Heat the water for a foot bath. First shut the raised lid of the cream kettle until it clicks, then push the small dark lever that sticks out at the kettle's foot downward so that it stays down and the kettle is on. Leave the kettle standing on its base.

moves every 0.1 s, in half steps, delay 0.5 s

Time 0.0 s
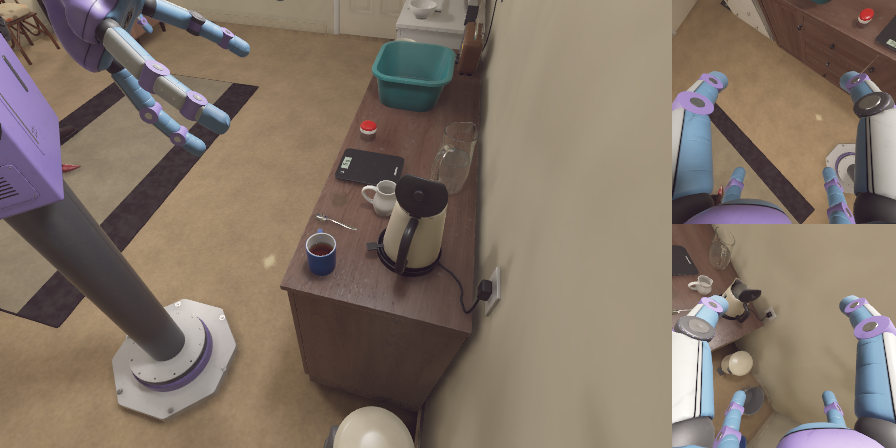C549 R469549352580559501509489401196t500390679i609500679m500609679r391500679 L372586551535585540589483457195t500610679i610500679m500390679r390500679

hold
Rt500509504i495500502m500495502r505500502
Rt500544512i477502509m500477509r523501509
Rt500582508i450504512m499450512r550502512
Rt500606487i441505509m499441509r559503509
Rt500588472i446503502m499446502r554503502
Rt500549476i469501499m500469499r531502499
Rt500518488i491500499m500491500r509501499
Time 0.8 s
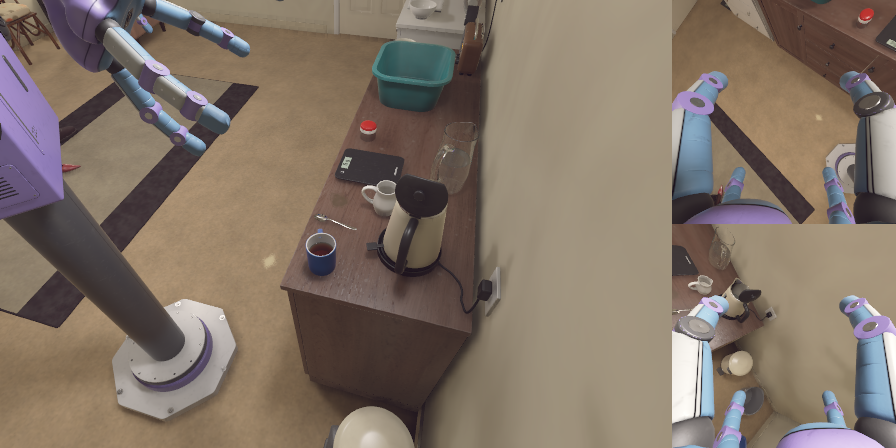C549 R469549352580559501509489401196t500393680i609500679m500609679r391500679 L372586551535585540589483457195t500610679i610500679m500390679r390500679

Rt500506495i499500499m500499499r501500499
Rt500496503i494498490m500494490r506498490
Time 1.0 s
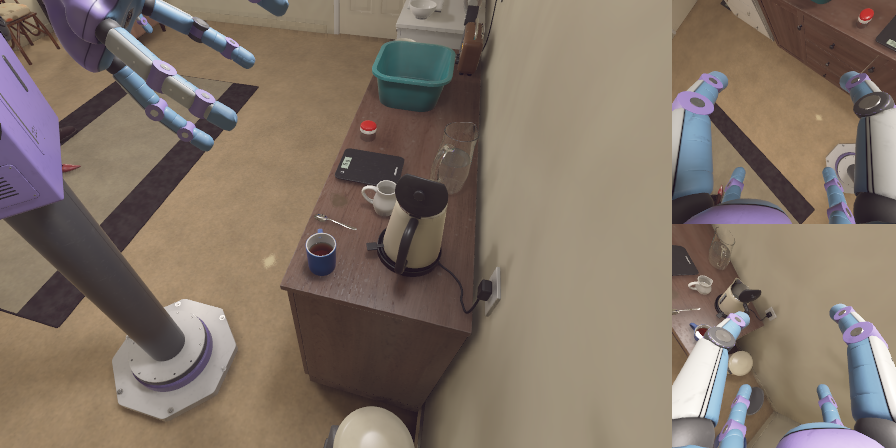C549 R469549352580559501509489401157t500420689i596501685m500596685r404501685 L372586551535585540589483457195t500610679i610500679m500390679r390500679

Rt500485510i491497469m501490469r509497469
Rt500479513i498496449m501498449r502497449
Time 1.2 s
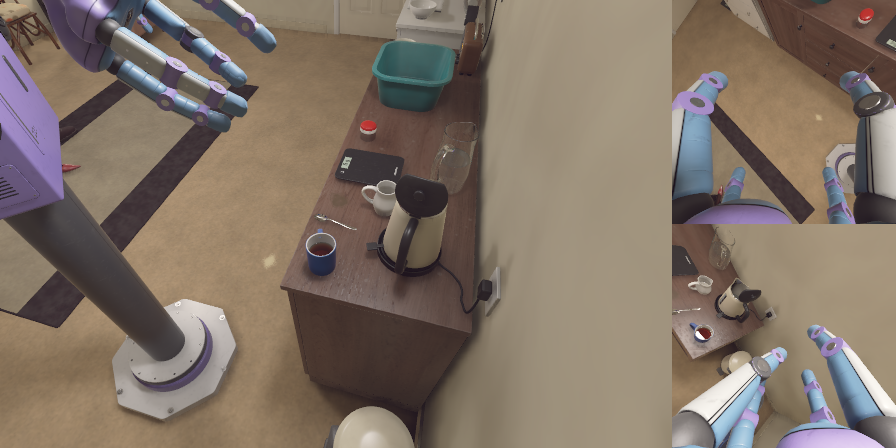C549 R469549352580559501509489401045t500492682i557505692m499557692r443503692 L372586551535585540589483457195t500610679i610500679m500390679r390500679

Rt500483511i506497456m501501457r494498456
Rt500490506i505498476m500503474r495499476
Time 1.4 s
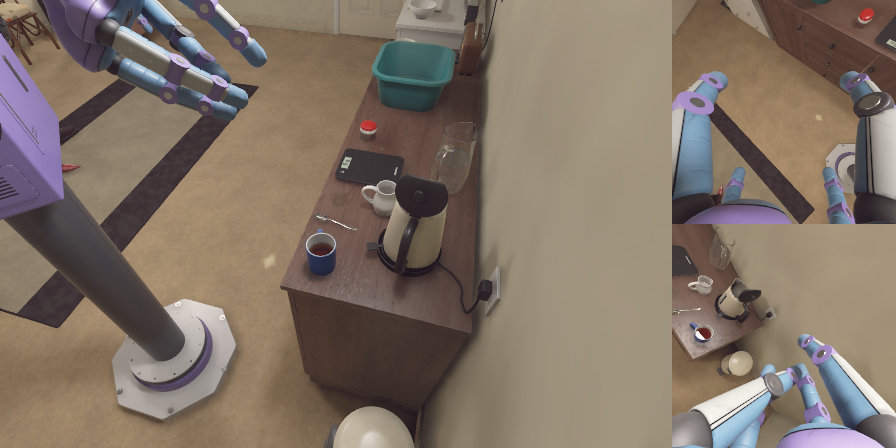C549 R469549352580559501509489401000t500523665i538505690m499538691r462504690 L372586551535585540589483457195t500610679i610500679m500390679r390500679

Rt500495502i506499496m500505490r494500496
Rt500497501i503500497m500504495r497500497
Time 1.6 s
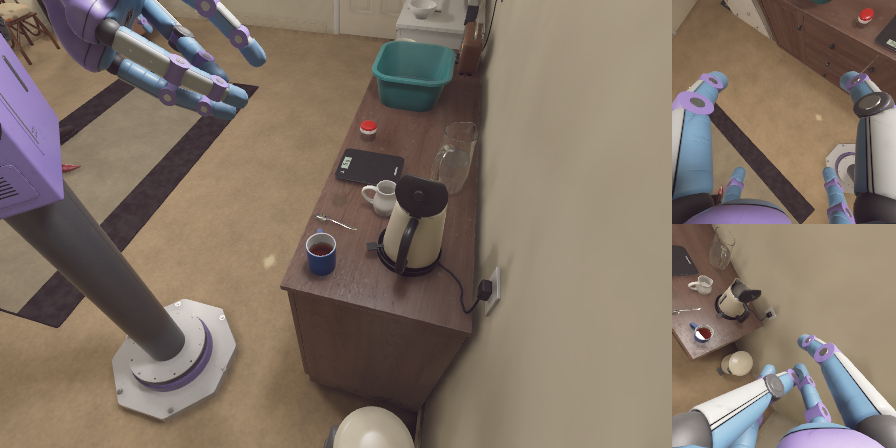C549 R469549352581559501509489401000t500524664i535504688m499534688r465503688 L372586551535585540589483457195t500610679i610500679m500390679r390500679

hold
R515504510504496502500i501500497r499500497
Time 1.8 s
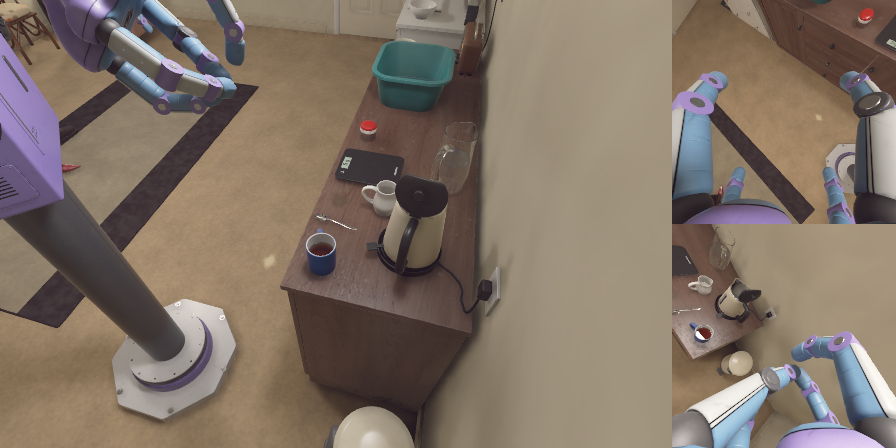C549 R469549352580559501509489401000t500520667i525502668m499532673r475501668 L372586551535585540589483457195t500610679i610500679m500390679r390500679

R538508523511490505500
R564516538515482510500
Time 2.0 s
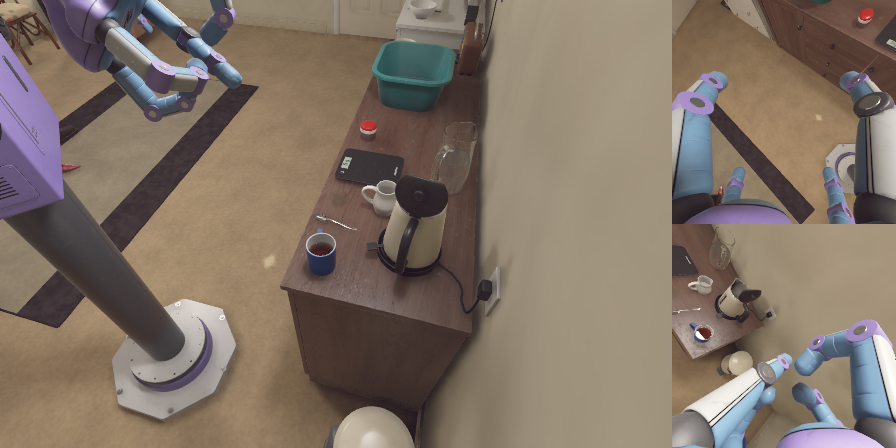C549 R469549352580559501509489401007t500503677i530500637m500529639r470500637 L372586551535585540589483457195t500610679i610500679m500390679r390500679

R581522548521476512500
R588526552523474511500
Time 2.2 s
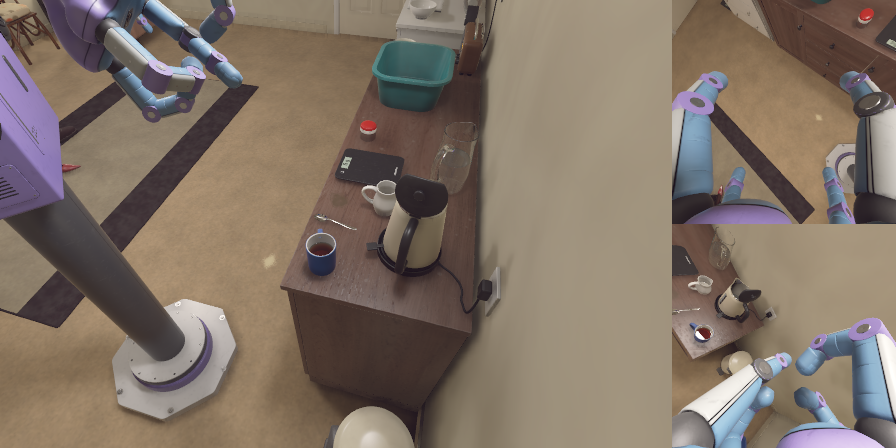C549 R469549352581559501509489401013t500501678i533500635m500533633r467500635 L372586551535585540589483457195t500610679i610500679m500390679r390500679

R592528553526474510500
R588528552527474509500
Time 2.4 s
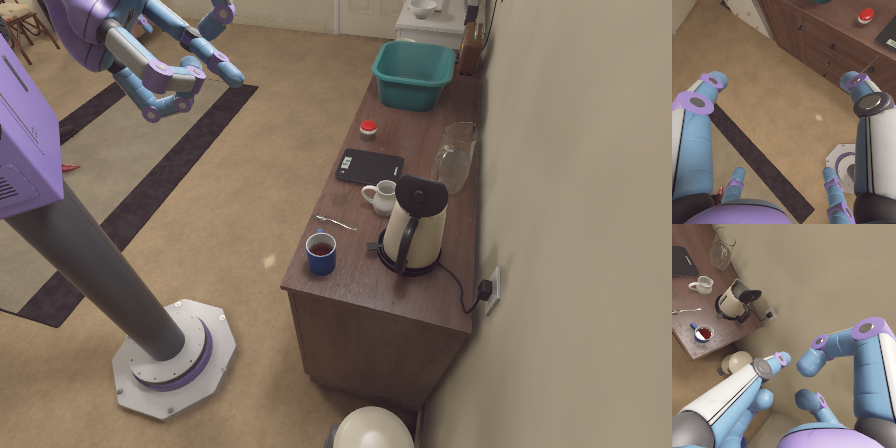C549 R470549353580560502510490401015t500500679i534500632m500534632r466500632 L372586551535585540589483457195t500610679i610500679m500390679r390500679

R585528550528474507500
R584528547529474505500
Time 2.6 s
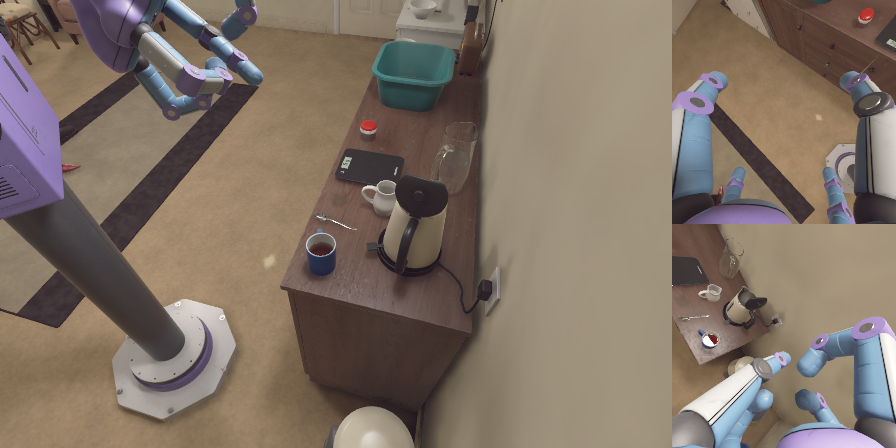C549 R477551357578562511516496401015t500500679i534500632m500534632r466500632 L372586551535585540589483457195t500610679i610500679m500390679r390500679

R583532545530476506500
R579534543531478504500
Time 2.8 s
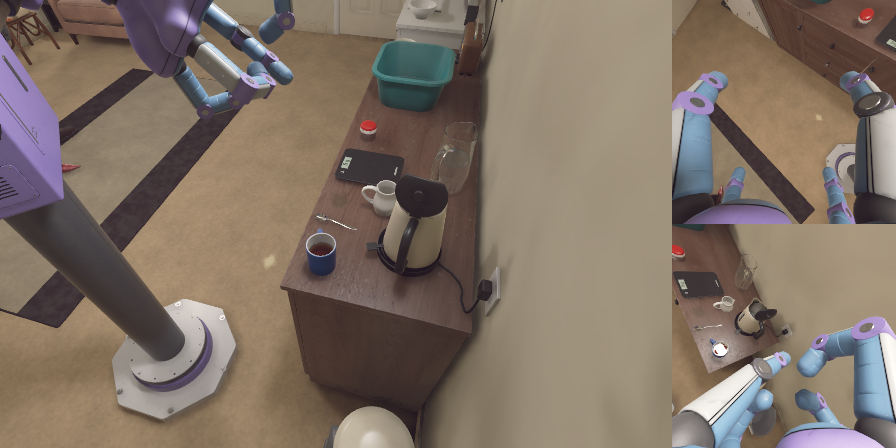C549 R486554362573564523526505403015t500500679i534500632m500534632r466500632 L372586551535585540589483457195t500610679i610500679m500390679r390500679

R577534542532478502500
R571534537533480501500
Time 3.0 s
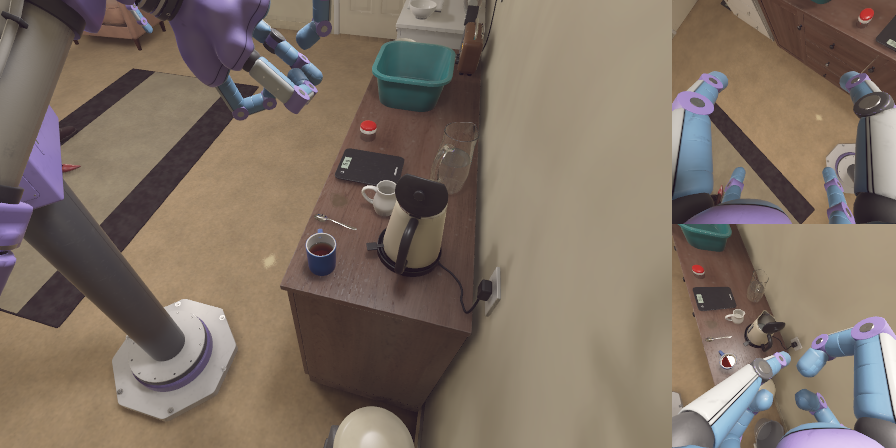C549 R495557368568564536534516407015t500500679i534500632m500534632r466500632 L372586550535585540589483457195t500610679i610500679m500390679r390500679

R567536532536482500500
R559538529537484498500
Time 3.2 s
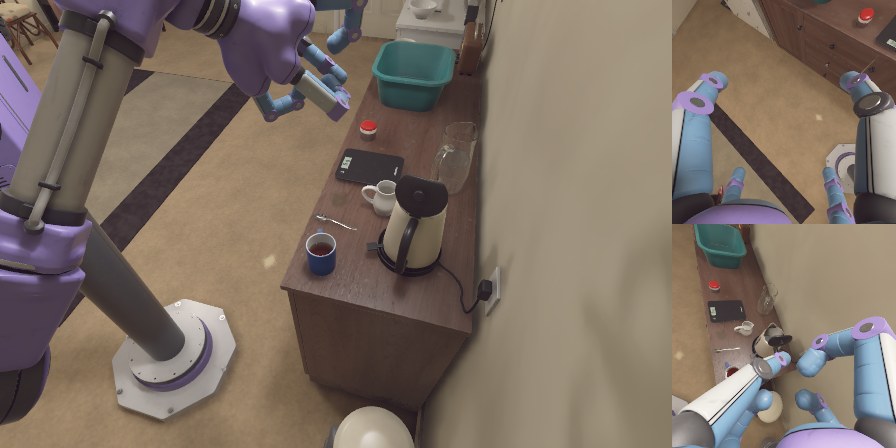C549 R504560373563561549542526413015t500500679i534500632m500534632r466500632 L372586551535585540589483457195t500610679i610500679m500390679r390500679

R554538526538488496500
R547538523538492496500
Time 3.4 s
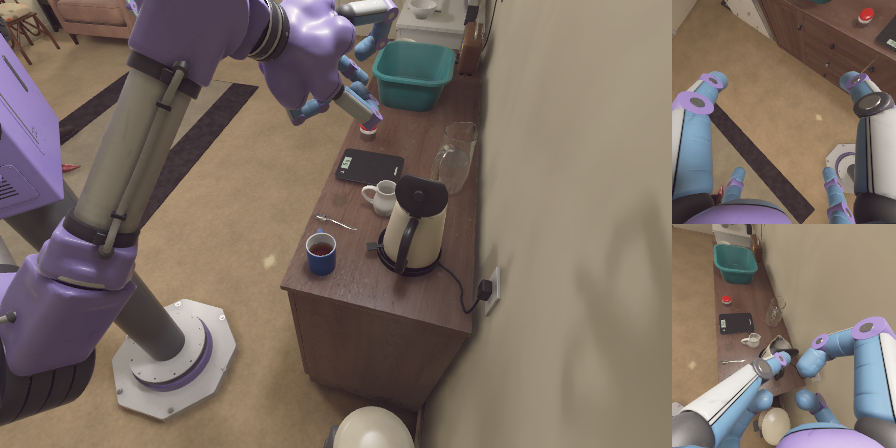C549 R512564378557556561549537421015t500500679i534500632m500534632r466500632 L372586551535585540589483457195t500610679i610500679m500390679r390500679

R540538517540494495500
R533538514540498495500
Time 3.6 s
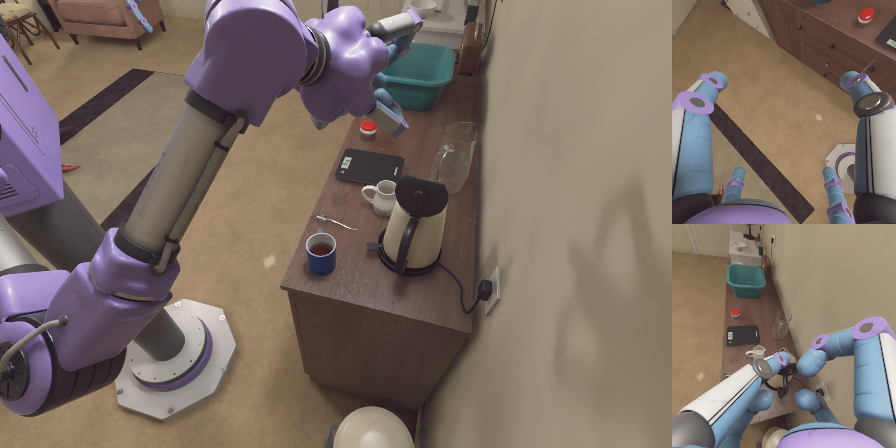C549 R519567382551548571555546430015t500500679i534500632m500534632r466500632 L372586551535585540589483457195t500610679i610500679m500390679r390500679

R529538510539502497500
R521536508539506497500
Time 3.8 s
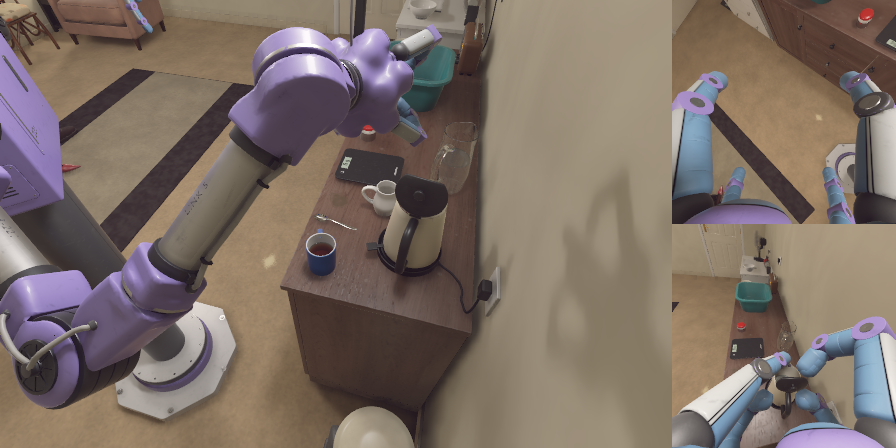C549 R526571385546538580559554440015t500500679i534500632m500534632r466500632 L372586550535585540589483457195t500610679i610500679m500390679r390500679

R517536506539508497500
R513536504538512499500
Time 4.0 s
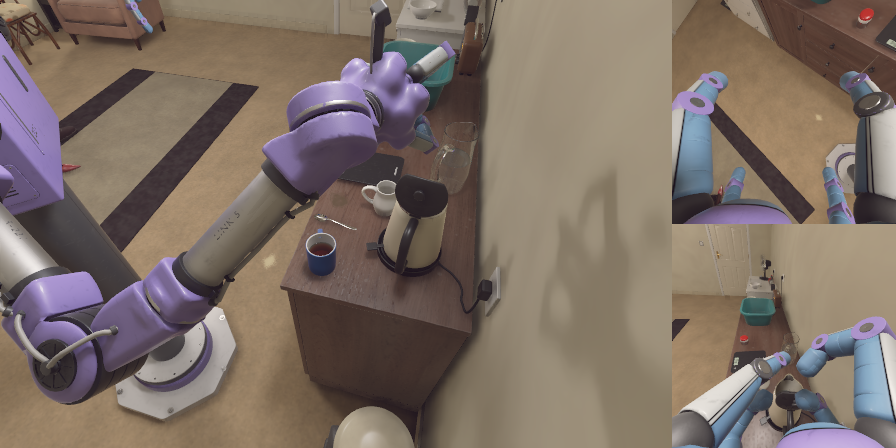C549 R531574388544527586562561450015t500500679i534500632m500534632r466500632 L372586551535585540589483457195t500610679i610500679m500390679r390500679

R509534504537516502500
R505530504534520508500
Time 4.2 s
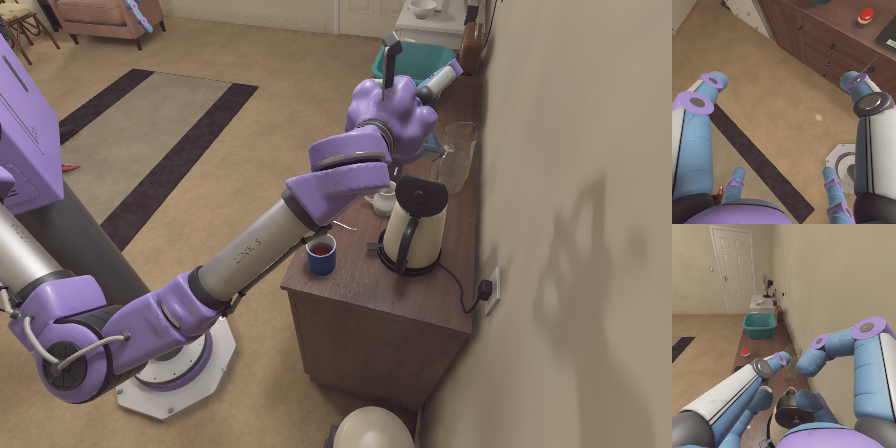C549 R534578390543513589563566460015t500500679i534500632m500534632r466500632 L372586550535585540589483457195t500610679i610500679m500390679r390500679

R501526503531522510500
R499524502527524513500
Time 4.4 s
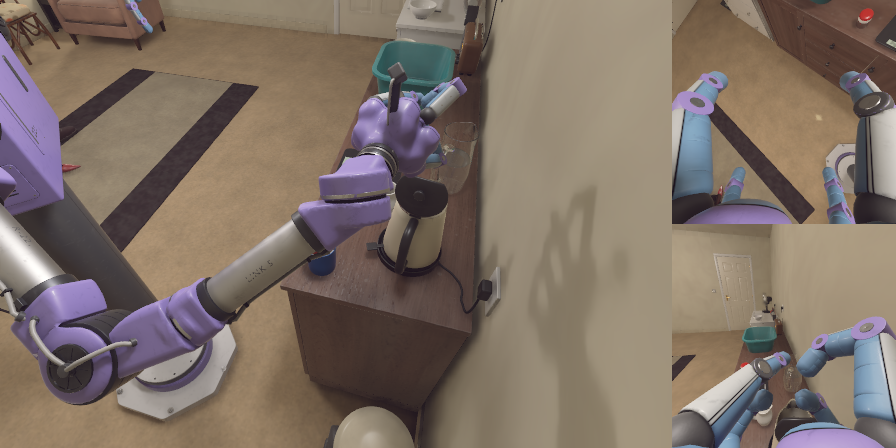C549 R537581391544500590564571469015t500500679i534500632m500534632r466500632 L372586551535585540589483457195t500610679i610500679m500390679r390500679

R497522501523526516500
R496520500522528519500
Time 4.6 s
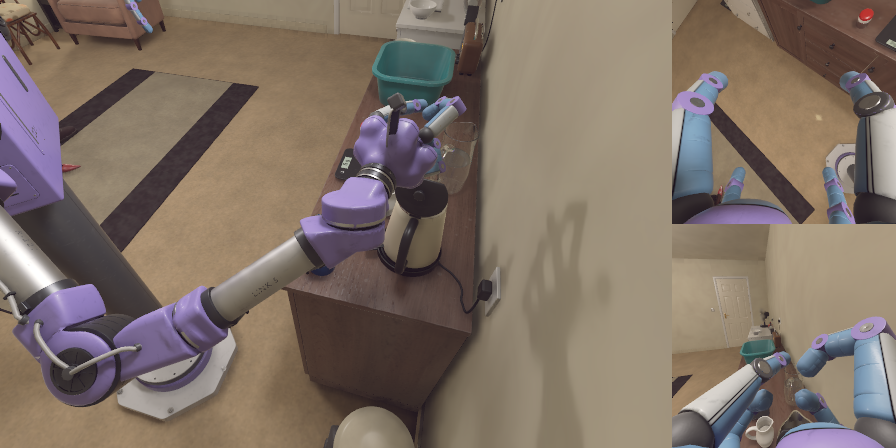C549 R539585391548487587563574476015t500500679i534500632m500534632r466500632 L372586551535585540589483457195t500610679i610500679m500390679r390500679

R492518498519528520500
R488516497518528522500
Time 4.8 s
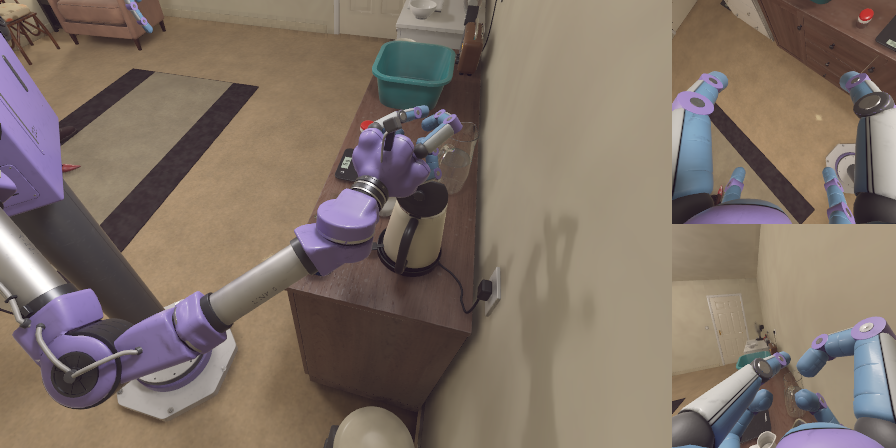C549 R540587391554478581560578481015t500500679i534500632m500534632r466500632 L372586550535585540589483457195t500610679i610500679m500390679r390500679

R484514492518528522500
R483514489517526524500
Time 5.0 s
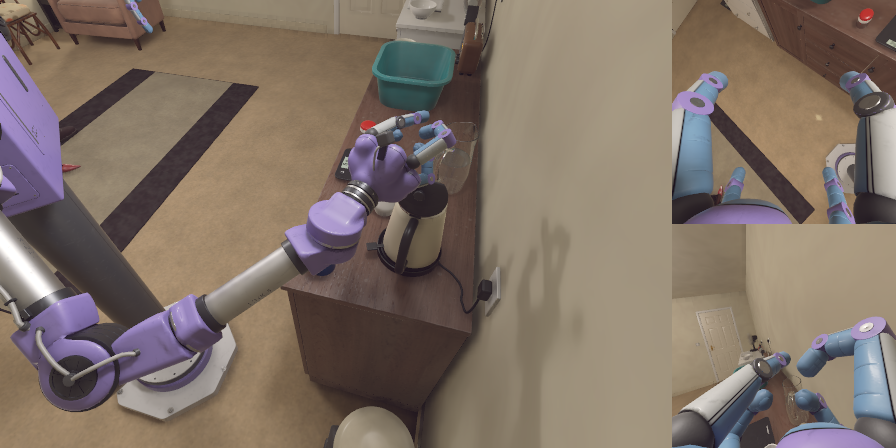C549 R540590391562473574555582485015t500500679i534500632m500534632r466500632 L372586551535585540589483457195t500610679i610500679m500390679r390500679

R484514488515526525500
R486512489513524528500
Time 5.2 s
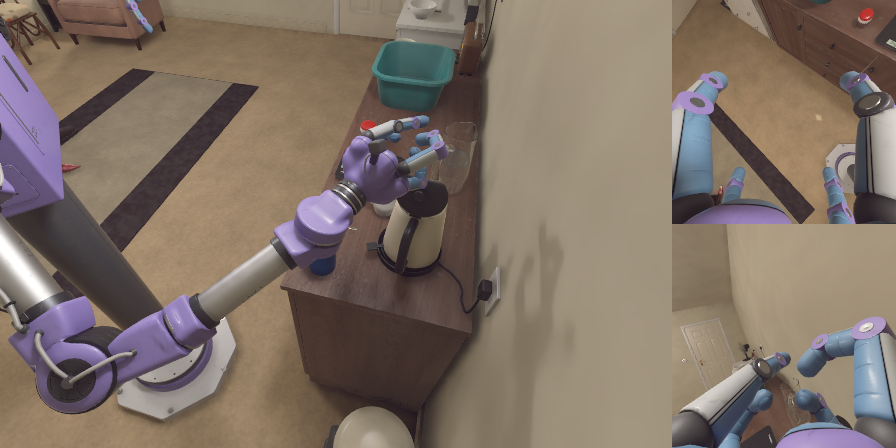C549 R540592390571471565547587486015t500500679i534500632m500534632r466500632 L372586551535585540589483457195t500610679i610500679m500390679r390500679

R484512492509522531500
R485510495507520532500
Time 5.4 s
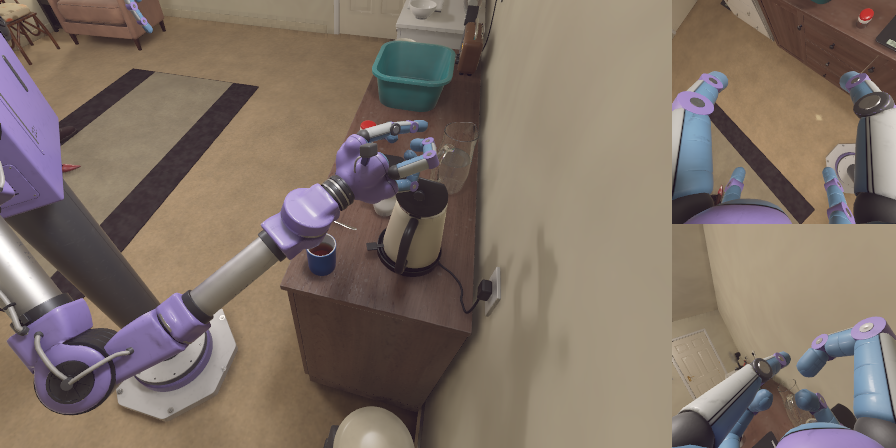C549 R539594390579473555539591488015t500500679i534500632m500534632r466500632 L372586551535585540589483457195t500610679i610500679m500390679r390500679

R487508496503518535500
R488508497500516538500
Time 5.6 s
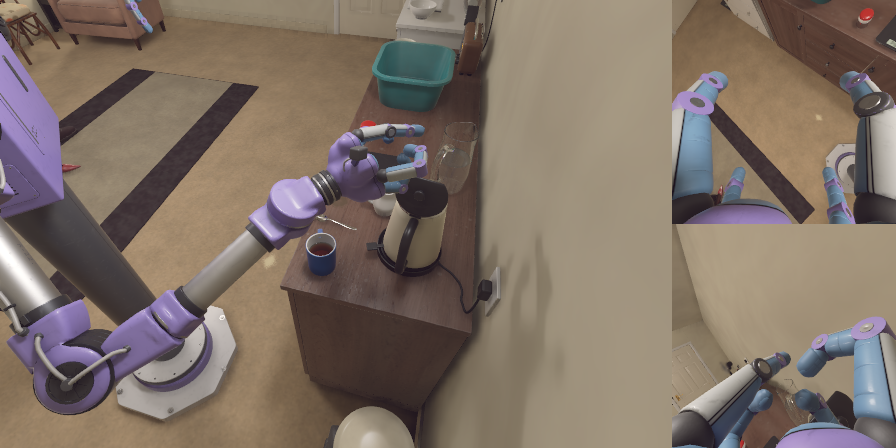C549 R537596388586477546530595491015t500500679i534500632m500534632r466500632 L372586551535585540589483457195t500610679i610500679m500390679r390500679

R488508497500514538500
R488506497499512539500
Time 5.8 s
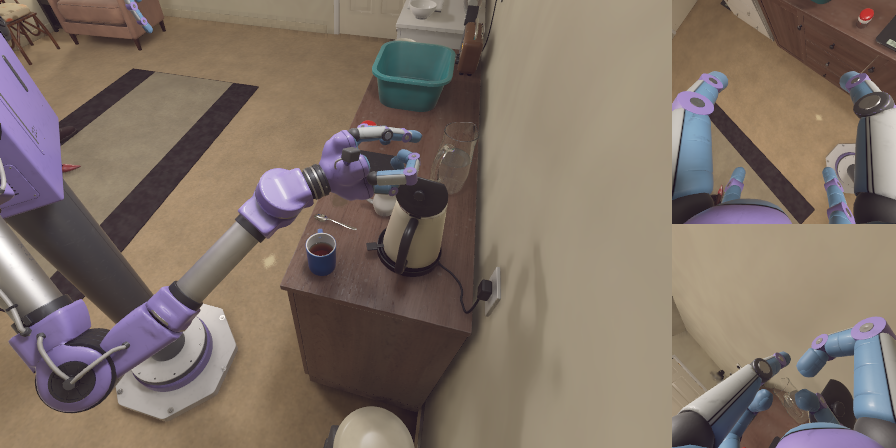C549 R536597387591484537520598494015t500500679i534500632m500534632r466500632 L372586551535585540589483457195t500610679i610500679m500390679r390500679

R487506496499510539500
R485504495497508538500
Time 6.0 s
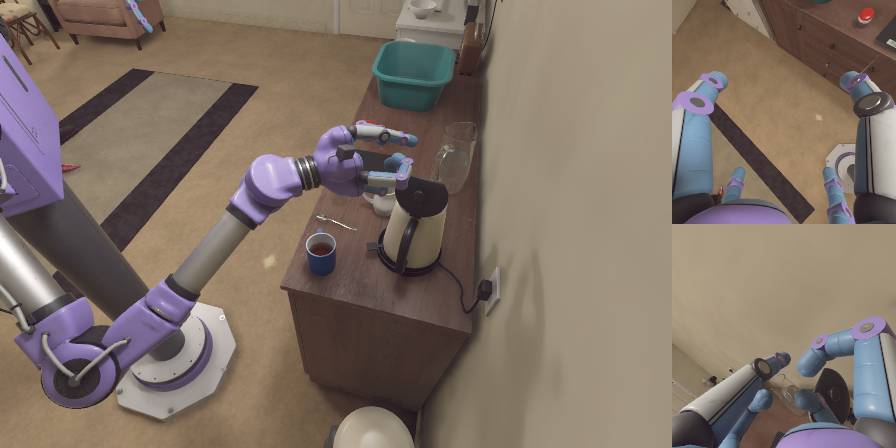C549 R534599386595493530508600496015t500500679i534500632m500534632r466500632 L372586550535585540589483457195t500610679i610500679m500390679r390500679

R485506495496508540500
R487506496495506542500
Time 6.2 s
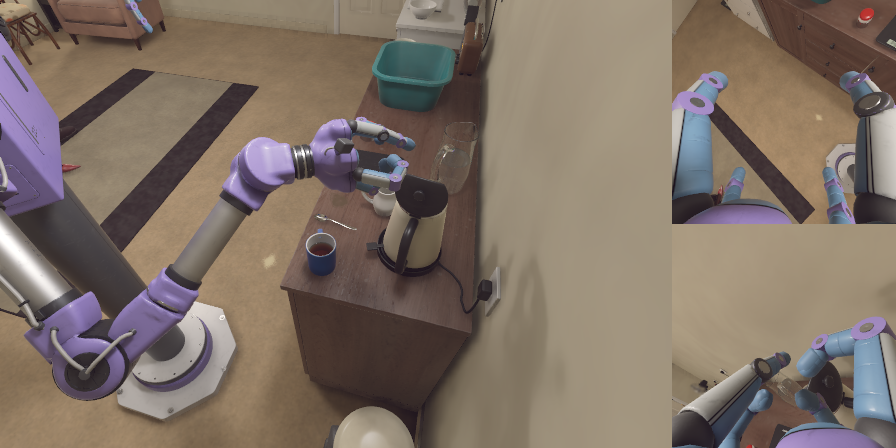C549 R533600385597506525495600497015t500500679i534500632m500534632r466500632 L372586550535585540589483457195t500610679i610500679m500390679r390500679

R487506496496504540500
R486506493496504540500
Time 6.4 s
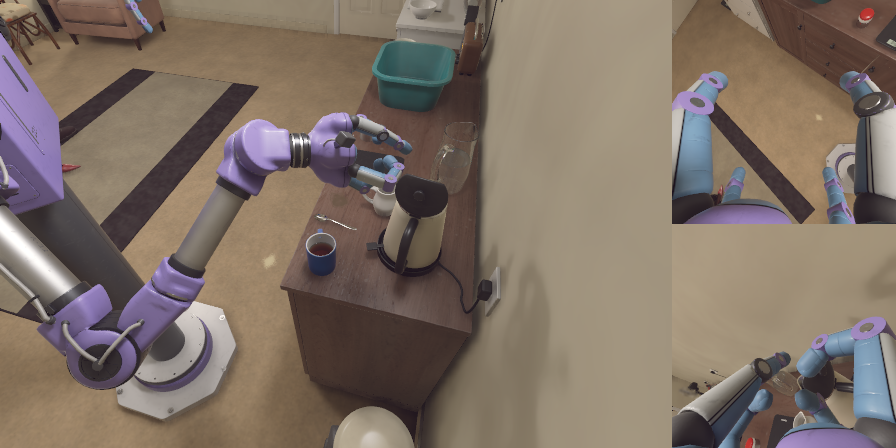C549 R532602385596519520481598497015t500500679i534500632m500534632r466500632 L372586551535585540589483457195t500610679i610500679m500390679r390500679

R484506492496504540500
R484508492495504542500
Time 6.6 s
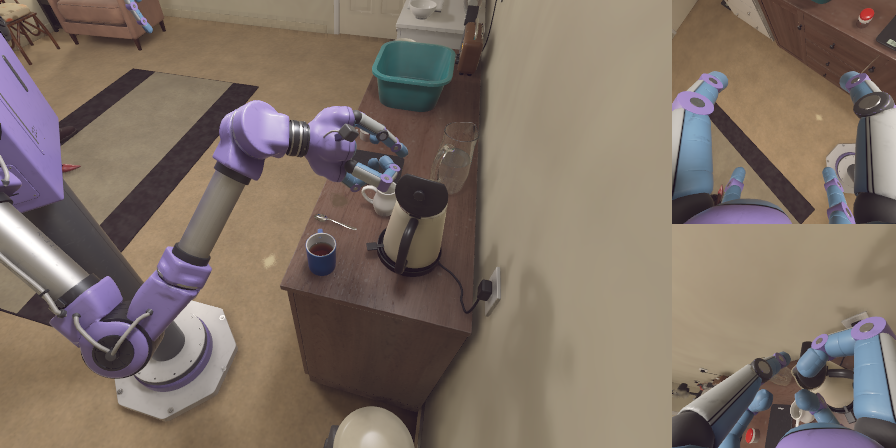C549 R530602384594529518471596498015t500500679i534500632m500534632r466500632 L372586551535585540589483457195t500610679i610500679m500390679r390500679

R484510492493502541500
R486508493493502537500
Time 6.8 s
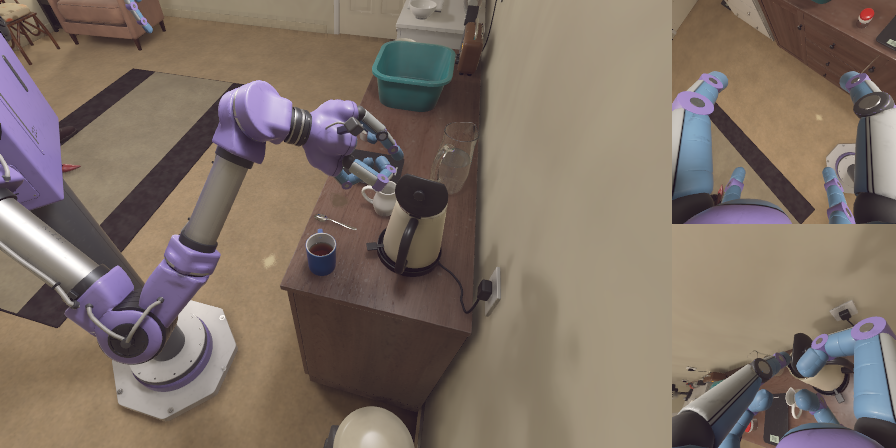C549 R528604384588546516454589497015t500500679i534500632m500534632r466500632 L372586551535585540589483457195t500610679i610500679m500390679r390500679

R488508492495502533500
R494508495497500525500
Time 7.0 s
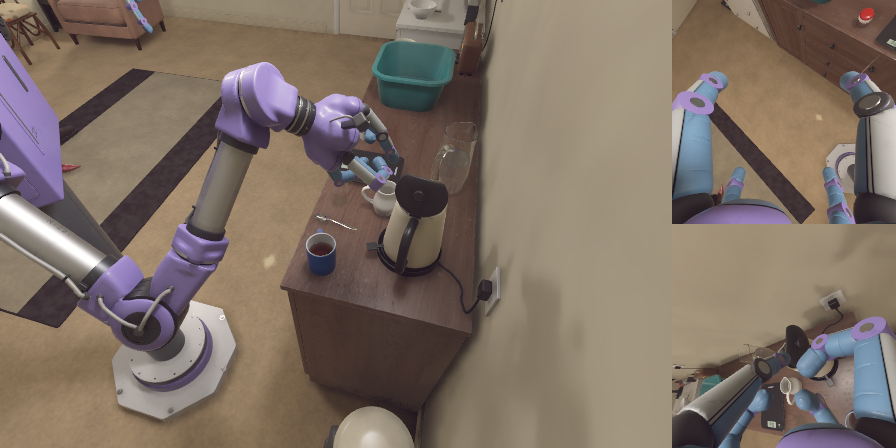C549 R526605383580558514442582497015t500500679i534500632m500534632r466500632 L372586550535585540589484457195t500610679i610500679m500390679r390500679

R497506496497500516500
R498504499497500510500
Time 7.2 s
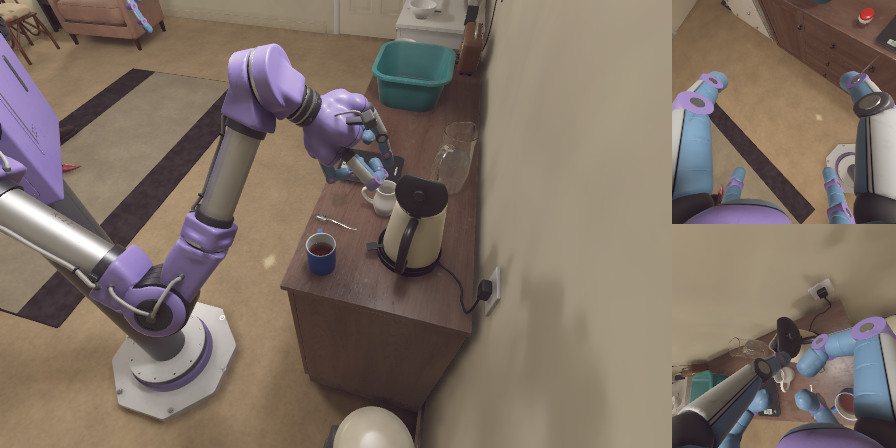C549 R524606383571569513431572497015t500500679i534500632m500534632r466500632 L372586551535585540589483457195t500610679i610500679m500390679r390500679

R500502500498500504500
hold
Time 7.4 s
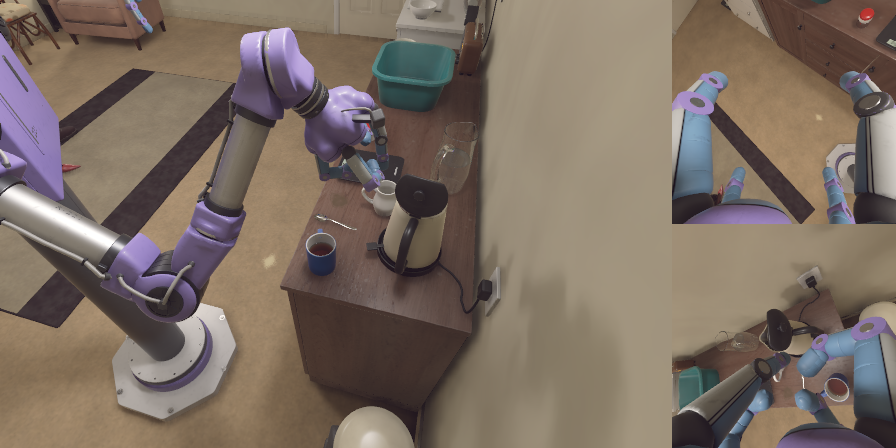C549 R522607382562578512422563495015t500500679i534500632m500534632r466500632 L372586551535585540589483457195t500610679i610500679m500390679r390500679

hold
hold
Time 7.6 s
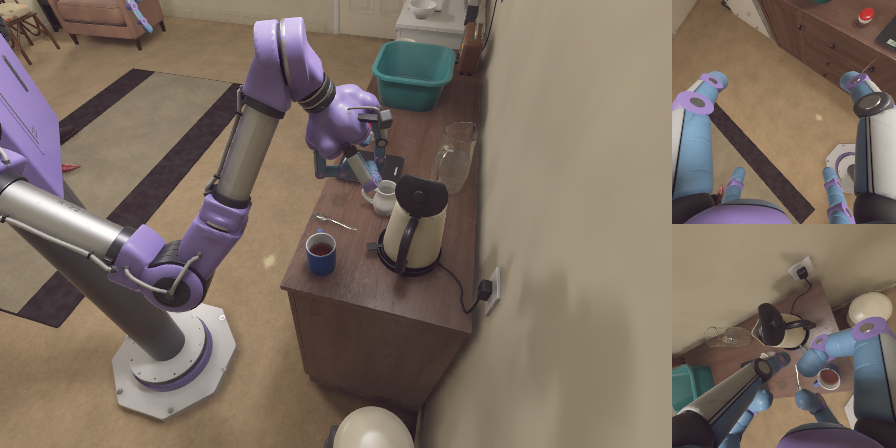C549 R520608381554583511417555495015t500500679i534500632m500534632r466500632 L372586551535585540589483457195t500610679i610500679m500390679r390500679

R513516504500500504500
R530536508498500508500
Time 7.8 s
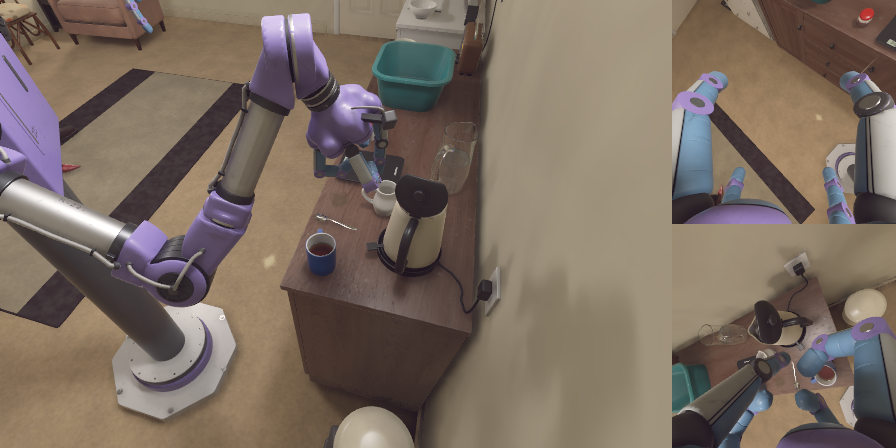C549 R520608381551585511415552494015t500500679i534500632m500534632r466500632 L372586551535585540589483457195t500610679i610500679m500390679r390500679

R548552512497500512500
R557562515497500512500
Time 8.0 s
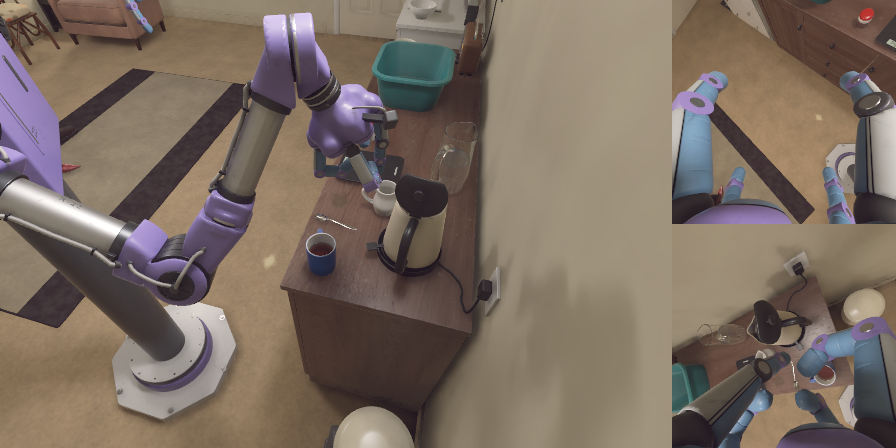C549 R520609381551586510415551494015t500500679i534500632m500534632r466500632 L372586551535585540589483457195t500610679i610500679m500390679r390500679

R562564519498500513500
R560562523497500512500
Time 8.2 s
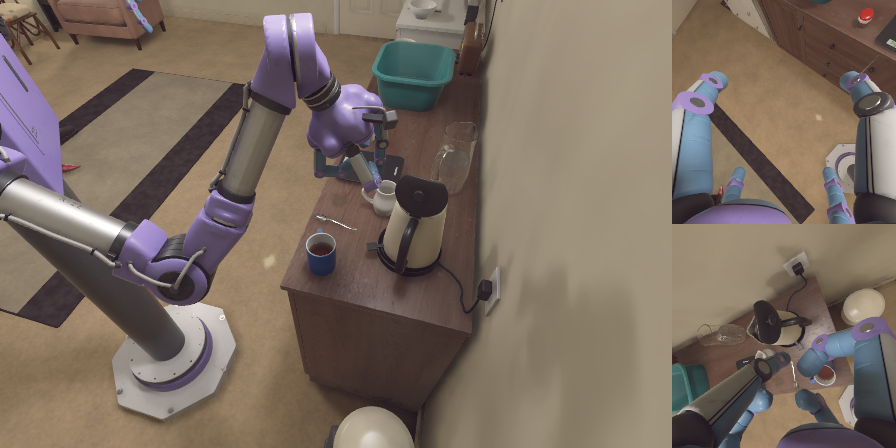C549 R520609381551586510414551494015t500500679i534500632m500534632r466500632 L372586550535585540589483457195t500610679i610500679m500390679r390500679

R547542532497500510500
R533522538497502505500
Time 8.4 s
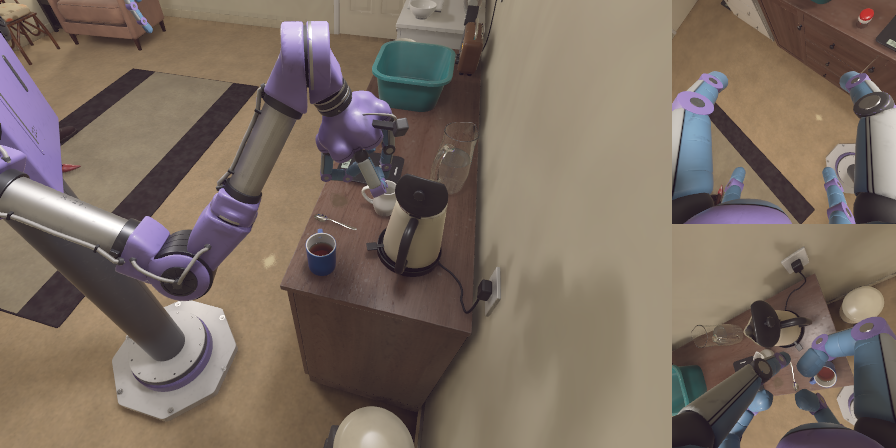C549 R524614382547588510412548493015t500500679i534500632m500534632r466500632 L372586551535585540589483457195t500610679i610500679m500390679r390500679

R521508539499502502500
R518506540
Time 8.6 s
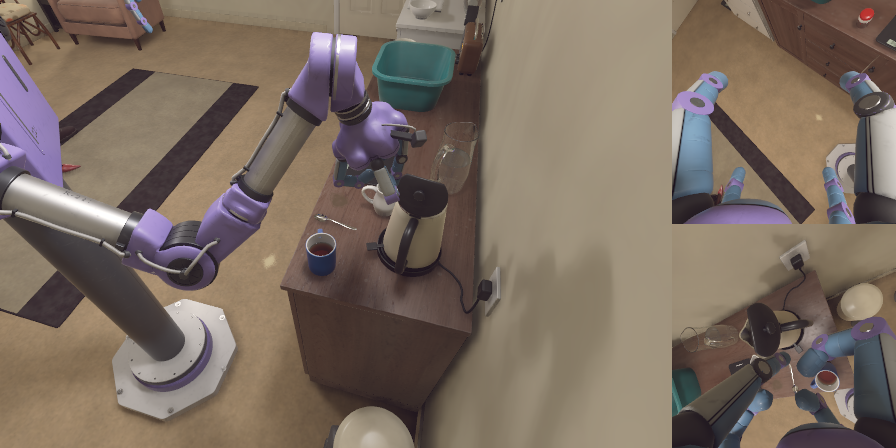C549 R531621384542590509410543493015t500500679i534500632m500534632r466500632 L372586551535585540589483457195t500610679i610500679m500390679r390500679

R521508544
R523514549
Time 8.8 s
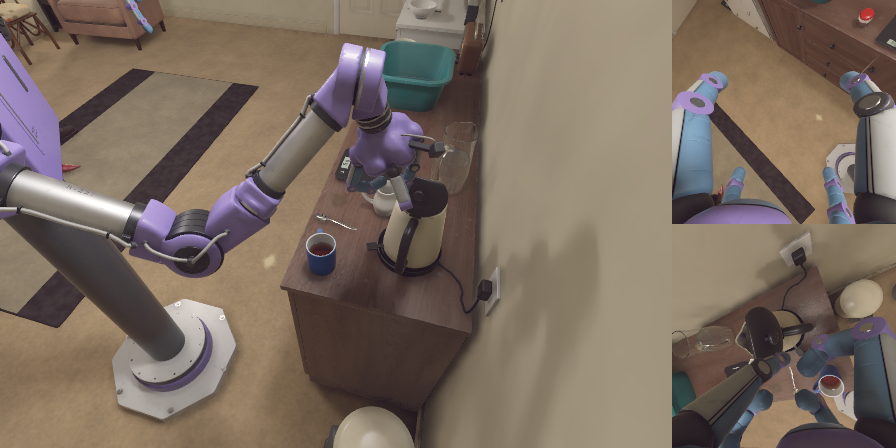C549 R537627386537593508408538492015t500500679i534500632m500534632r466500632 L372586550535585540589484457195t500610679i610500679m500390679r390500679

R520522550
R519528547
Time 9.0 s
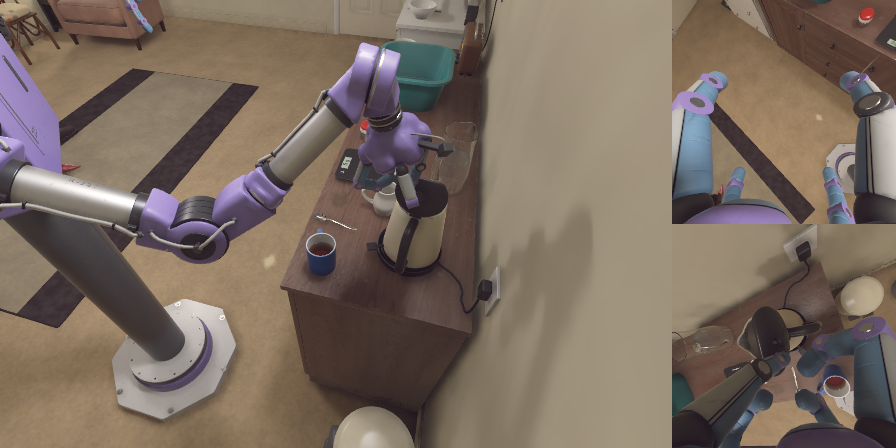C549 R539629390535594507407535493015t500500679i534500632m500534632r466500632 L372586551535585540589484457195t500610679i610500679m500390679r390500679

R519538543
R517544537
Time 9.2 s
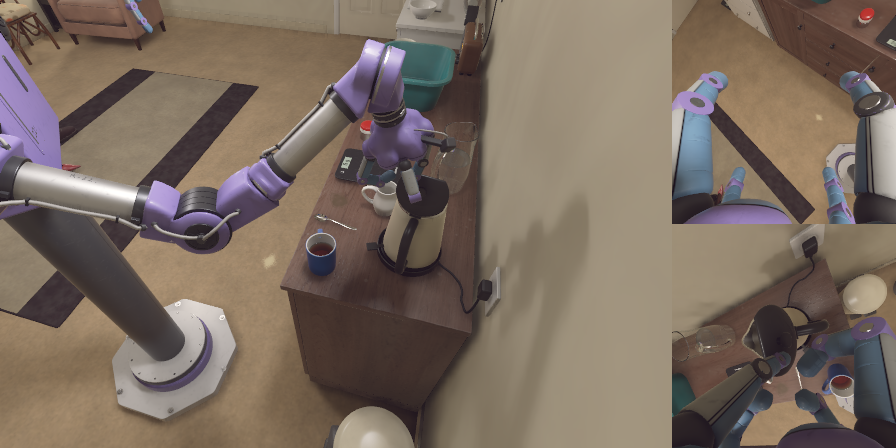C549 R542630394534594507407535493015t500500679i534500632m500534632r466500632 L372586550535585540589484457195t500610679i610500679m500390679r390500679

R513546528
R510544520
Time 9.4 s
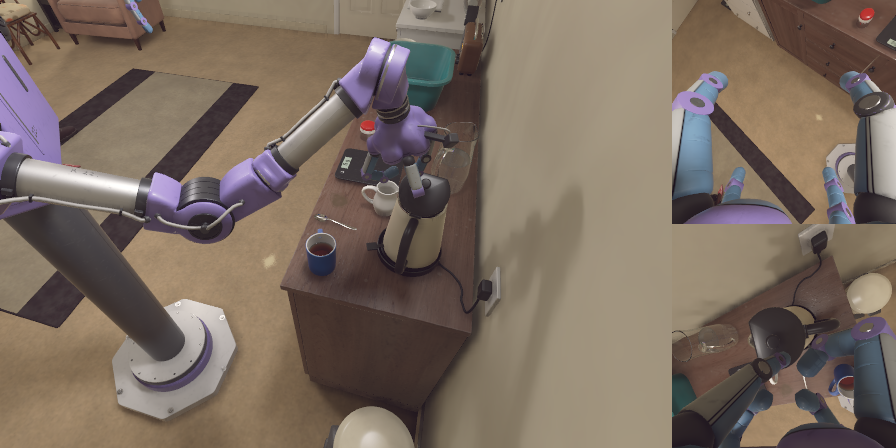C549 R544631400534594507407535493015t500500679i534500632m500534632r466500632 L372586551535585540589484457195t500610679i610500679m500390679r390500679

R506538514
R503528508
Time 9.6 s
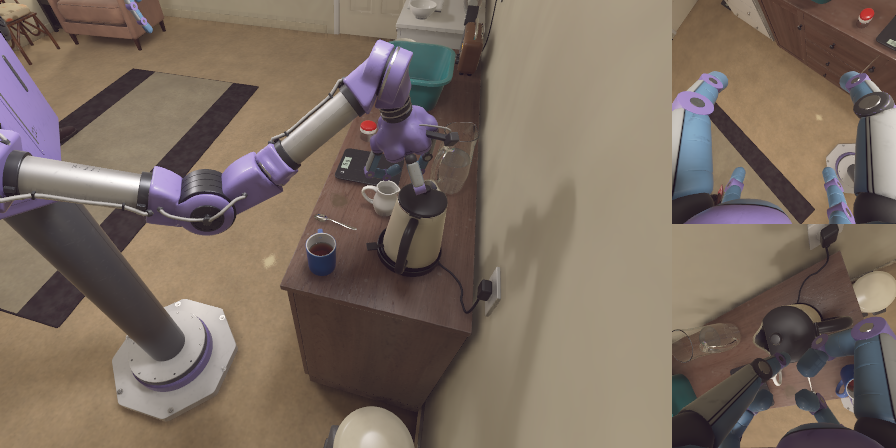C549 R546635404534594507407535493015t500500679i534500632m500534632r466500632 L372586550535585540589483457195t500610679i610500679m500390679r390500679

R500520504
R501516503
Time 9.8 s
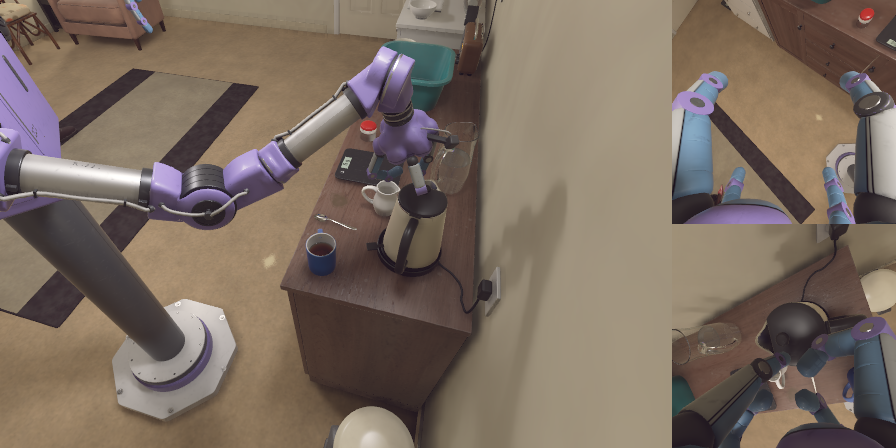C549 R548640408534594507407535493015t500500679i534500632m500534632r466500632 L372586551535585540589483457195t500610679i610500679m500390679r390500679

hold
hold
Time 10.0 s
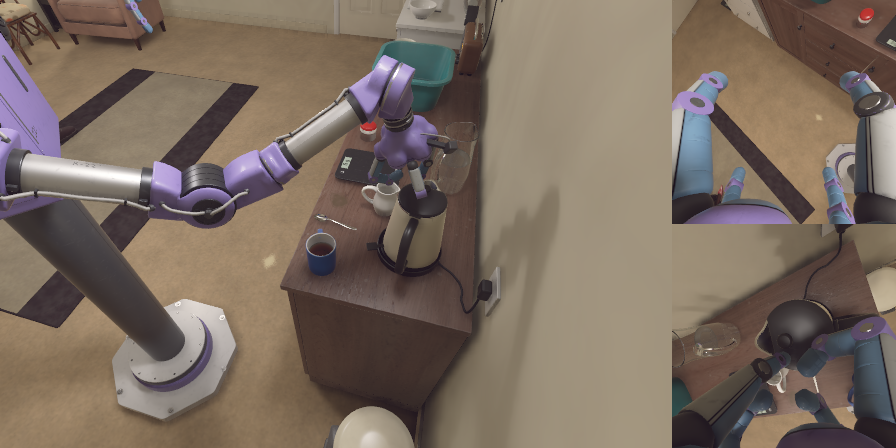C549 R549644410535594507407535493015t500500679i534500632m500534632r466500632 L372586551535585540589483457195t500610679i610500679m500390679r390500679

hold
R492496498501502503500t500498501
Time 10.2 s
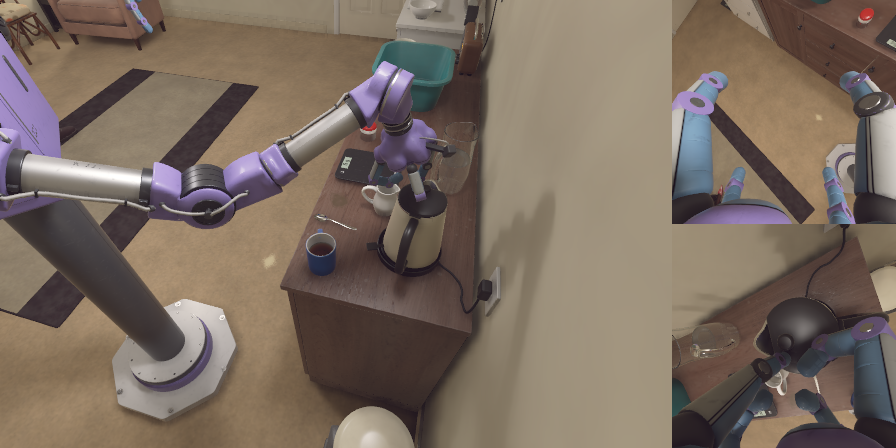C549 R549646411535593507407535493015t500500679i534500632m500534632r466500632 L372586551535585540589483457195t500610679i610500679m500390679r390500679

R481476493501506503500
R465452485505516503500
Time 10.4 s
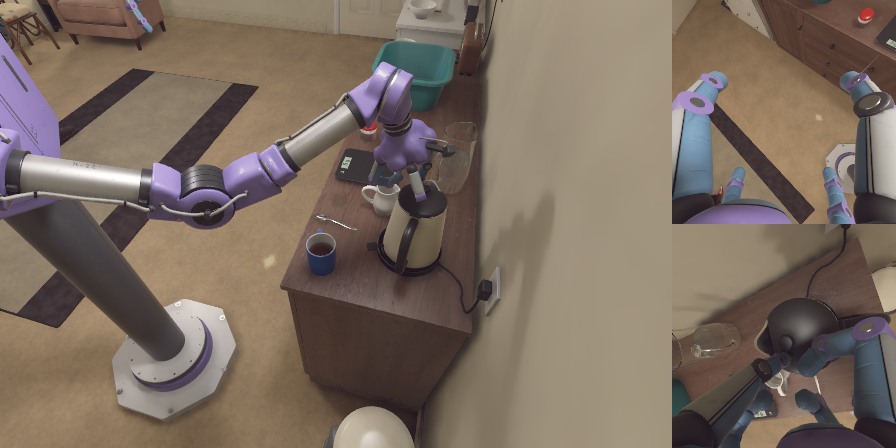C549 R549646411536593507407536493014t500501678i534500632m500534632r466500632 L372586550535585540589483457195t500610679i610500679m500390679r390500679

R446442478507526503500t500501500
R428458470509532504500
R416484466511534505500
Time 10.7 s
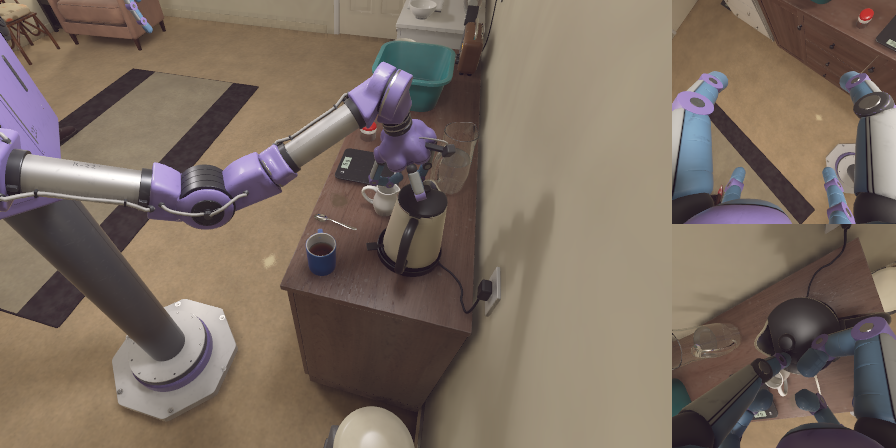C549 R549646411536593507407537493014t500501678i534500632m500534632r466500632 L372586550535585540589483457195t500610679i610500679m500390679r390500679

R415514463511534505500
R424538468511534505500
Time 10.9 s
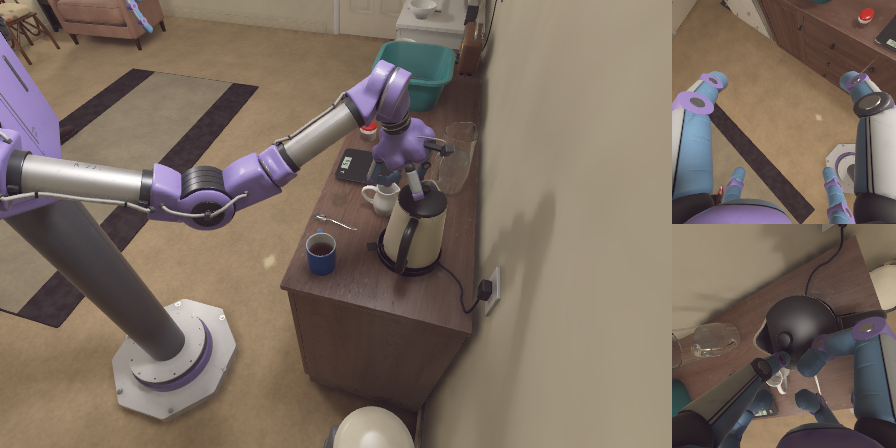C549 R548645411535593507407536494015t500499679i534500632m500534632r466500632 L372586551535585540589483457195t500610679i610500679m500390679r390500679

R447566476510534507500
R469586485510532507500
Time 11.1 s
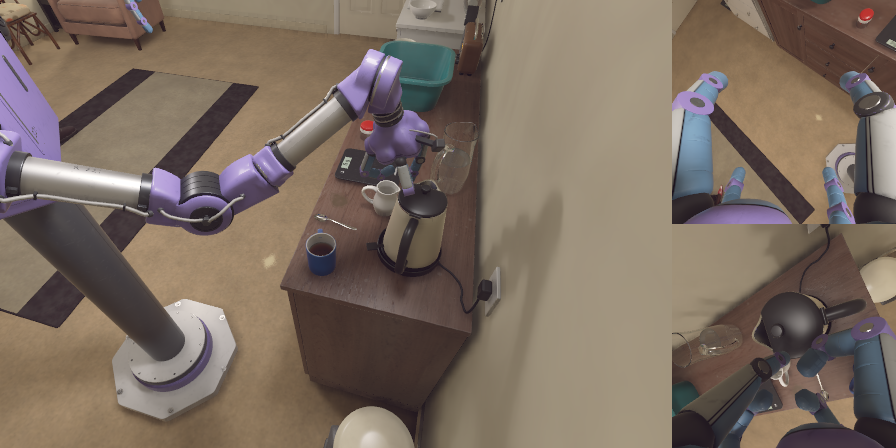C549 R542638408536593506407536504016t500499679i534500632m500534632r466500632 L372586550535585540589483457195t500610679i610500679m500390679r390500679

R491598491508528506500
R504598497505520504500
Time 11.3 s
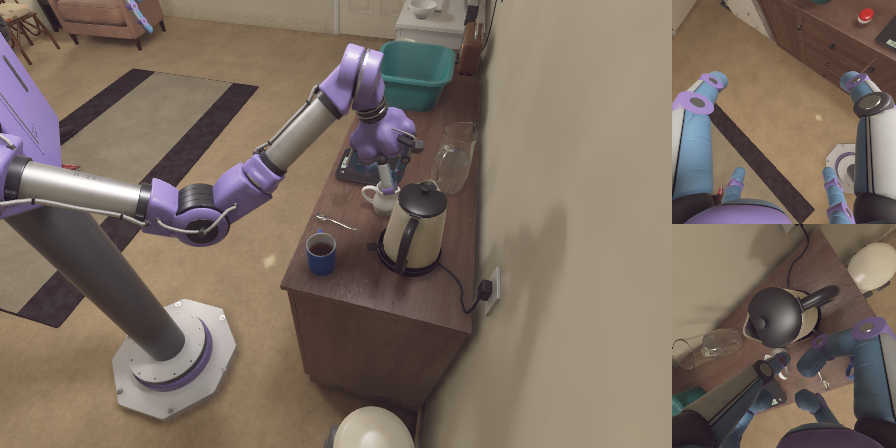C549 R533636405536593506408535517015t500500679i534500632m500534632r466500632 L372586551535585540589483457195t500610679i610500679m500390679r390500679

R509598500504510502500
R511598501
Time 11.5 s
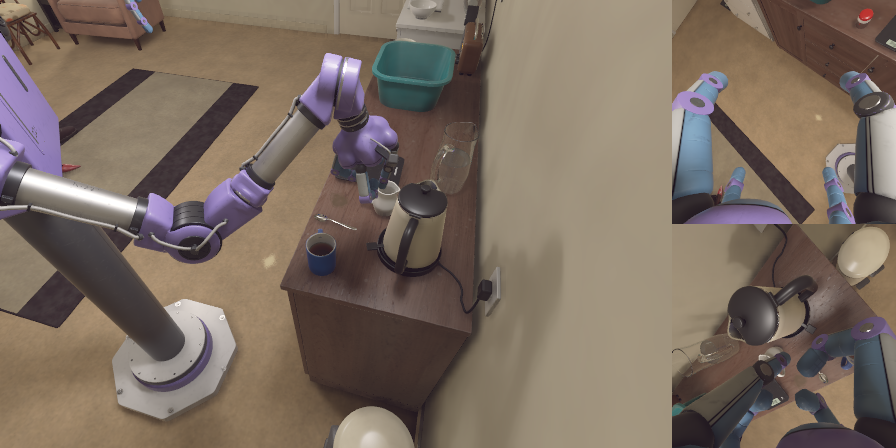C549 R525639402536593505411533530015t500500679i534500632m500534632r466500632 L372586551535585540589483457195t500610679i610500679m500390679r390500679

R511586501
R508566502
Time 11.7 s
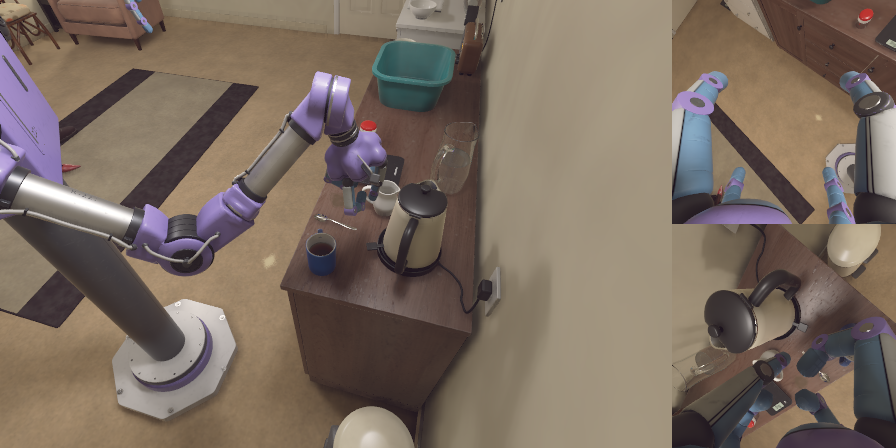C549 R521648400535593505414530542014t500500679i534500632m500534632r466500632 L372586551535585540589483457195t500610679i610500679m500390679r390500679

R504544500
R503528499
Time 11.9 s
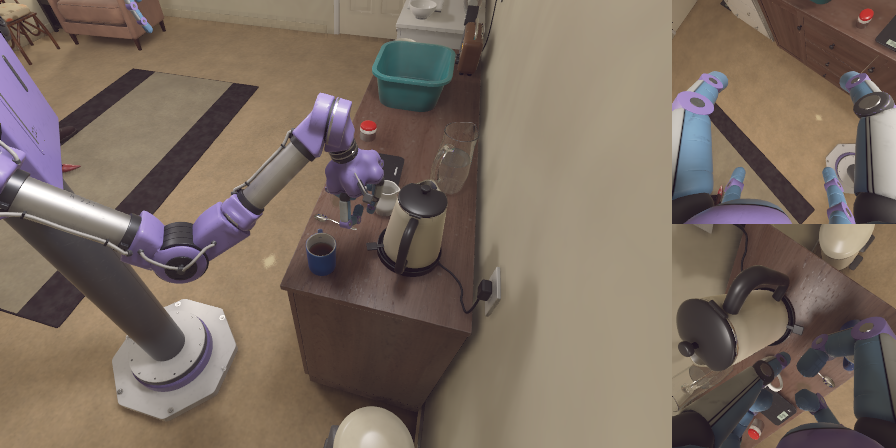C549 R522659400534594504418528549014t500500679i534500632m500534632r466500632 L372586550535585540589483457195t500610679i610500679m500390679r390500679

R502512501
hold
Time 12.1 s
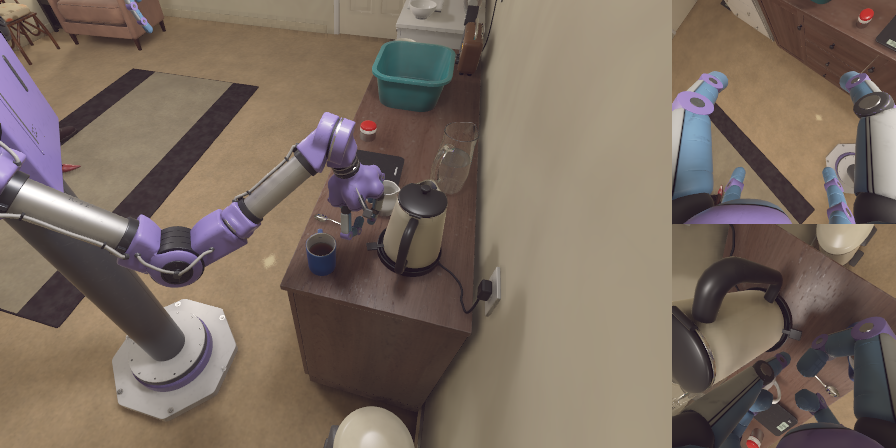C549 R523669400534594504418527551015t500500679i534500632m500534632r466500632 L372586550535585540589483457195t500610679i610500679m500390679r390500679

R500500500
hold
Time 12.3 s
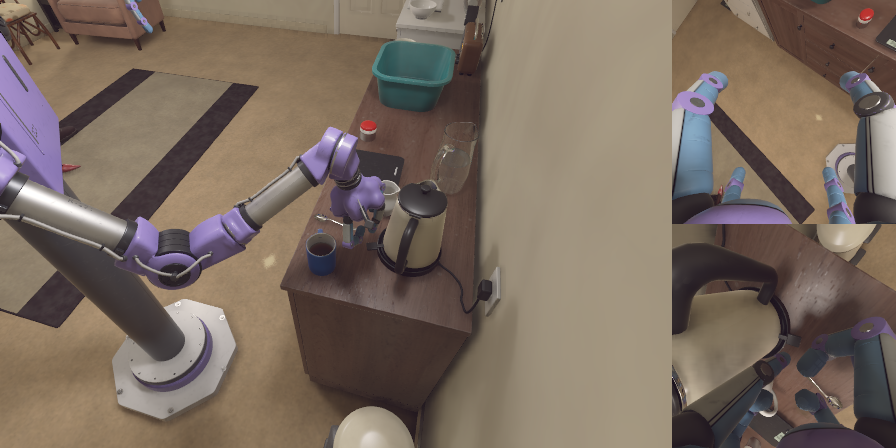C549 R524677400533594504418527551014t500500679i534500632m500534632r466500632 L372586551535585540589483457195t500610679i610500679m500390679r390500679

hold
R500522500
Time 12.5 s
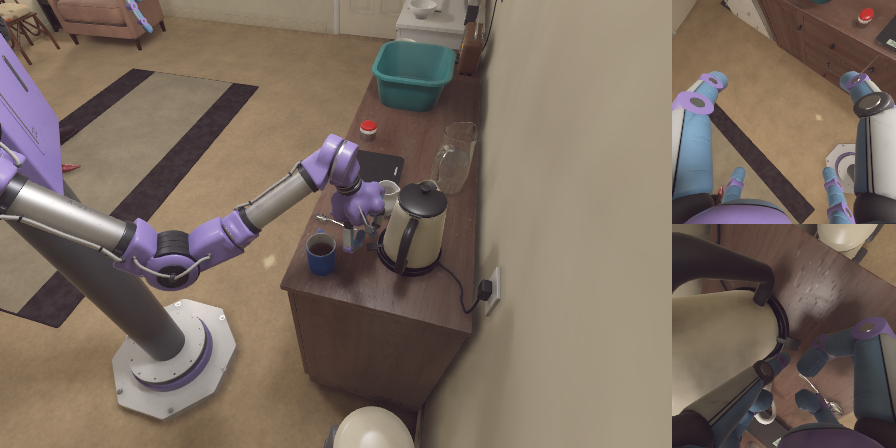C549 R524680400534594504418527551014t500500679i534500632m500534632r466500632 L372586550535585540589483457195t500610679i610500679m500390679r390500679

R499542502
R499548502
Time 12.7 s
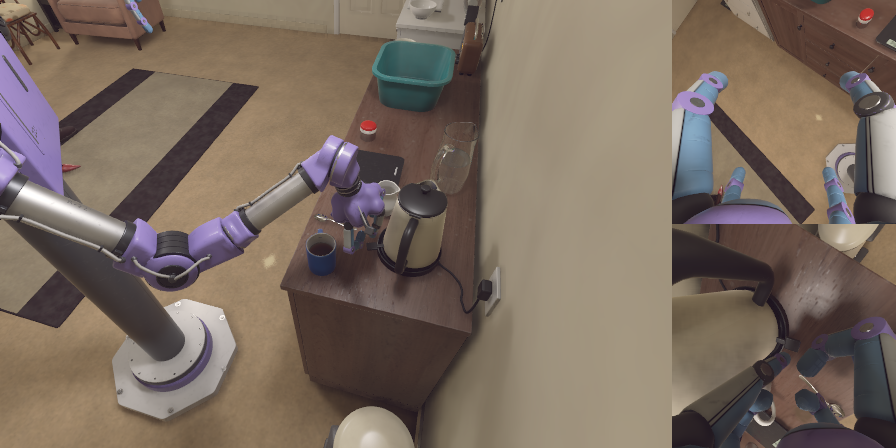C549 R524680400534594504418527550014t500500679i534500632m500534632r466500632 L372586551535585540589483457195t500610679i610500679m500390679r390500679

R500536500
R498530499
R500524500
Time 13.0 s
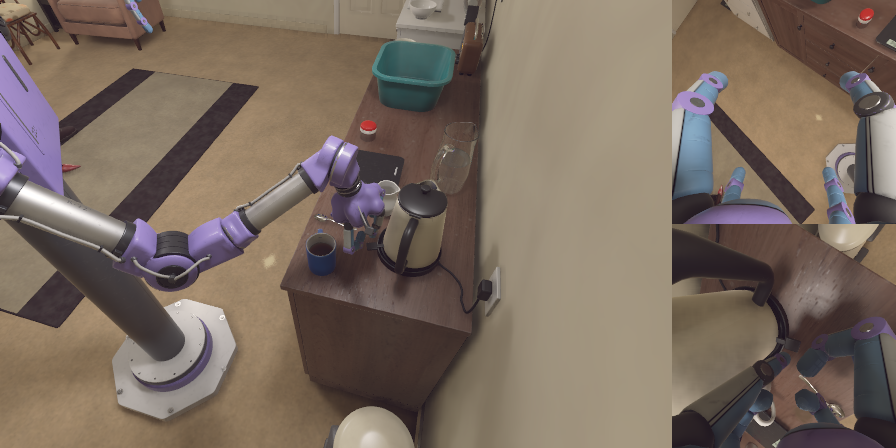C549 R524681400534594504418528550014t500500679i534500632m500534632r466500632 L372586551535585540589483457195t500610679i610500679m500390679r390500679

R500520500
R500516500t500499500
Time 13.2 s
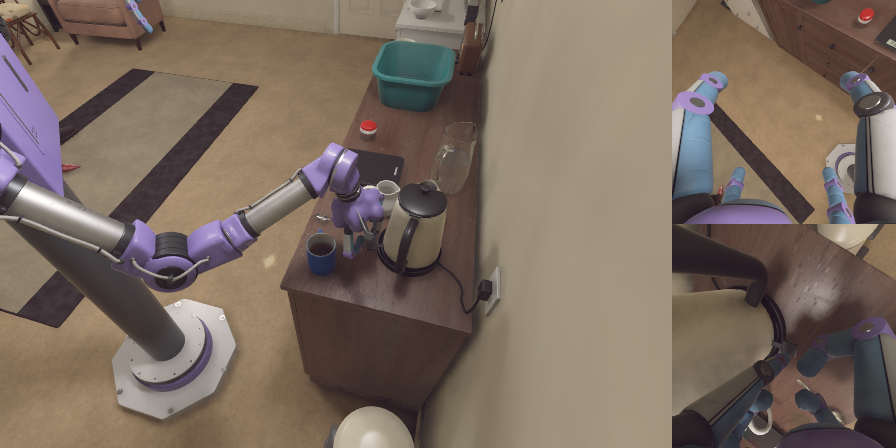C549 R524686400534594504418527550015t500500679i534500632m500534632r466500632 L372586551535585540589483457195t500610679i610500679m500390679r390500679

hold
R500502500
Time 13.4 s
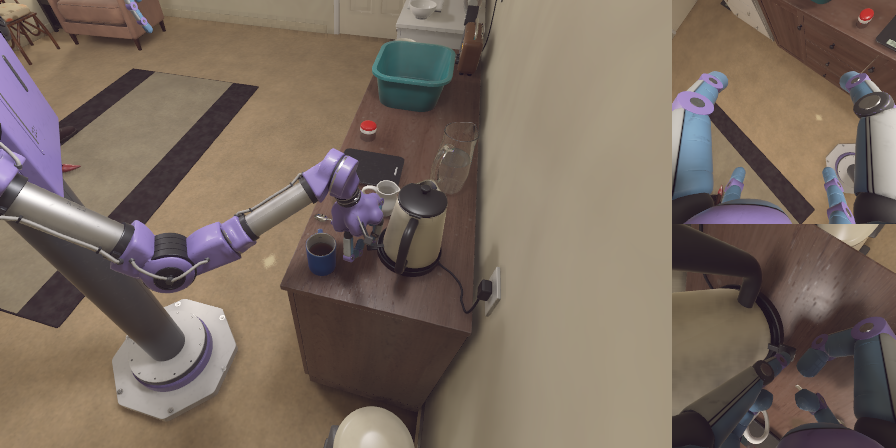C549 R524689400534594504418527550014t500500679i534500632m500534632r466500632 L372586551535585540589483457195t500610679i610500679m500390679r390500679

hold
hold
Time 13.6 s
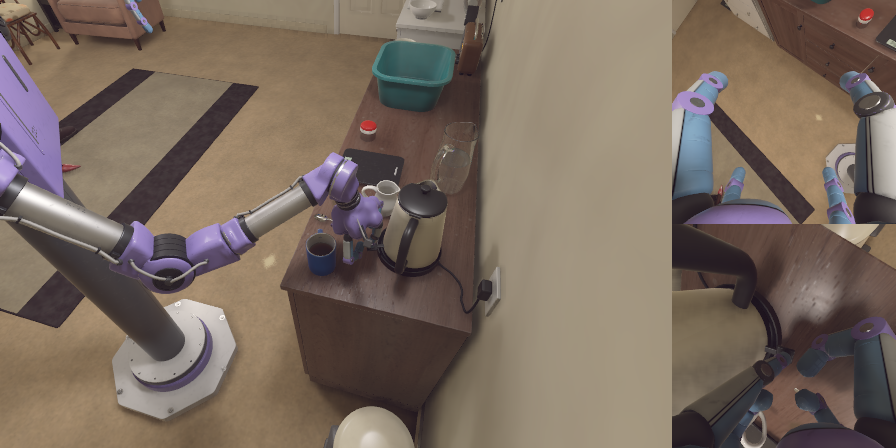C549 R524692400534594504418527550014t500500679i534500632m500534632r466500632 L372586551535585540589483457195t500610679i610500679m500390679r390500679

R497480501
R496454500
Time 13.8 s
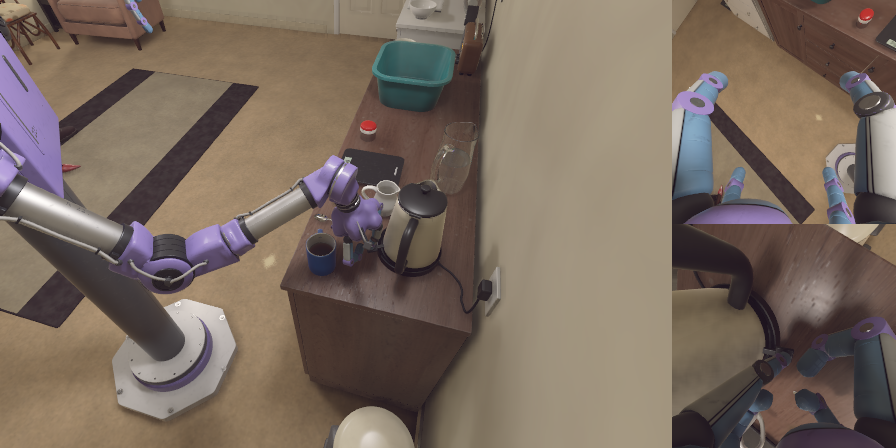C549 R524693400534594504418527550014t500500679i534500632m500534632r466500632 L372586550535585540589483457195t500610679i610500679m500390679r390500679

R494424499
R492408498
R485400499500500500500
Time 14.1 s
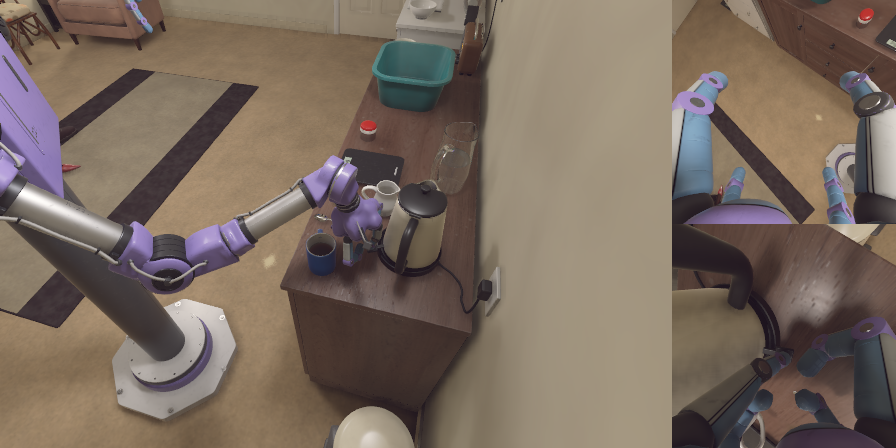C549 R524693400534594504418528550015t500500679i534500632m500534632r466500632 L372586550535585540589483457195t500610679i610500679m500390679r390500679

R475400497498500499500
R460404496499500497500
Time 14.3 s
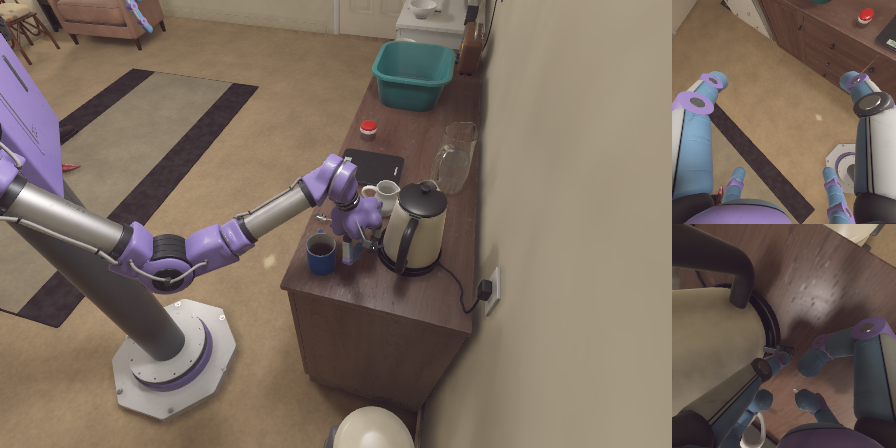C549 R524691400534594504418527550015t500500679i534500632m500534632r466500632 L372586551535585540589483457195t500610679i610500679m500390679r390500679

R449410495500500496500
R441420494500500496500
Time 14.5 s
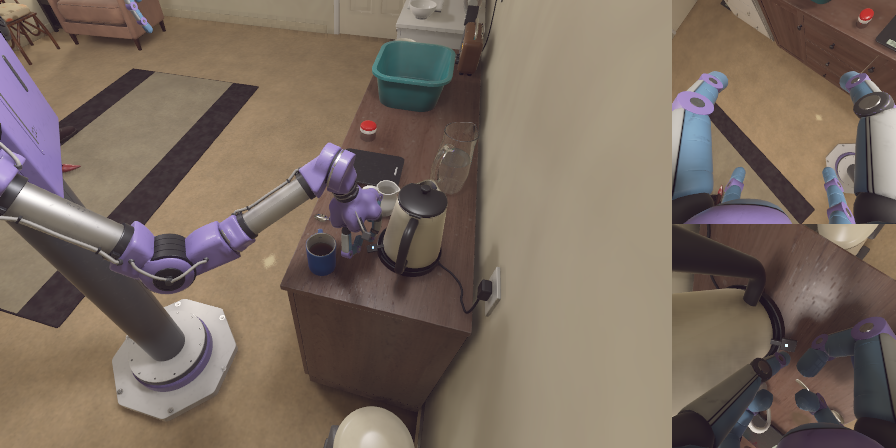C549 R523682400535594504418528551015t500500679i534500632m500534632r466500632 L372586551535585540589483457195t500610679i610500679m500390679r390500679

R439428493502500496500
R449444495501500498500
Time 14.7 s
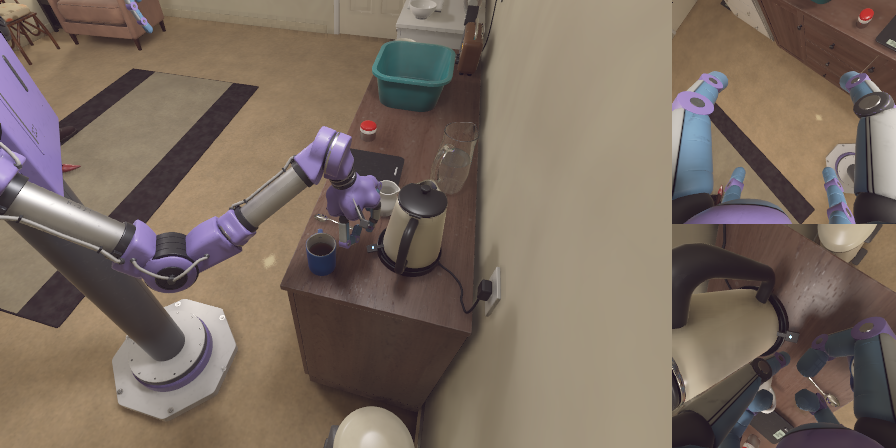C549 R521672400535593504419528551015t500500679i534500632m500534632r466500632 L372586551535585540589483457195t500610679i610500679m500390679r390500679

R464460496
R481480498499500502500
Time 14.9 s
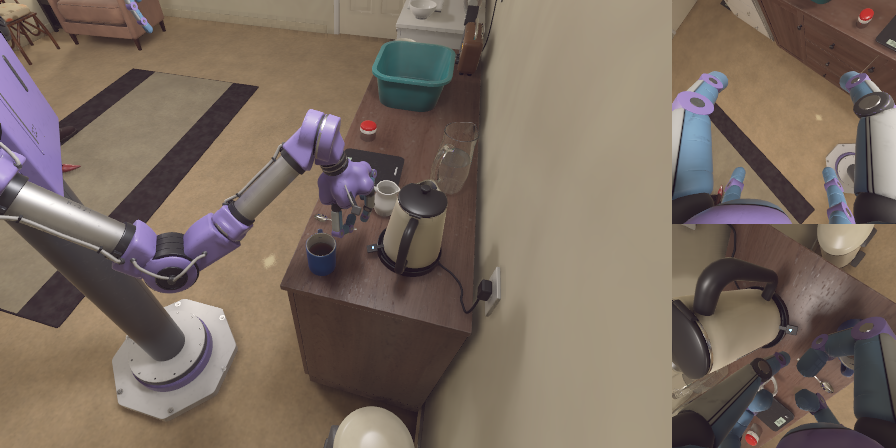C549 R516662399537593504419530550015t500500679i534500632m500534632r466500632 L372586551535585540589483457195t500610679i610500679m500390679r390500679

R494494499
hold
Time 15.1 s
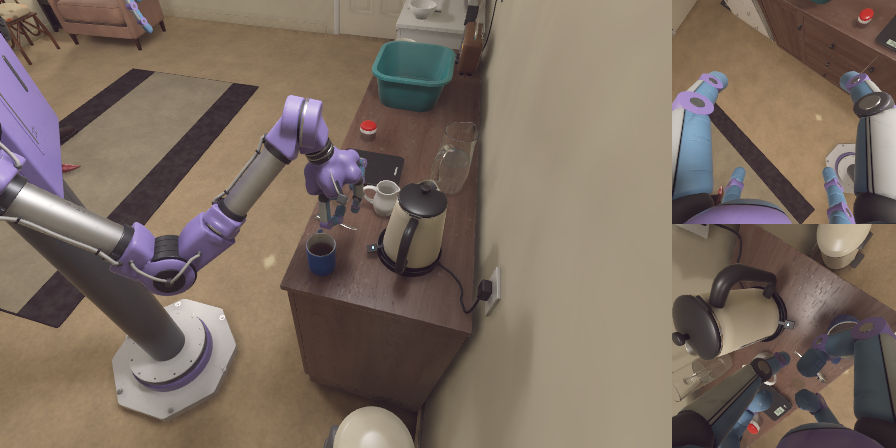C549 R510653399540592505420532551015t500500679i534500632m500534632r466500632 L372586551535585540589483457195t500610679i610500679m500390679r390500679

hold
hold
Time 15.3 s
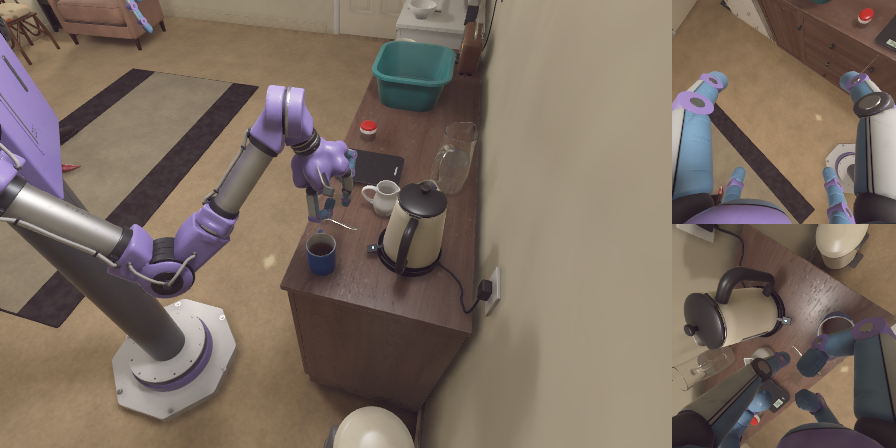C549 R505648398541591505420533551015t500500679i534500632m500534632r466500632 L372586550535585540589483457195t500610679i610500679m500390679r390500679

Rt500495503i501500505m500501505r499500505
Rt500468510i512500525m500512525r488500525
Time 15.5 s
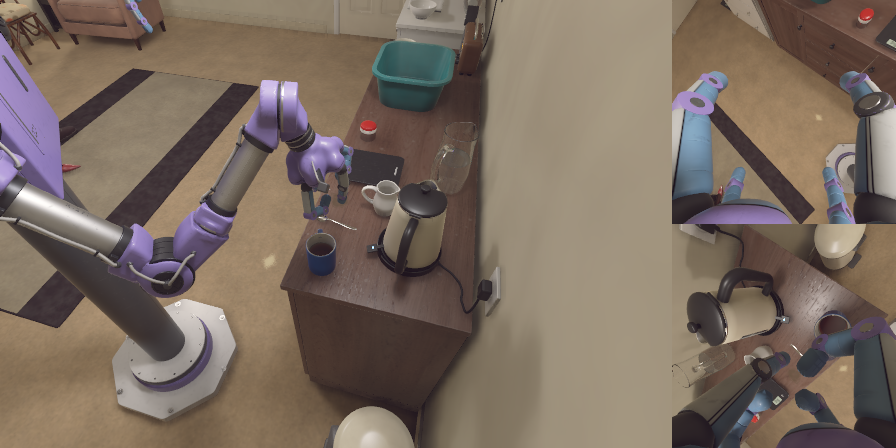C549 R503646398541591505420533551015t500500679i534500632m500534632r466500632 L372586551535585540589483457195t500610679i610500679m500390679r390500679

Rt500430510i540500544m500540544r460500544
Rt500416501i559500539m500559539r441500539
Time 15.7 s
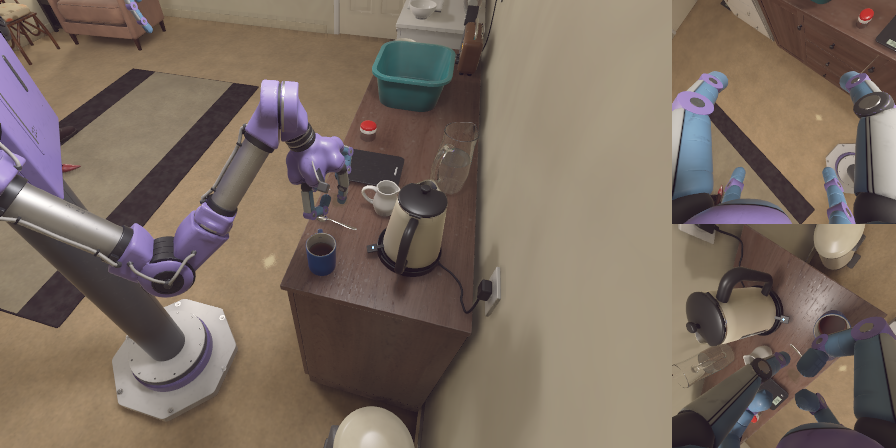C549 R503646398540591505420533551015t500500679i534500632m500534632r466500632 L372586551535585540589483457195t500610679i610500679m500390679r390500679

Rt500427489i556500519m500556519r444500519
hold
Rt500482493i518500498m500518498r482500498
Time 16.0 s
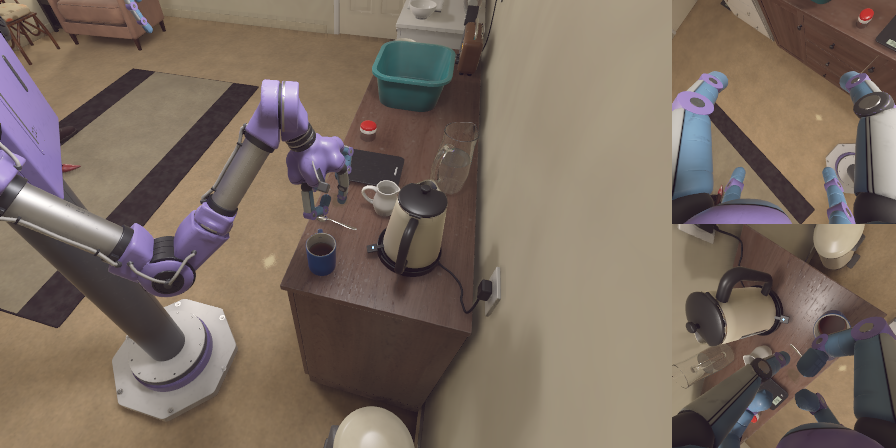C549 R503646398540591505420532551017t500498680i534500633m500534634r466500633 L372586550535585540589483457195t500610679i610500679m500390679r390500679

hold
Rt500497499
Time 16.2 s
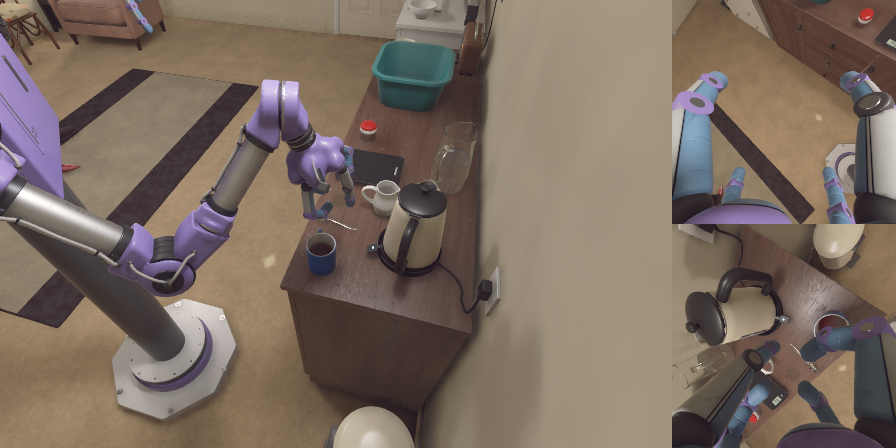C549 R503646398540591505420532551065t500464690i548500660m500548661r452500660 L372586551535585540589483457195t500610679i610500679m500390679r390500679

hold
Rt500501500
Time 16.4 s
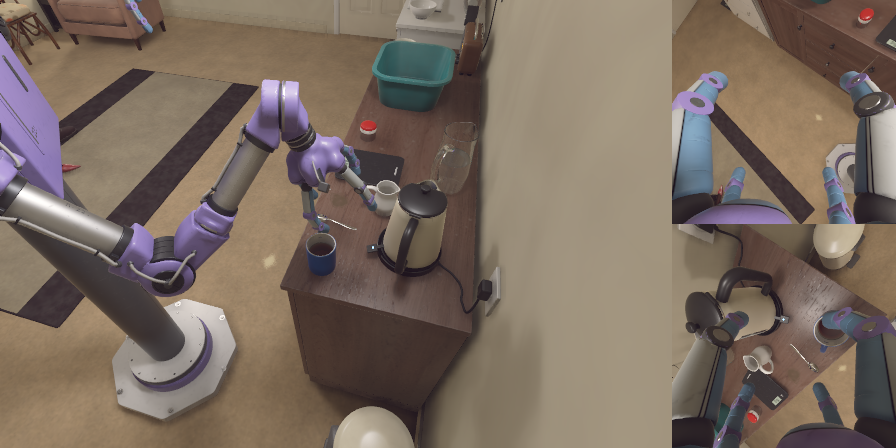C549 R503646398540591505420532551164t500408686i592500681m500592681r408500680 L372586551535585540589483457195t500610679i610500679m500390679r390500679

hold
hold
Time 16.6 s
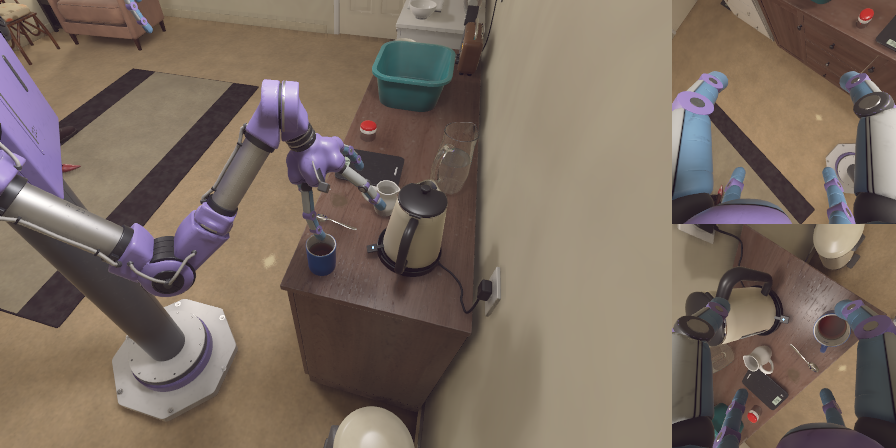C549 R503646398540591505420532551194t500392679i605500680m500605680r395500680 L372586551535585540589483457195t500610679i610500679m500390679r390500679

hold
hold
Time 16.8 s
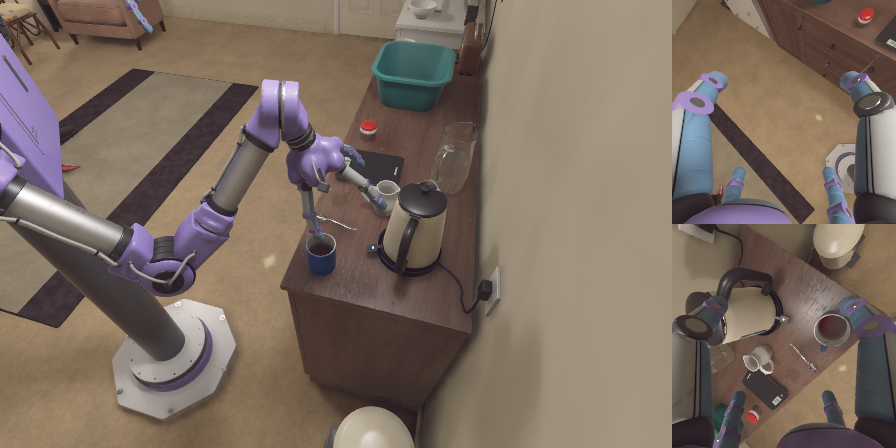C549 R503646398540591505420532551196t500390679i609500679m500609679r391500679 L372586551535585540589483457195t500610679i610500679m500390679r390500679

hold
hold
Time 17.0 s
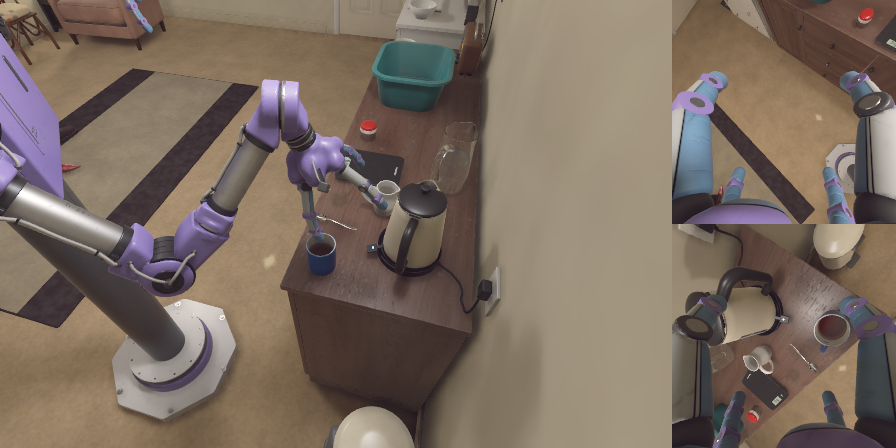C549 R503646398540591505420532551196t500389678i609500679m500609679r391500679 L372586551535585540589483457195t500610679i610500679m500390679r390500679

hold
hold
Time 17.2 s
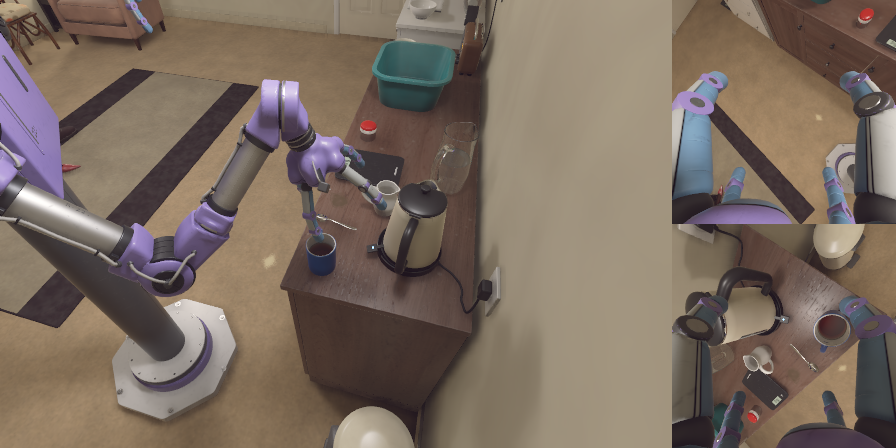C549 R503646398540591505420532551196t500390679i609500679m500609679r391500679 L372586551535585540589483457195t500610679i610500679m500390679r390500679

hold
hold
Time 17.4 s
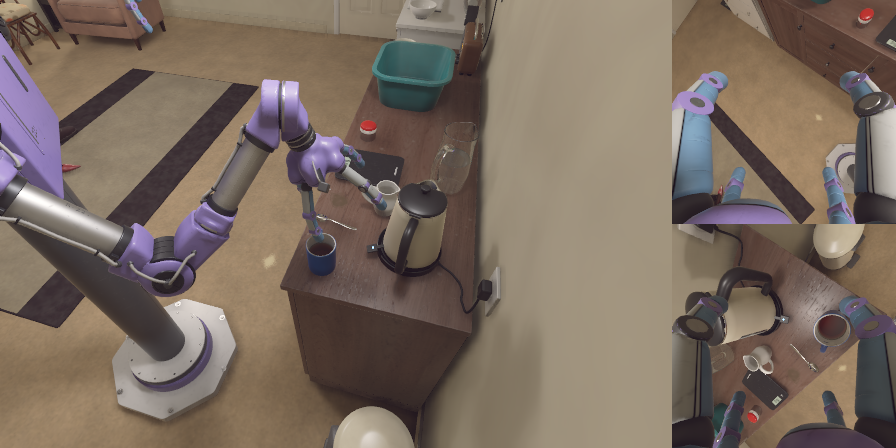C549 R503646398540591505420532551196t500390679i609500679m500609679r391500679 L372586551535585540589483457195t500610679i610500679m500390679r390500679

hold
hold
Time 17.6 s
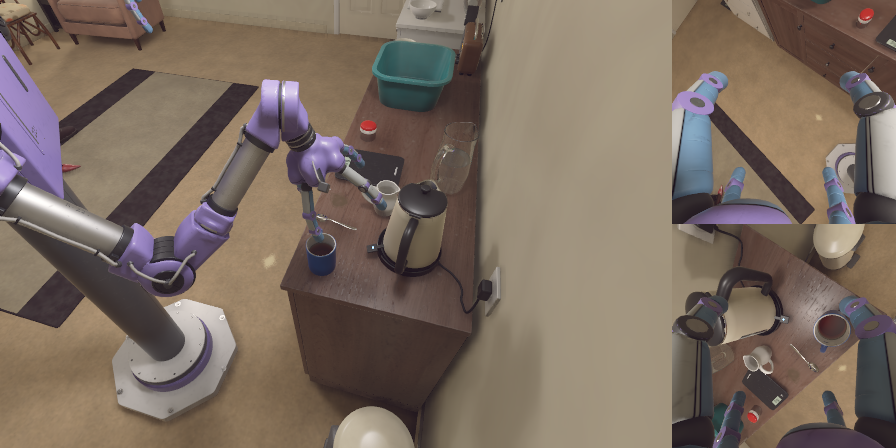C549 R503646398540591505420532551196t500390679i609500679m500609679r391500679 L372586551535585540589483457195t500610679i610500679m500390679r390500679

done
